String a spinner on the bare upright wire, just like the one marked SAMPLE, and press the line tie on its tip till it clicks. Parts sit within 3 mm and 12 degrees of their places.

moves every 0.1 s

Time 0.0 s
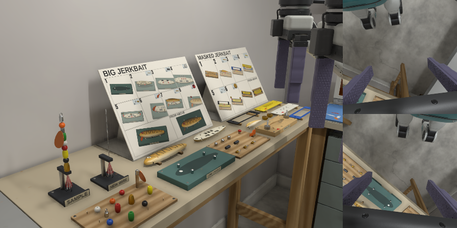C517 R567545430500600500487500401128e595512491 L561547362500600501487500401128e571514296

hold
L497499494500500501500
L491498486500501503500e507500488
L484497476501502507500e517497478
L479495468502502510500e527495469
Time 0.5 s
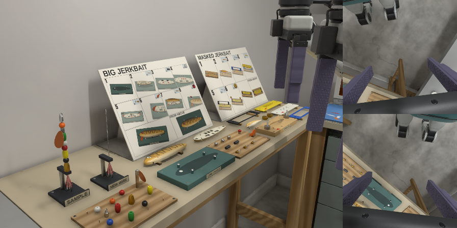C517 R567545430500600500487500401128e595512491 L557546356495600501485500401128e575514291

L475494463502503513500e532496466
L473494462502504515500e535499466
L475494464502503514500e529505471
L479494469502503511500e519511477
L483495476501502508500
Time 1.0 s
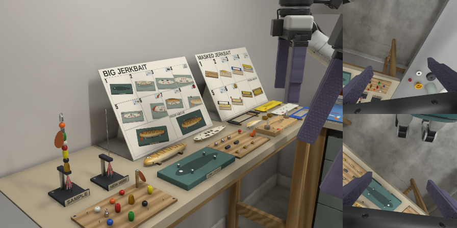C517 R567545430500600500487500401128e595512491 L542543336471595507478501402128e590515274

L488497483500501505500
L493498490
L497499496500500501500
hold
hold
B501500499
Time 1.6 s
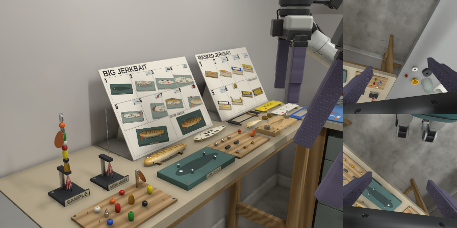C517 R567545430500600500487500401128e594512491 L540542332467594508478500402128e591518271

B506500490
L500500500 B516500476
B527499460
R498501502 L497501502 B537498447
B543498438
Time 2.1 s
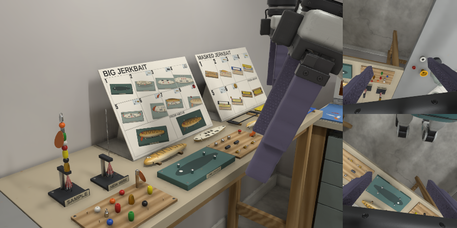C517 R562545441500600500476500403128e596512499 L524542347468594511467500406128e568518280

B546497432
B547497431
B545497433
B540498440
B533498450
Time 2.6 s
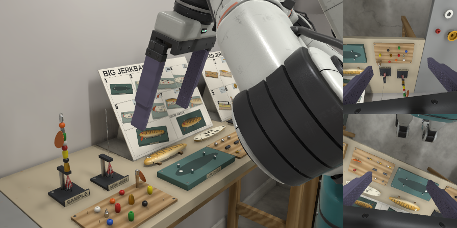C517 R554545468500600500452500412128e602512515 L494542386472594518445500417128e520518311

B525499463
L501499499 B515499478
L501499498
R501499498
hold
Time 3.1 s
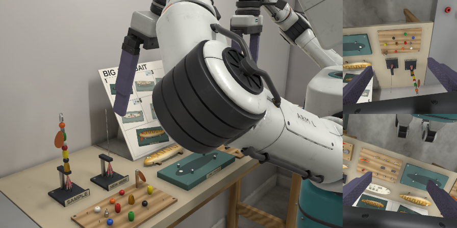C517 R554545476500600500446500416128e604512520 L487542399474594521439500421128e508518322

hold
hold
hold
hold
L497512503500496500460
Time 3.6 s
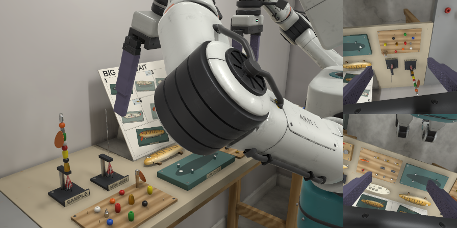C517 R554545476500600500446500416128e604512519 L487542399473594521439500420128e508518321

L495525505501491501460
L492533507501486501460
L491536508501483502500
L492535509501482502460
L493532508501481502460e495500509
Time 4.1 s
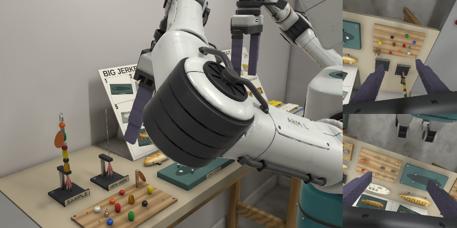C517 R554545476500600500446500416128e604512519 L483560403466593513465500406063e505522323

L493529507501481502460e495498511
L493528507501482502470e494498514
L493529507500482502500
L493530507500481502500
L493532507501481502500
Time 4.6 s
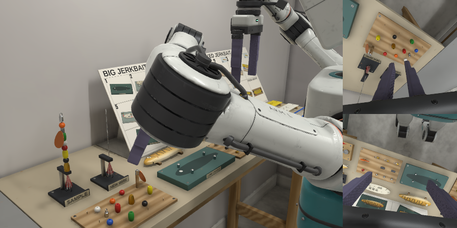C517 R554545476500600500446500416128e604512519 L479577407460591500501500400023e502521332

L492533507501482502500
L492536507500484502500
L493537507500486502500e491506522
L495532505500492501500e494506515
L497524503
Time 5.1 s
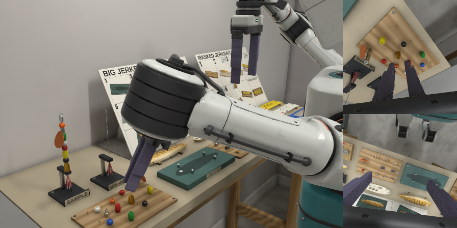C517 R554545476500600500446500416128e604512519 L476595410458590489524500403023e497524343

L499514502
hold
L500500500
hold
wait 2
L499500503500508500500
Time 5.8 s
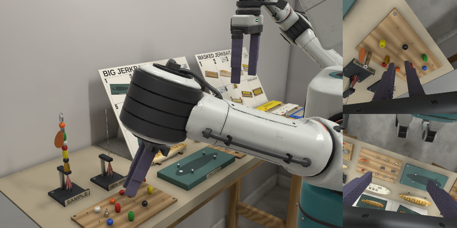C517 R554545476500600500446500416128e604512519 L475597411458590490524500403023e496525343

L499500506500515500500
L499500506500518500500
L500499506500518500500
L500499505500518500500
L499500505500519500500
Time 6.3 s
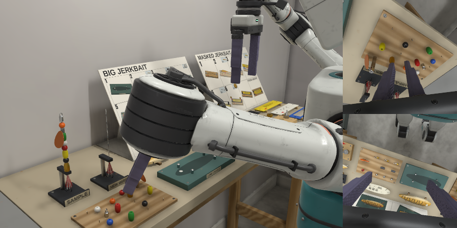C517 R554545476500600500446500416128e604512519 L475597414457590503492500400023e497528337

L499500505500519500500
L500500505500518500500
L500500505500518500500
L499500506500518500500e504503487
L499501507501516500500
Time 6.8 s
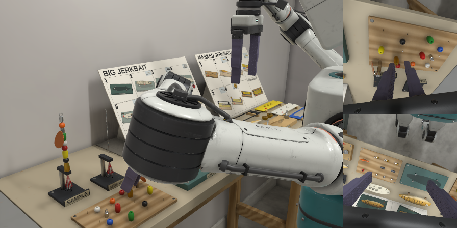C517 R554545476500600500446500416128e604512519 L475597416461590518458500409023e498531330

L499503507500513500500
L500503504500508500500
hold
hold
hold
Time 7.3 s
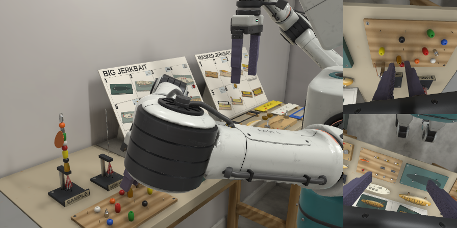C517 R554545476500600500446500416128e604512519 L475598418464590523447500415023e499532328

hold
L500509500
L500516500
L500516500
L500510501
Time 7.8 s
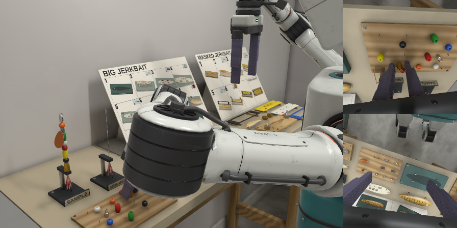C517 R554545476500600500446500416128e604512519 L475603418464590523447500415023e498534328

L500505500
hold
hold
L500501500500500499477
hold
hold
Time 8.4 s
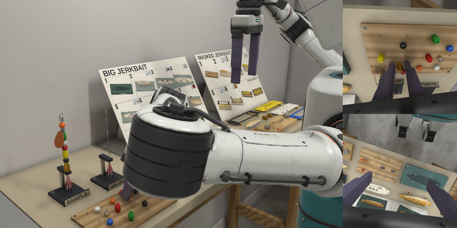C517 R554545476500600500446500416128e604512519 L475604419464590523447501415023e498534328

hold
hold
hold
hold
hold
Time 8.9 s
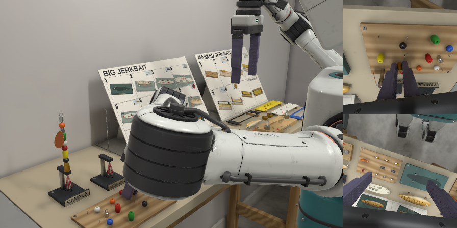C517 R554545476500600500446500416128e604512519 L474604418464590523447501415012e498534328

L500490500
L500476500
L498462502
L497454505e504479506
L494451509
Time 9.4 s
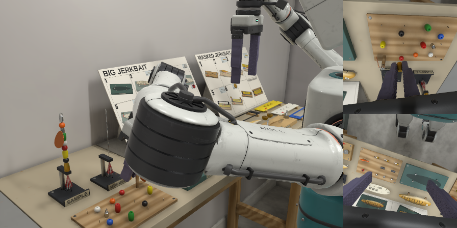C517 R554545476500600500446500416128e604512519 L474589419464590523447501415012e499529329

L492451512
L490452514
L488452517
L485455520
L483458523e503479530
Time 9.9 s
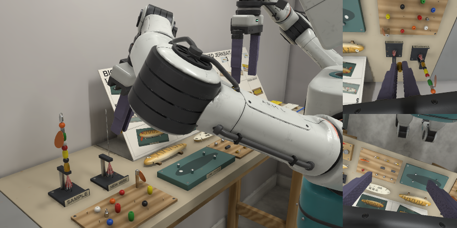C517 R554545476500600500446500416128e604512519 L468563428465591523447501415012e500519340

L482464524500499501500
L483470523
L485484519
L488497515
L493502508
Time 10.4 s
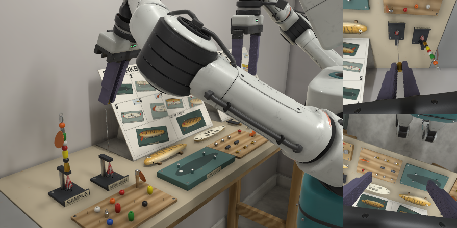C517 R554545476500600500446500416128e604512519 L460551439464591522447500415012e501513354

hold
L500501500
hold
hold
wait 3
L499501500
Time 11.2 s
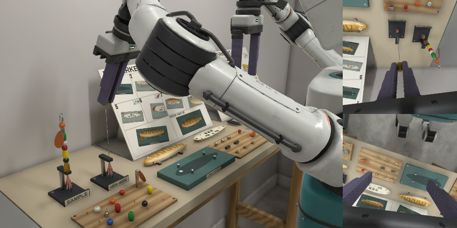C517 R554545476500600500446500416128e604512519 L459552439464590523447500415012e501513355

L499502500
L499504500
L499505500
L499505499
L499505499
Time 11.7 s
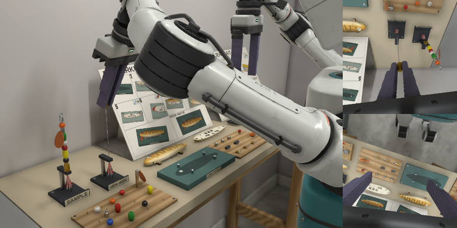C517 R554545476500600500446500416128e604512519 L459554439464590523447500415012e500514354

L500505500
L500505501
L500505500
L499505499
L499505500
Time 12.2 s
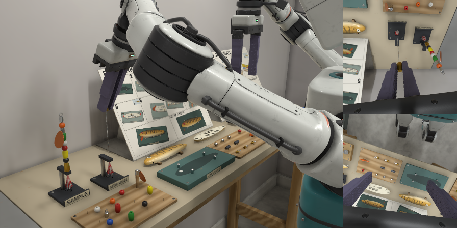C517 R554545476500600500446500416128e604512519 L459556439464590523447501415012e500515354

hold
hold
hold
L499515500
L499532500
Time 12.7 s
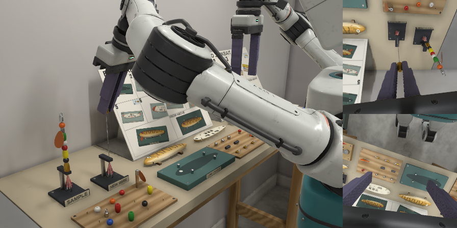C517 R554545476500600500446500416128e604512519 L459559439464590523447500415012e499516353

L499543501
L499546502e493515495
L499545502e494514496
L499541502e495513498
L498532501
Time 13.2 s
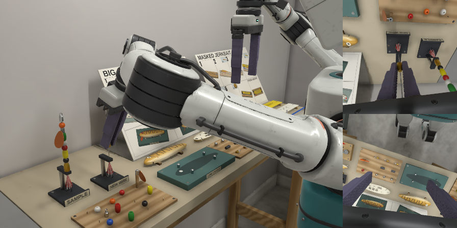C517 R554545476500600500446500416128e604512519 L459582440464590522448500415012e496524351

L498522501500501500514
L499511501500501500510
L499504501
hold
hold
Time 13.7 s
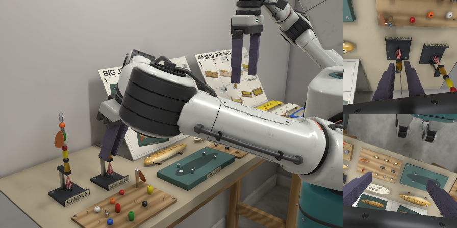C517 R554545476500600500446500416128e604512519 L459588440464591523447500415023e495526350

hold
hold
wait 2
L512500493
L524500483
L529500472
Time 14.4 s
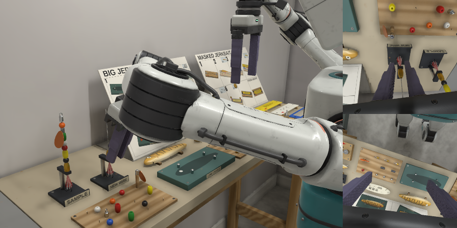C517 R554545476500600500446500416128e604512519 L465588435464590523447500415022e495526346

L530503464
L529506460
L527508459e512508460
L524511462e513509463
L520513467
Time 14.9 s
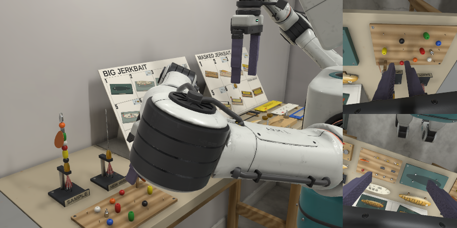C517 R554545476500600500446500416128e604512519 L479592414463590523447500415022e501530325

L514515478
L509516487
L504511495
hold
L500500500
hold
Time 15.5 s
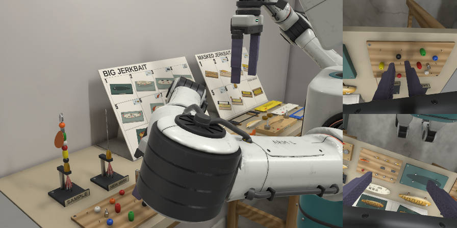C517 R554545476500600500446500416128e604512519 L483598409464590523447500415022e503534319

L500501500
L500509500
L501517501
L500516501
L500510500
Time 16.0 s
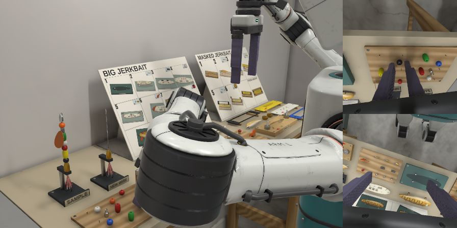C517 R554545476500600500446500416128e604512519 L483603409464591523447500415022e502536320

L500505500
hold
hold
L500500500500500500478
hold
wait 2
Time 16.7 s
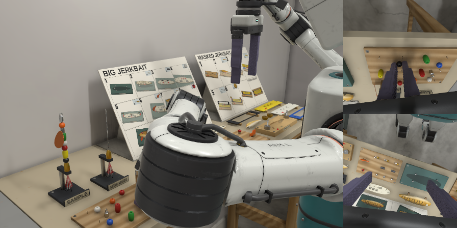C517 R554545476500600500446500416128e604512519 L483604409464590523447500415012e502536320

hold
hold
L500489500
L500477501
L497465504e502485503
L494458509e501480508
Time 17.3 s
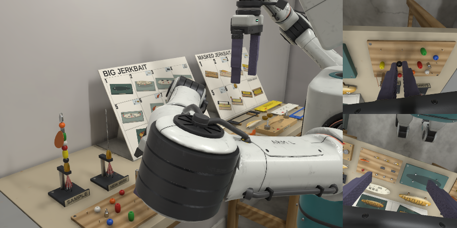C517 R554545476500600500446500416128e604512519 L482595410464590523447500415012e503533320

L490456513e499479514
L486457516e498479518
L483458518
L481459520
L479461523
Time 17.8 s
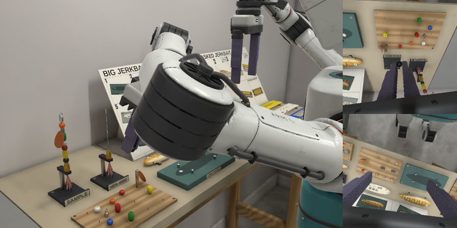C517 R554545476500600500446500416128e604512519 L475571419464591523447500415012e502522330

L478464525
L478467528
L478470529
L479476528
L479482525
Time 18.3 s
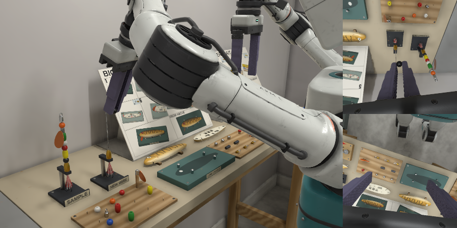C517 R554545476500600500446500416128e604512519 L463554434465591522447500415012e500514349

L482490520e502493522
L487498515
L493501508
hold
L500501499
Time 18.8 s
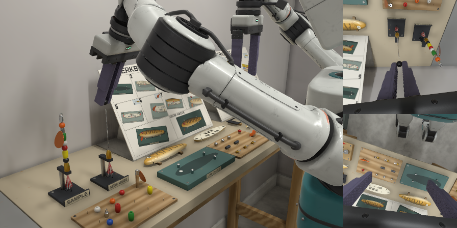C517 R554545476500600500446500416128e604512519 L457552441464591523447500415012e501512356

hold
L500500500
hold
hold
L501502500
L501504499
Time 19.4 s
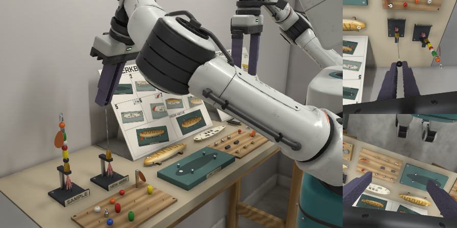C517 R554545476500600500446500416128e604512519 L458553440464590523447500415012e501513356

L500506499
L500506500
L500505500
L500505499
L500505499
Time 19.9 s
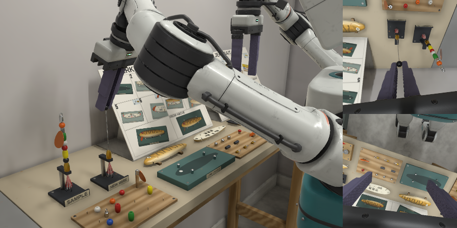C517 R554545476500600500446500416128e604512519 L458556440464590523447500415012e500514355

L500505500
L500503500
hold
L500500500
hold
L500502500
L500512500
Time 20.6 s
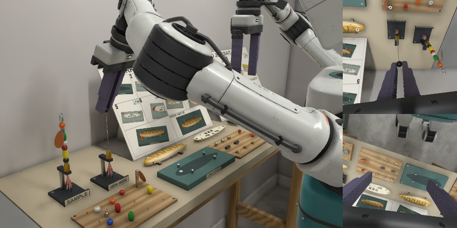C517 R554545476500600500446500416128e604512519 L458557440464590523447500415012e500514355

L500525500
L500534501
L500538501
L501537500
L500533500
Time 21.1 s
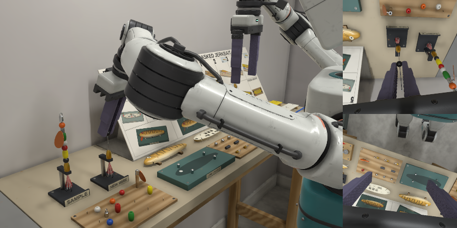C517 R554545476500600500446500416128e604512519 L458574440464590523447500415012e497521352

L500526500
L500518501500500500514
L500509501500500500510
hold
hold
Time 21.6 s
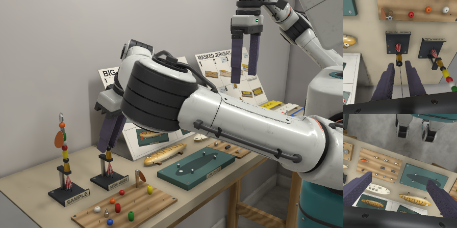C517 R554545476500600500446500416128e604512519 L458583441464590523447500415026e495525352

hold
hold
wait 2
L512499492e503495490
L524500485
L532504479
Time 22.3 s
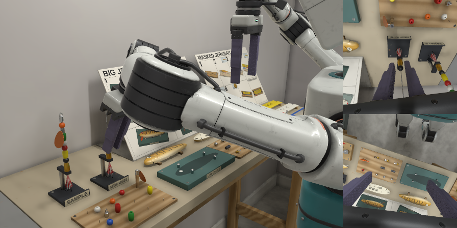C517 R554545476500600500446500416128e604512519 L463583437464590523447500415022e496523348

L536509477
L537514477
L535518478
L529520480e504504482
L523520483
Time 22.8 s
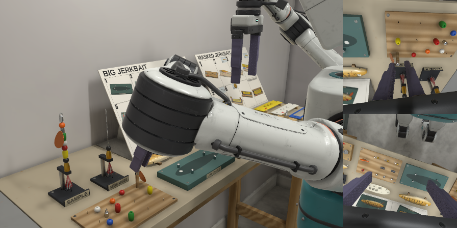C517 R554545476500600500446500416128e604512519 L481591425463590523447500415022e498526335

L515518489
L509516494
L504511497
L501504499500500500500
hold
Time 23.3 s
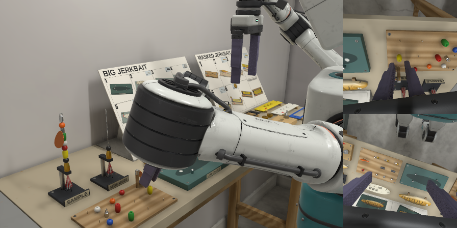C517 R554545476500600500446500416128e604512519 L486597422464590523447500415022e498528333

hold
L500509500
L500517500
L500516499
L500510499
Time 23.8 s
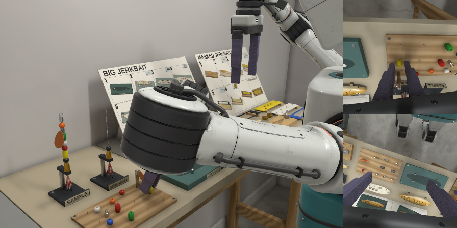C517 R554545476500600500446500416128e604512519 L485602422464590523447500415022e497530333

L500505499
L500502500
hold
L500500500500500500478
hold
hold
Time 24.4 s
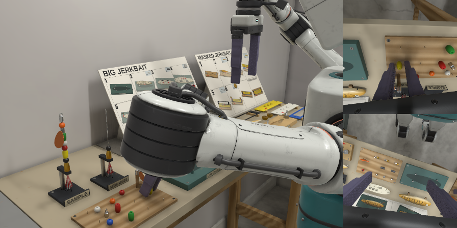C517 R554545476500600500446500416128e604512519 L485604422463590523447500415022e497531333

hold
hold
hold
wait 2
L499487501
L498473502
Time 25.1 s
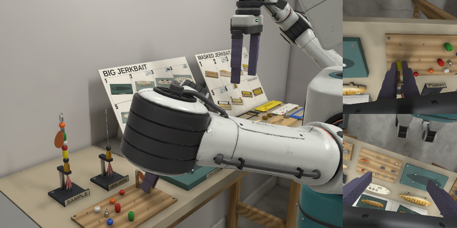C517 R554545476500600500446500416128e604512519 L485600422463590523447500415012e497530333

L496462503e506483500
L493455505
L488452508
L483452510
L479453513
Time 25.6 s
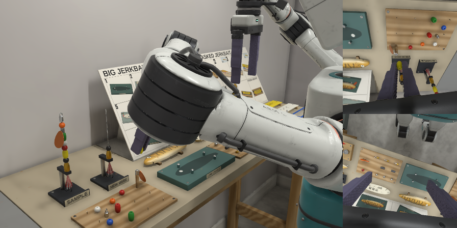C517 R554545476500600500446500416128e604512519 L479575426464590523447500415012e500521335

L477454515e503481518
L474456516e503482521
L471459517e502485524
L470467518e501489526
L472475518
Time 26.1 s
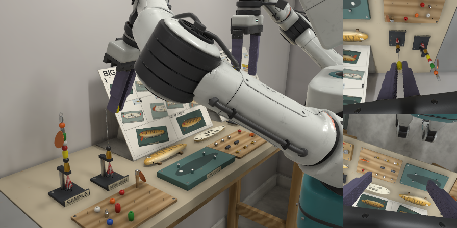C517 R554545476500600500446500416128e604512519 L464554435465591523447500415012e501513348

L476486516
L481496512
L489501507
hold
hold
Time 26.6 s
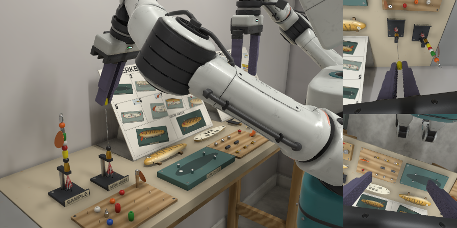C517 R554545476500600500446500416128e604512519 L458552440464590523447500415012e501512355

hold
hold
L500502500
L500504501
L500506501
L500506500
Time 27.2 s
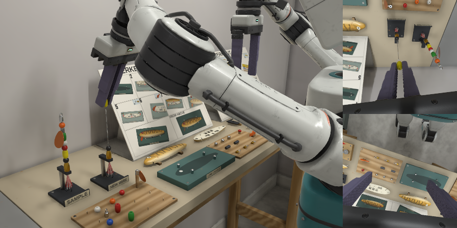C517 R554545476500600500446500416128e604512519 L458553440463590523447500415012e500513355

L500506499
L500506500
L500505500
L500506500
L500505500
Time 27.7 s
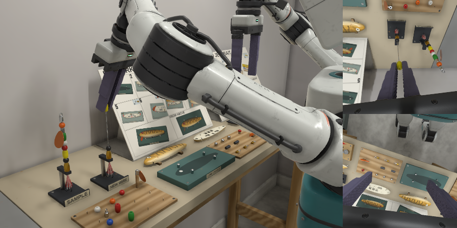C517 R554545476500600500446500416128e604512519 L458556440464590523447500415012e500514354

hold
hold
hold
L500516499
L500533499
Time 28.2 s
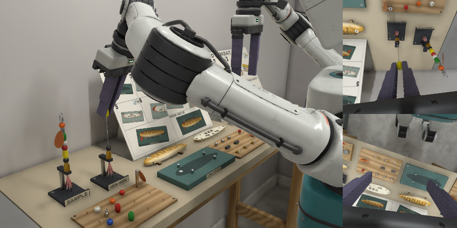C517 R554545476500600500446500416128e604512519 L458561440463590523447500415012e499515353

L500542500
L500542500e495512496
L500535500
L501524499500500500514
L501512499500500500511
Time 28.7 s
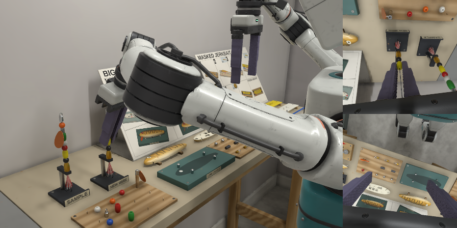C517 R554545476500600500446500416128e604512519 L458579440463590523447500415012e496522351

L500504500
hold
hold
hold
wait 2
L512500491
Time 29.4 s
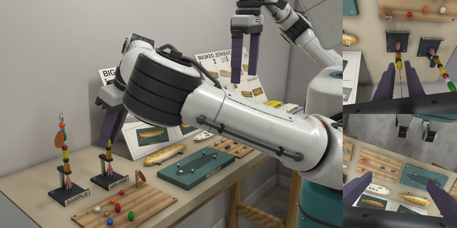C517 R554545476500600500446500416128e604512519 L459580439463590523447500415023e496522351

L523502482
L522512472
L515524467
L509532469
L505532476500500499500
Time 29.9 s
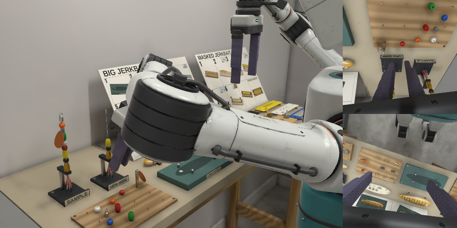C517 R554545476500600500446500416128e604512519 L468590424463590523447500415023e498527335

L502528484
L501521491e501506493
L501511496
hold
hold
hold
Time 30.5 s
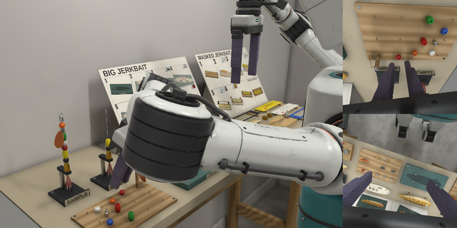C517 R554545476500600500446500416128e604512519 L468598421464590523447500415023e498531331

L500509500
L500517500
L499516500
L500510500
L500505500
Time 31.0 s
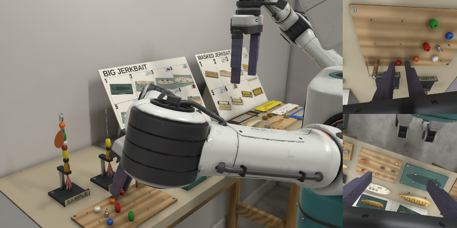C517 R554545476500600500446500416128e604512519 L468603421464590523447500415023e497533331

hold
hold
L500500500500500500477
hold
hold
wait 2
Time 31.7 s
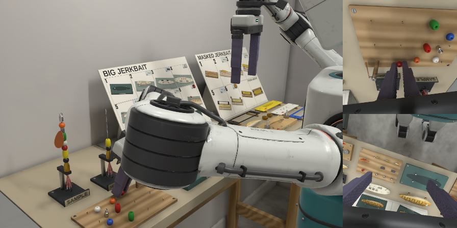C517 R554545476500600500446500416128e604512519 L468604421464590523447500415012e497533331

hold
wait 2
L500489501
L500477502
L499466503
L497458504
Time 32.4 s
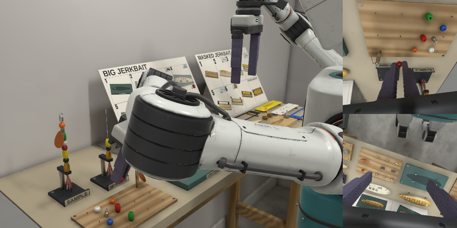C517 R554545476500600500446500416128e604512519 L468595422464590523447500415012e498531331

L495453508e504479509
L494452511
L492451513
L490452515
L490455517
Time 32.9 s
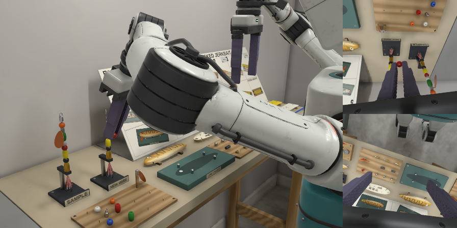C517 R554545476500600500446500416128e604512519 L464566429464590523447501415012e499520339

L490458519
L489464520
L489472520e504485527
L490484518
L491494515
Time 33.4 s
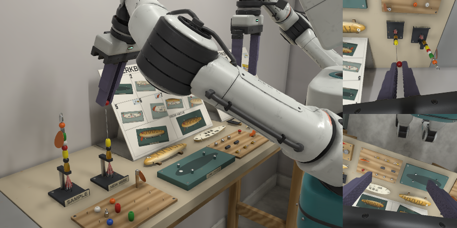C517 R554545476500600500446500416128e604512519 L458552439464591523447500415012e501512353

L495501508
hold
hold
L500500500
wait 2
L500501500
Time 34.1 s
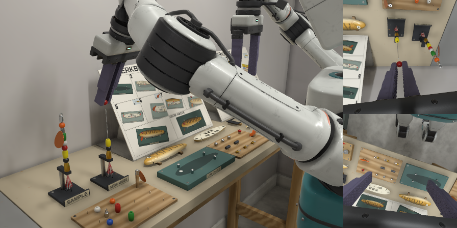C517 R554545476500600500446500416128e604512519 L457552440464590523447500415012e501512355

L501503500
L501505500
L500505500
L500505500
L500506500
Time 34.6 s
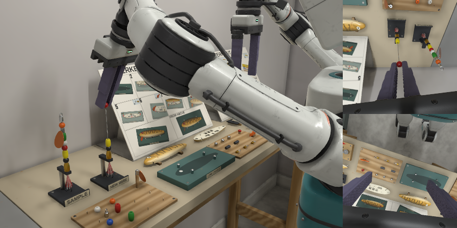C517 R554545476500600500446500416128e604512519 L458554440464590523447500415012e500513355

L500506500
L500506500
L500505500
hold
hold
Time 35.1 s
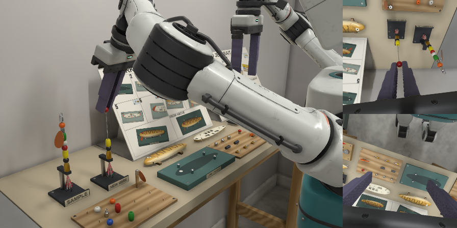C517 R554545476500600500446500416128e604512519 L458557440464590523447500415012e500514354

L500500500
hold
L500502500
L500513500
L500526500
L500532500
L500532499
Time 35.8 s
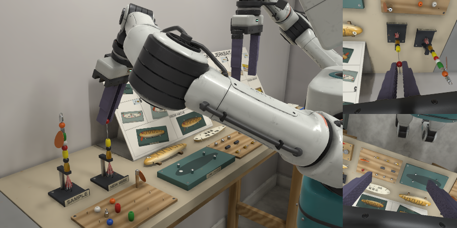C517 R554545476500600500446500416128e604512519 L458566440464590523447500415012e498518353

L500526499
L500519499500500500514
L500510499499500500510e500500500
hold
hold
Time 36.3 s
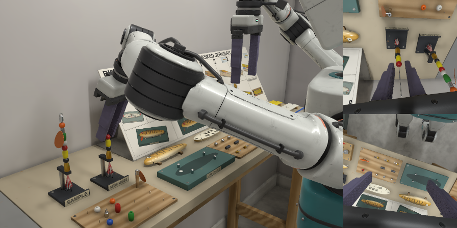C517 R554545476500600500446500416128e604512519 L458575440463590523447500415022e497520351

hold
hold
L511499493
L520500483500499500500
L514507470501494500500
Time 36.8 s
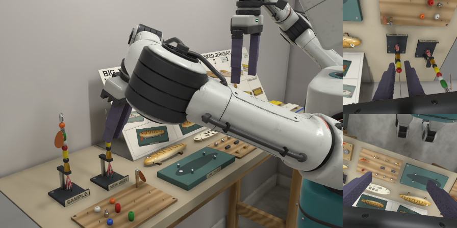C517 R554545476500600500446500416128e604512519 L463575435463590522448500414022e498520347

L502516460500488499500
L496520459500484499500
L494519463500483500500
L492520464499482500500e503506482
L490522464499482499500e503506484
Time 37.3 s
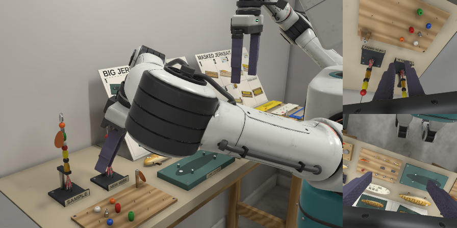C517 R554545476500600500446500416128e604512519 L460586414458590510477500403022e499525334

L490523466500485499500
L491524470500488500500
L494522480499492500500
L498518490
L499511496
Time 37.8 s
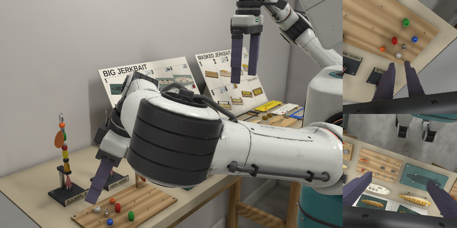C517 R554545476500600500446500416128e604512519 L457597402457590503492500400022e500530327

L500504499500500500500
L500500500
hold
L500501500
L500509501
L500517502
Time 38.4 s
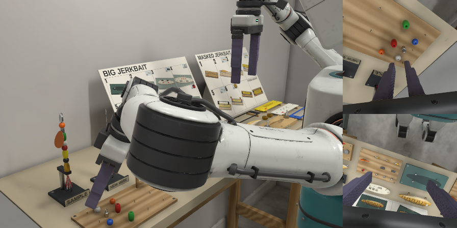C517 R554545476500600500446500416128e604512519 L456600402457590503492500400022e499531327

L500516502
L500511501
L501505501
hold
L500500500
L500500500500500500478
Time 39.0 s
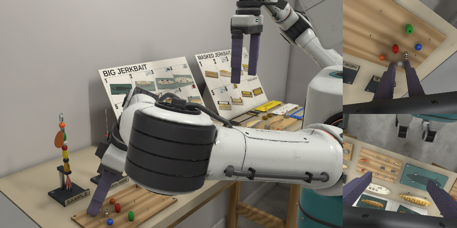C517 R554545476500600500446500416128e604512519 L457604403457590503492500400022e499533328

hold
hold
hold
hold
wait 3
L499487500
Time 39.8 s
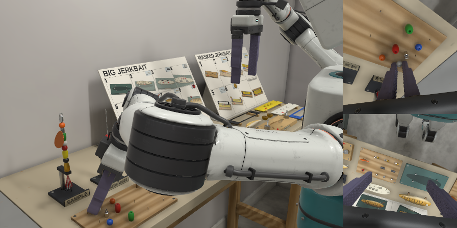C517 R554545476500600500446500416128e604512519 L457603403457590503492500400012e499533328

L499473502
L499460507500504500500e504484502
L499453512500508500500e505480505
L500450518500511500500
L500451525500514500500
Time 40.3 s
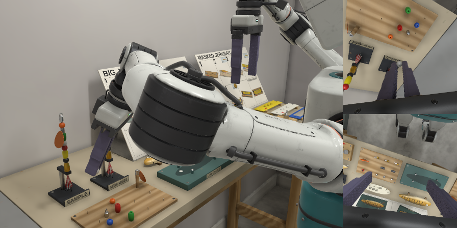C517 R554545476500600500446500416128e604512519 L456580409458590509479500402012e501525330

L501453529500516500500
L501455532500517500500
L502457535500517500500
L502460538500515500500
L502466539500511501500
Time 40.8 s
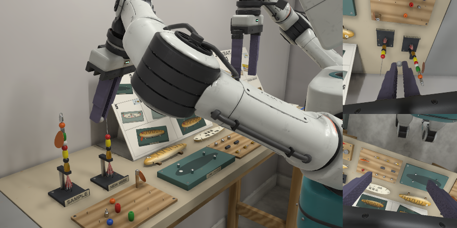C517 R554545476500600500446500416128e604512519 L457558426463591520453500412012e500516343

L501474537501507501500e503484533
L501487530
L500496522501501501500
L500502512
L500502503500500500500
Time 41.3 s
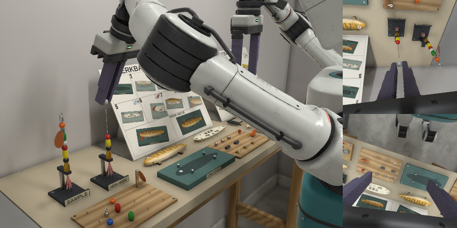C517 R554545476500600500446500416128e604512519 L458552440464590523447500415012e501512356

L500502500
hold
hold
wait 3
L500501499
L500503499
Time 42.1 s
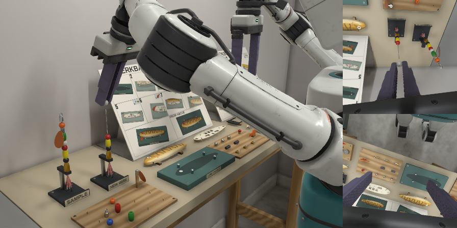C517 R554545476500600500446500416128e604512519 L458552440464590523447500415012e501512356

L500505499
L500506500
L499506500
L499505500
L500505499
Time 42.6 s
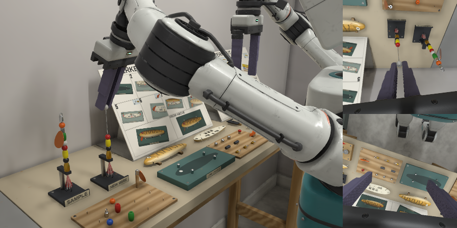C517 R554545476500600500446500416128e604512519 L458555440464590523447500415012e501513355

L500506499
hold
L500502499
hold
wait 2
L500511500
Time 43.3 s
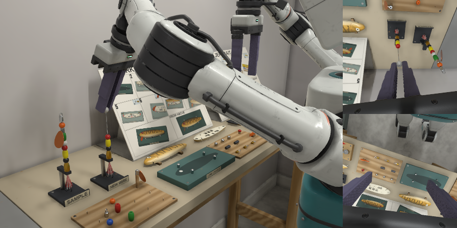C517 R554545476500600500446500416128e604512519 L458557440464590523447500415012e500514354

L500523500
L500528499
L501526499
L501522499
L501516500500500500514
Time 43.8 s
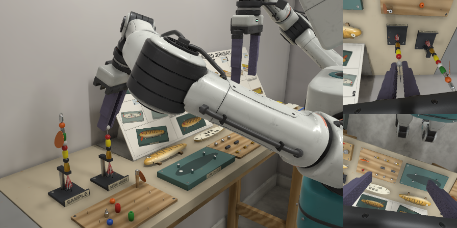C517 R554545476500600500446500416128e604512519 L458569440463590523447500415012e498519352

L501509500500500499510
hold
hold
hold
hold
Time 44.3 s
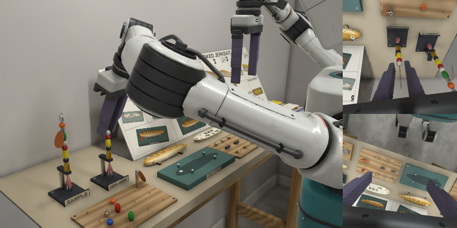C517 R554545476500600500446500416128e604512519 L458572440464590523447501415022e497520352

hold
hold
L512500491
L523502480e505496476
L525508467
L521517458
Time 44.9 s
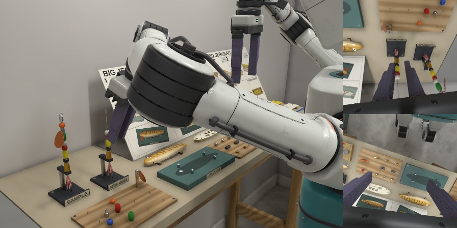C517 R554545476500600500446500416128e604512519 L467574430464590523447501415022e499519342

L517522454499500500500
L515522453
L514522454
L513525455
L511527459
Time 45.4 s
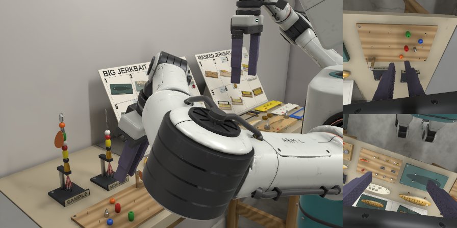C517 R554545476500600500446500416128e604512519 L474587405463590523447500415022e505532317

L510528466
L507525477
L504520487
L502511494
hold
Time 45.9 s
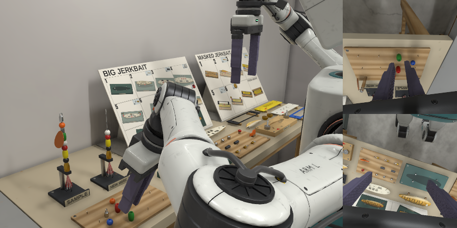C517 R554545476500600500446500416128e604512519 L477597396463590523447500415022e511541306

hold
hold
L499509500
L500518500
L500518500
L500512500
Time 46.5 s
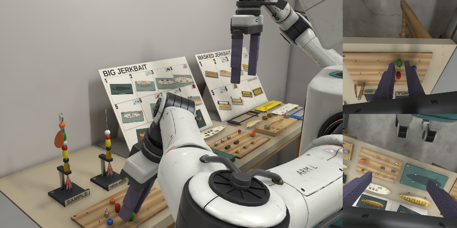C517 R554545476500600500446500416128e604512519 L477602396464590522447500415022e510543306

L500505500
hold
hold
L500500500500500500477
hold
hold
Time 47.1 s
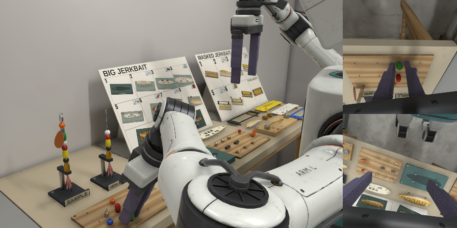C517 R554545476500600500446500416128e604512519 L477604396464590523447500415016e511543306

hold
hold
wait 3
L500488501
L499474503e499489503
L498462508e496482508
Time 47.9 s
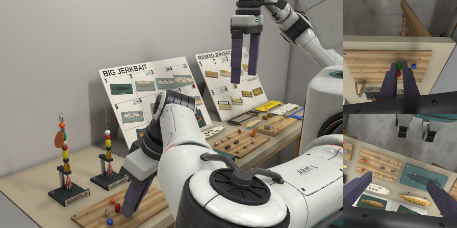C517 R554545476500600500446500416128e604512519 L477598396464590523447500415012e510541307

L496456513e492479515
L492454519e490473521
L489456525
L488459529
L488461532
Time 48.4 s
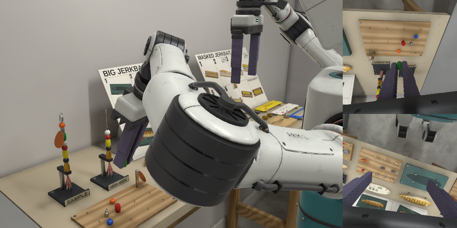C517 R554545476500600500446500416128e604512519 L472575407464591522447500415012e505527319

L486463534
L484465535
L483468536
L482471537e498479540
L483476536
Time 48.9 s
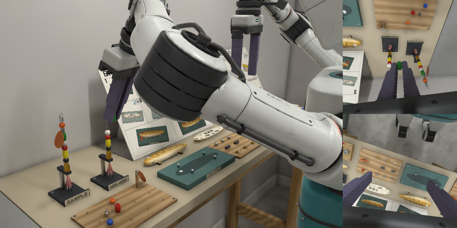C517 R554545476500600500446500416128e604512519 L465558425464591522447500415012e502514341

L485482534
L488492528
L491499520
L495501510
L498502503
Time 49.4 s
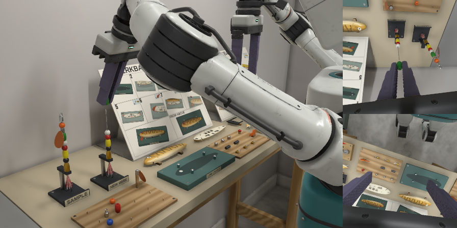C517 R554545476500600500446500416128e604512519 L459552440464591522447500415012e501511355

hold
hold
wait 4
L501500499
hold
hold
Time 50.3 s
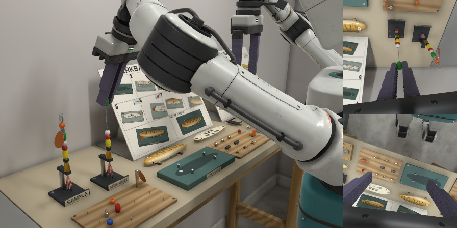C517 R554545476500600500446500416128e604512519 L459552440464590523447500415012e501512355

hold
L499501500
L499503501
L499505501
L499505501
L499505500
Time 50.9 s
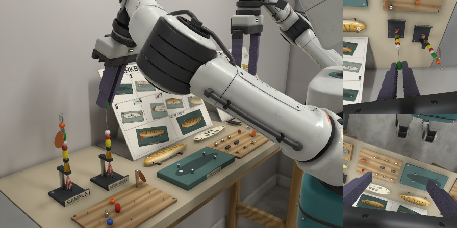C517 R554545476500600500446500416128e604512519 L458554440464590523447500415012e501512355

L499505500
L500505500
L500505500
L500504500
hold
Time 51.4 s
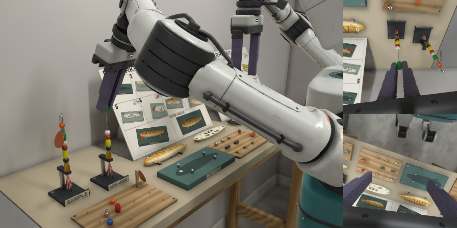C517 R554545476500600500446500416128e604512519 L458556440464590523447500415012e500513354

hold
L500500500
hold
L500508500
L500521500
L499528499
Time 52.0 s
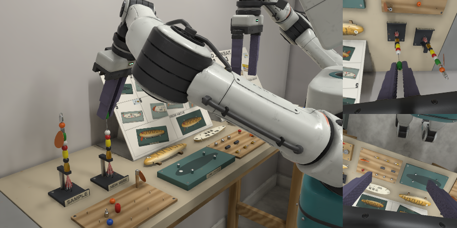C517 R554545476500600500446500416128e604512519 L458562440464590522447500415012e499515354

L499525499
L499517499500500500514
L499508499500500500511
hold
hold
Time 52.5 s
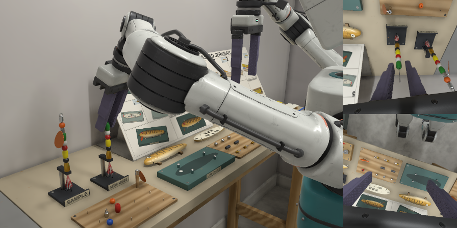C517 R554545476500600500446500416128e604512519 L458568440463590523447500415026e498518352

hold
hold
hold
hold
L512499493500499500495e504494491
L523499487500497500500
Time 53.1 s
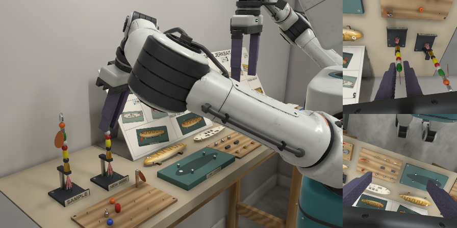C517 R554545476500600500446500416128e604512519 L461568438463590522448500415018e499517350

L521501487500491500500
L514506491500484499500
L510509494500481499500
L509509495500481500500
L508508495499482500500
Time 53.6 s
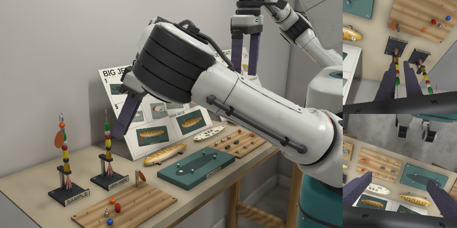C517 R554545476500600500446500416128e604512519 L468571433459590512473501404018e500514351

L506507495499482500500
L505507496500481500500
L505506496500481500500
L506507497500482499500
L506507497500482499500e503495515
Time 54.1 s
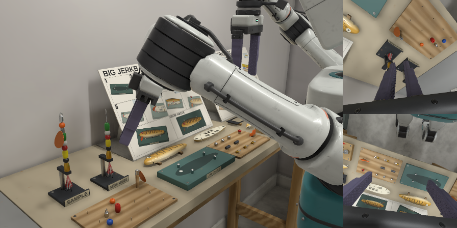C517 R554545476500600500446500416128e604512519 L471575431458591495511500401018e501512358

L506507497500481500500
L505507497500481500500
L505508496500482500500
L505508496500482500500
L506508496500481500500
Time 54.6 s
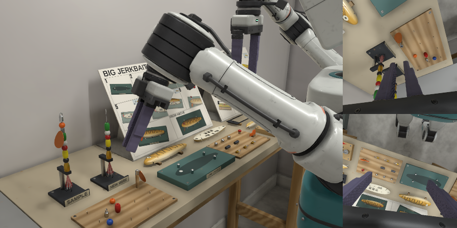C517 R554545476500600500446500416128e604512519 L474579429462590481545500411018e502511366

L506509497500481500500
L505511496500482500500
L505513496500483500500
L505515497500486500500
L505515498500491500500
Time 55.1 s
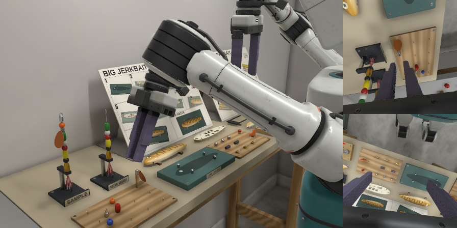C517 R554545476500600500446500416128e604512519 L477586427469590470570500429018e502514373

L503510499500496500500
hold
L500500500500500500500
hold
L500501500
L500508500e500500501
L499516500
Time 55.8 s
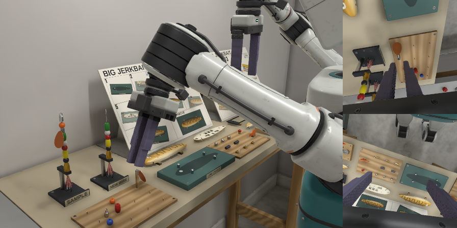C517 R554545476500600500446500416128e604512519 L478589427470590469572500430018e501515374

L499515501
L500511500
L500505500
hold
hold
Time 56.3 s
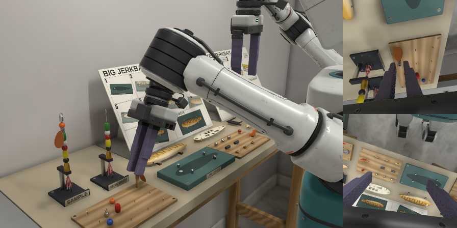C517 R554545476500600500446500416128e604512519 L477594427470590469572500430018e500517375

L500500500500500500482
hold
hold
hold
hold
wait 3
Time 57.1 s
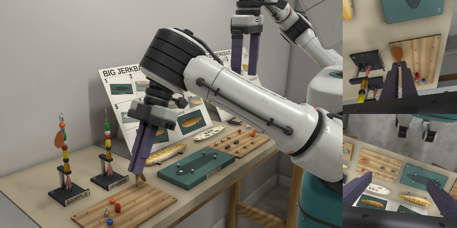C517 R554545476500600500446500416128e604512519 L477594427470590469572500430008e500517375

L500487501
L499474502
L496462503501500499500
L493454503502500499500
L490448505502501498500
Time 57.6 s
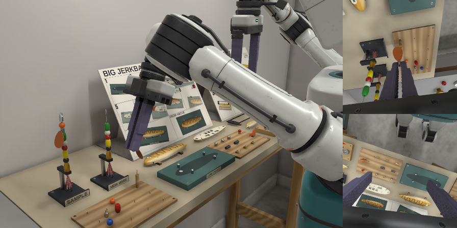C517 R554545476500600500446500416128e604512519 L475576429471591471572501430008e503512373

L487447506502502498500
L483450509502501498500e514486513
L479453511502501498500e518485522
L475461513e517493531
L472472514501501500500e512504536
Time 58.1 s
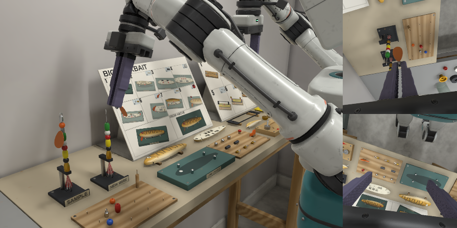C517 R554545476500600500446500416128e604512519 L464551434475594475570499429008e510506383

L476491512
L483506508
L490508504500500501500
L496503502
L500501501
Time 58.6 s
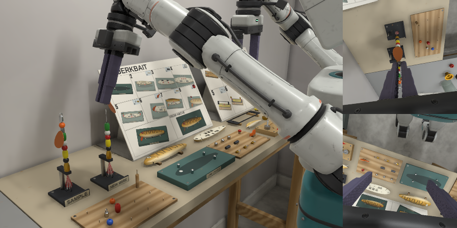C517 R554545476500600500446500416128e604512519 L458552438475594476570500428008e512510392

hold
hold
hold
L500502500
L500504500
L499505500
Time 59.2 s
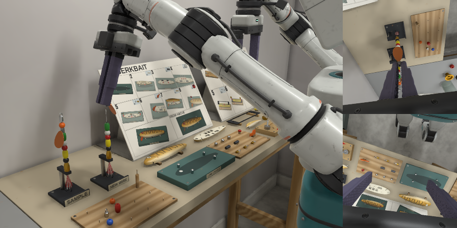C517 R554545476500600500446500416128e604512519 L458553438475594476570500428008e512510392

L500505500
L500505500
L500505500
L500506500
L500506501
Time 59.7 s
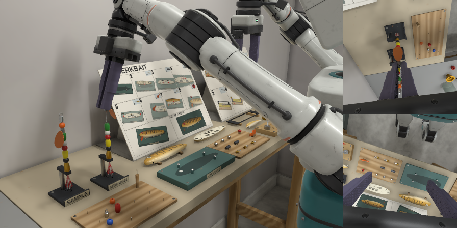C517 R554545476500600500446500416128e604512519 L458556438475594476570500428008e510510390

L500505500
L500505500
L500505500
L500505500
L500505500
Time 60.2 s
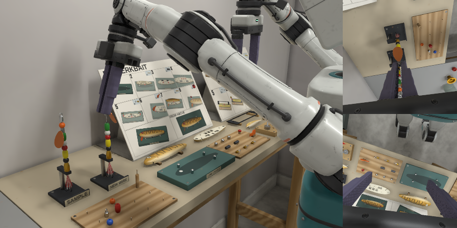C517 R554545476500600500446500416128e604512519 L458559438475594476570500428008e509511389

L500505500
L500505500
L500505501
L500505501
L500505500
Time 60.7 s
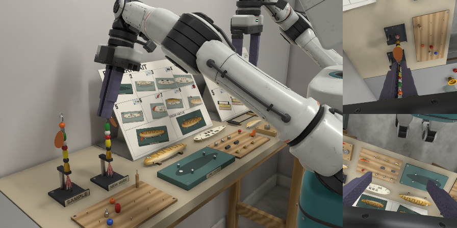C517 R554545476500600500446500416128e604512519 L458561438475594476570500428008e508512389

L500505499
L500505499
L500504500500500500514
L500502500500500500510
hold
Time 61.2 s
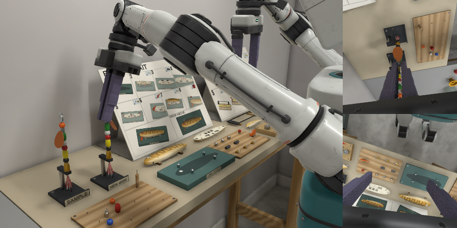C517 R554545476500600500446500416128e604512519 L458563438475594476570500428011e508512388

hold
L500500500
hold
hold
L500500500500500500506
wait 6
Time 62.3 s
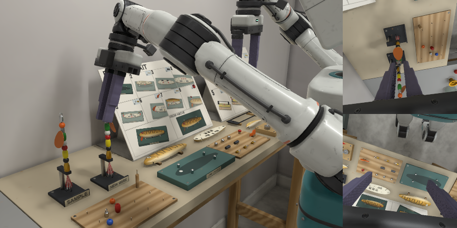C517 R554545476500600500446500416128e604512519 L458563438475594476570500428018e508512387

L511497511500500500505
L521493518
L525487507
L523484487
L511495468500501500500
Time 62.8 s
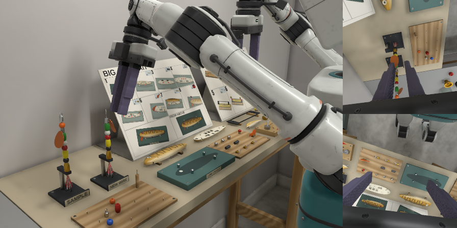C517 R554545476500600500446500416128e604512519 L468558439474594476570500428023e510508386

L501510460500504500500e489491451
L495517465500510499500e490497454
L496516475499516500500
L496514483499518500500
L497513487499519500500
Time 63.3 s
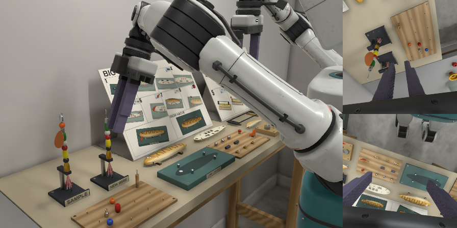C517 R554545476500600500446500416128e604512519 L467565424469593480555501417023e505507363

L497512489499519501500
L498512490499519501500
L498512491500519501500
L498513492500519501500
L498513492500519501500
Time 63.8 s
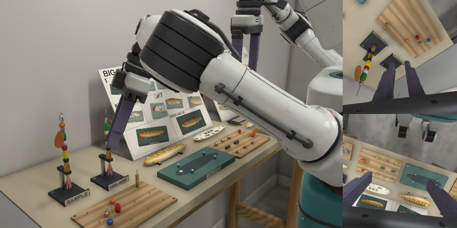C517 R554545476500600500446500416128e604512519 L465572418462592493518501402023e502511348

L499513493499519501500
L498513493499518501500e500509477
L498514493500518501500
L499514494500519501500
L500516495500519501500
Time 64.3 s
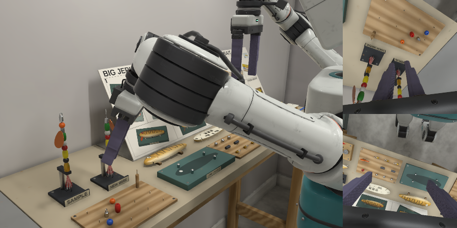C517 R554545476500600500446500416128e604512519 L464579415460591506486500401023e502518335

L500517495500519501500
L500520495500519500500
L499523495501518500500
L499525496501517501500
L499525497500511501500
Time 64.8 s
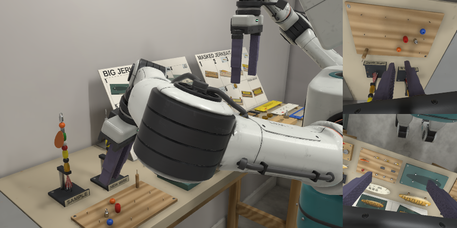C517 R554545476500600500446500416128e604512519 L464591412463590522450500414023e502528324

L500523499e499507497
L500514500e500500499
hold
hold
hold
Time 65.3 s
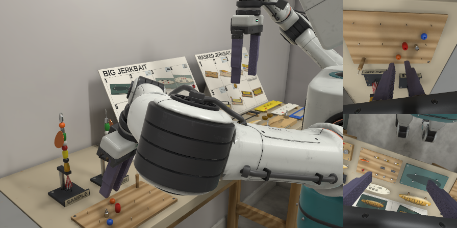C517 R554545476500600500446500416128e604512519 L464597411464590523447500415023e502530323

L500508501
L500516501
L500516501
L500510500
L500505500
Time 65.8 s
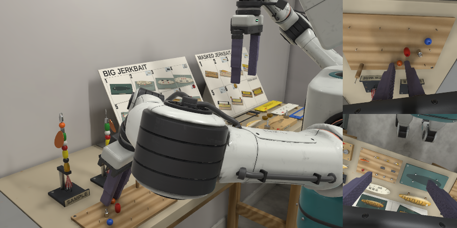C517 R554545476500600500446500416128e604512519 L464604412464590523447500415023e501531324

hold
hold
L500500500500500500477
hold
hold
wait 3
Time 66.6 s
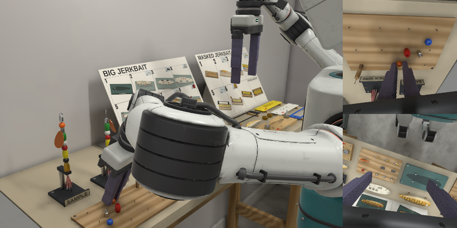C517 R554545476500600500446500416128e604512519 L464604412464590523447500415012e501532324

hold
hold
L500488500
L500474501
L499462504
L498455508
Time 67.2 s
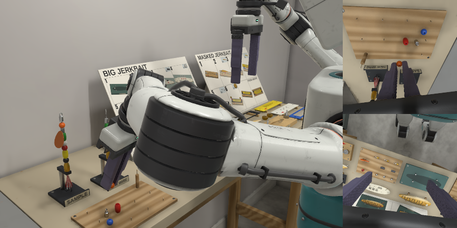C517 R554545476500600500446500416128e604512519 L464591413464590523447500415012e502529324

L497452513e502478514
L496452517e501476519
L495453520e500477523
L494455522e500478526
L494457525e501479529
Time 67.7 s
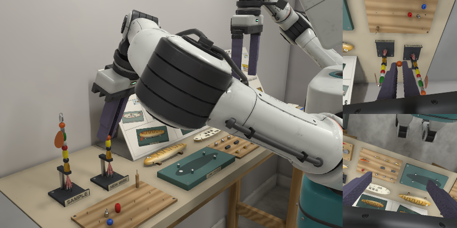C517 R554545476500600500446500416128e604512519 L461566423464591522447500415012e502517335

L494459528e502480533
L493465530
L492472530
L493485526
L495496520
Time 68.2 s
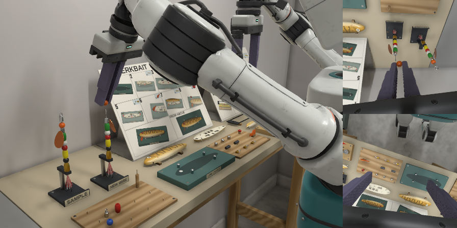C517 R554545476500600500446500416128e604512519 L458551438464591522447500415012e503509353

L497501511
L499501503
hold
hold
hold
hold
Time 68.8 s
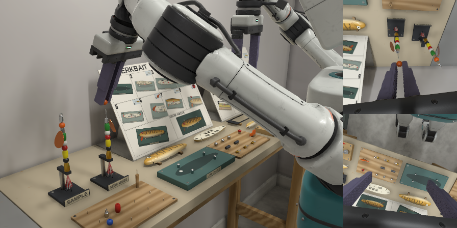C517 R554545476500600500446500416128e604512519 L457552440464590523447500415012e503509355

L500502500
L501504500
L501506500
L500506500
L500506500
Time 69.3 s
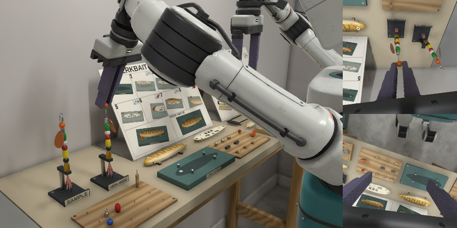C517 R554545476500600500446500416128e604512519 L458554440464590523447500415012e503510355

L500506500
L500506500
L500506501
L500506501
L500505500
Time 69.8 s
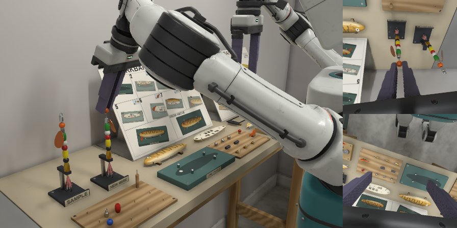C517 R554545476500600500446500416128e604512519 L458557440464590522447500415012e502511355

L500505500
L500505500
L500505500
L500505500
L500505500500500500515
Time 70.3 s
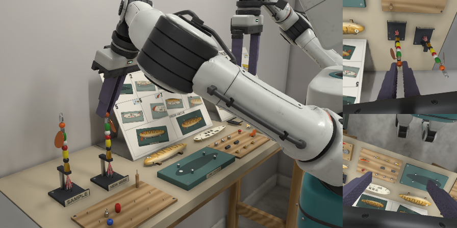C517 R554545476500600500446500416128e604512519 L458560440464590523447500415012e501512354

L499503500500500500510
hold
hold
hold
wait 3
L513499490500500500492
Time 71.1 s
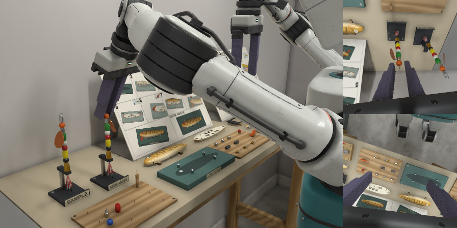C517 R554545476500600500446500416128e604512519 L457561440464590523447500415022e501512354

L524500479500499500500e506495473
L520507467500495500500
L510517460500490500500
L503522463500485499500
L501519469500482499500
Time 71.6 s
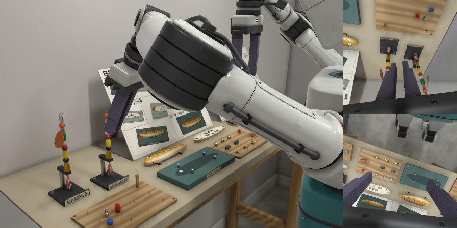C517 R554545476500600500446500416128e604512519 L465566424461590518459501409014e503513338

L501518475499481499500
L500517478499481500500
L499517480499481500500
L499516481500481500500e501498501
L500517482500481500500
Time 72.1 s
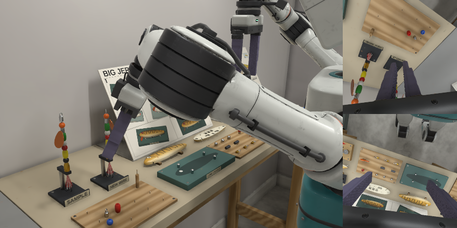C517 R554545476500600500446500416128e604512519 L465576411457590503494500400014e503514335

L500517482500481500500
L499520481500481499500
L497522480500481499500
L498527480500481500500
L498531482500483500500
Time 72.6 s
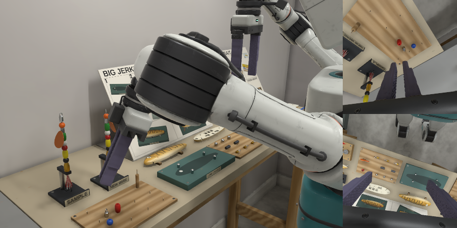C517 R554545476500600500446500416128e604512519 L464587401459590488530501405014e502517336

L499529487500490500500
L499523493500496500500
L500512497
hold
L500500500
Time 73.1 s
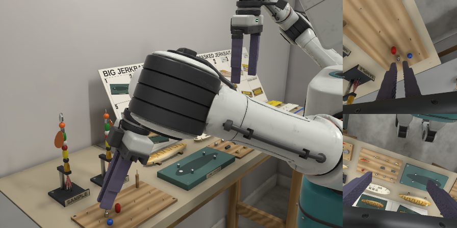C517 R554545476500600500446500416128e604512519 L464597397461590483540500408014e500521336

hold
L500502500
L499509501
L498516502
L498516501
L499511500
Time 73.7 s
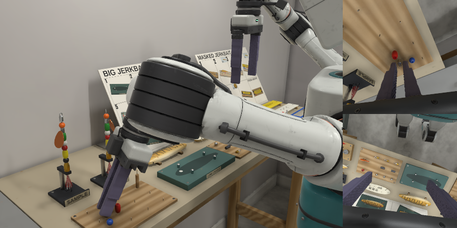C517 R554545476500600500446500416128e604512519 L463602398461590483539500408014e499523337

L500505500
hold
hold
L500500500500500500485
hold
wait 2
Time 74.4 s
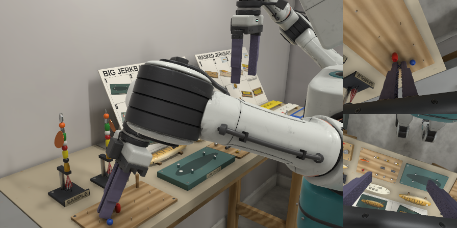C517 R554545476500600500446500416128e604512519 L463604398461590484539500408008e499523337

hold
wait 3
L501489501
L501476502500501500500
L500464506500505500500
L499458510500510500500
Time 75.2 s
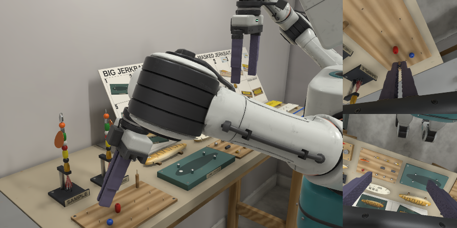C517 R554545476500600500446500416128e604512519 L463595399460590485536501407008e500521336

L499460514499514500500
L498466517499516500500
L498471518500517500500
L498473518500518500500e505492500
L497475518500518500500e504492501
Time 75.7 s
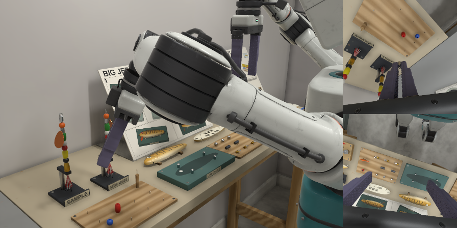C517 R554545476500600500446500416128e604512519 L462578407458590496510500401008e503515336

L496477519500518500500e502495503
L496479519500518500500e501497503
L497479520501518500500e501497504
L497478521501518501500
L497477523500518501500
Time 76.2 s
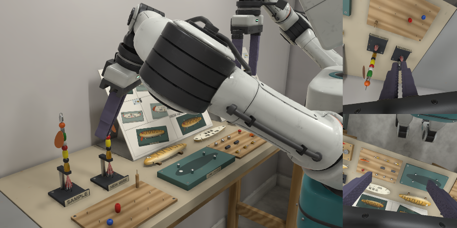C517 R554545476500600500446500416128e604512519 L461564418459590512473500404008e504513338

L496477527500517500500
L496477530500517500500
L496479532500514500500
L497483532501509501500
L497492526501504501500
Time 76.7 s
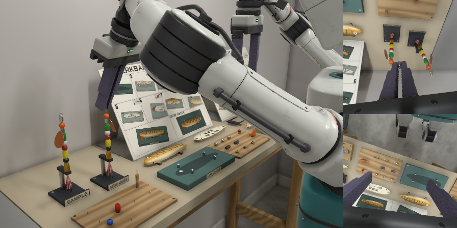C517 R554545476500600500446500416128e604512519 L459552435464591522448500415008e503510350

L497498519
L498501510
L500502503
L500501499500500500500
hold
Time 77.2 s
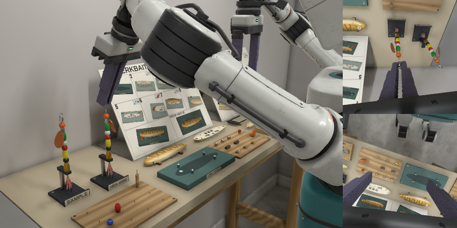C517 R554545476500600500446500416128e604512519 L458552440463590523447500415008e502510354

hold
hold
L500501500
L500503501
L499505501
L499505501
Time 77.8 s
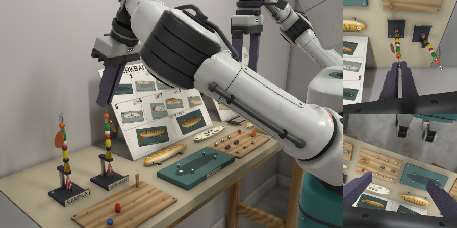C517 R554545476500600500446500416128e604512519 L458553440464590523447500415008e502510355

L500504500
L501504500
L500505500
L499505500
L499505499
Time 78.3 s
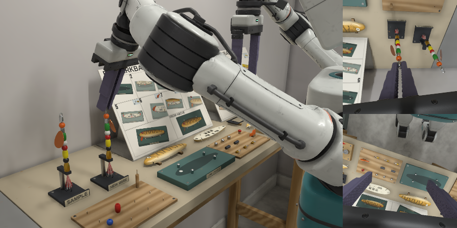C517 R554545476500600500446500416128e604512519 L458556440464590523447500415008e502511354

L500505499
L500504499
hold
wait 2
L499501499
L499499499
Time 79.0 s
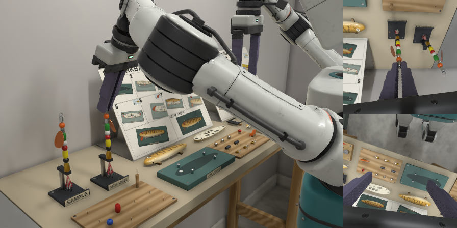C517 R554545476500600500446500416128e604512519 L458557440464590523447501415008e501512354

hold
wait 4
L499500499
L499501499500500500516
hold
hold
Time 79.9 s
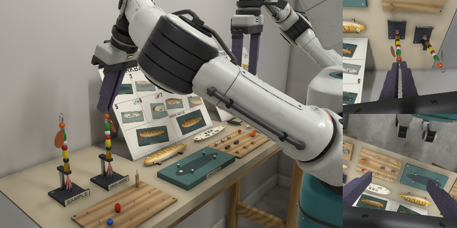C517 R554545476500600500446500416128e604512519 L458557440464590523447501415008e501512354

hold
hold
hold
L503499499
L513495493e505493491
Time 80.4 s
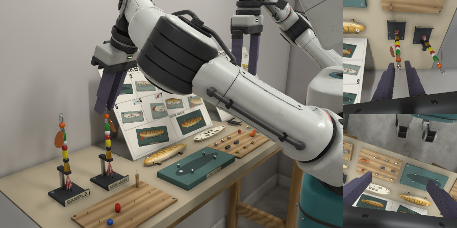C517 R554545476500600500446500416128e604512519 L458557439464590523447500415024e501512353

L525489485500500500526
L535483479
L540481476500500500540
L540479476499500500540
L537479478499500499540e513490481
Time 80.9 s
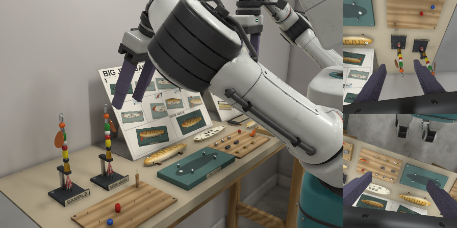C517 R554545476500600500446500416128e604512519 L476548429463590523447500415072e506507341

L530482482500500499540
L521486487500500499535
L511493494
L504498499
hold
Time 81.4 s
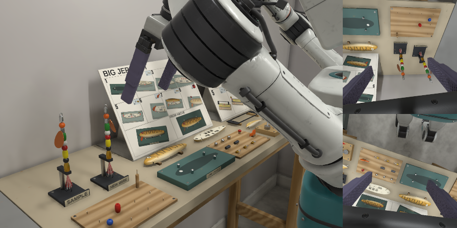C517 R554545476500600500446500416128e604512519 L486542423464590523447500415128e510505336

hold
hold
hold
hold
hold
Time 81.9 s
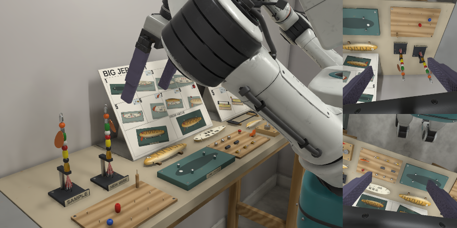C517 R554545476500600500446500416128e604512519 L486542423464590523447500415128e510505336

hold
hold
hold
hold
hold
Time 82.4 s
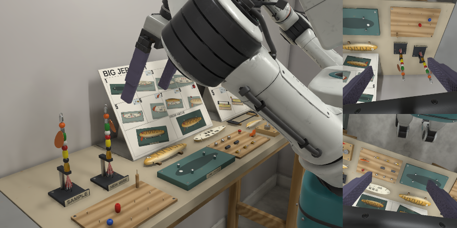C517 R554545476500600500446500416128e604512519 L486542423464590523447500415128e510505336

done
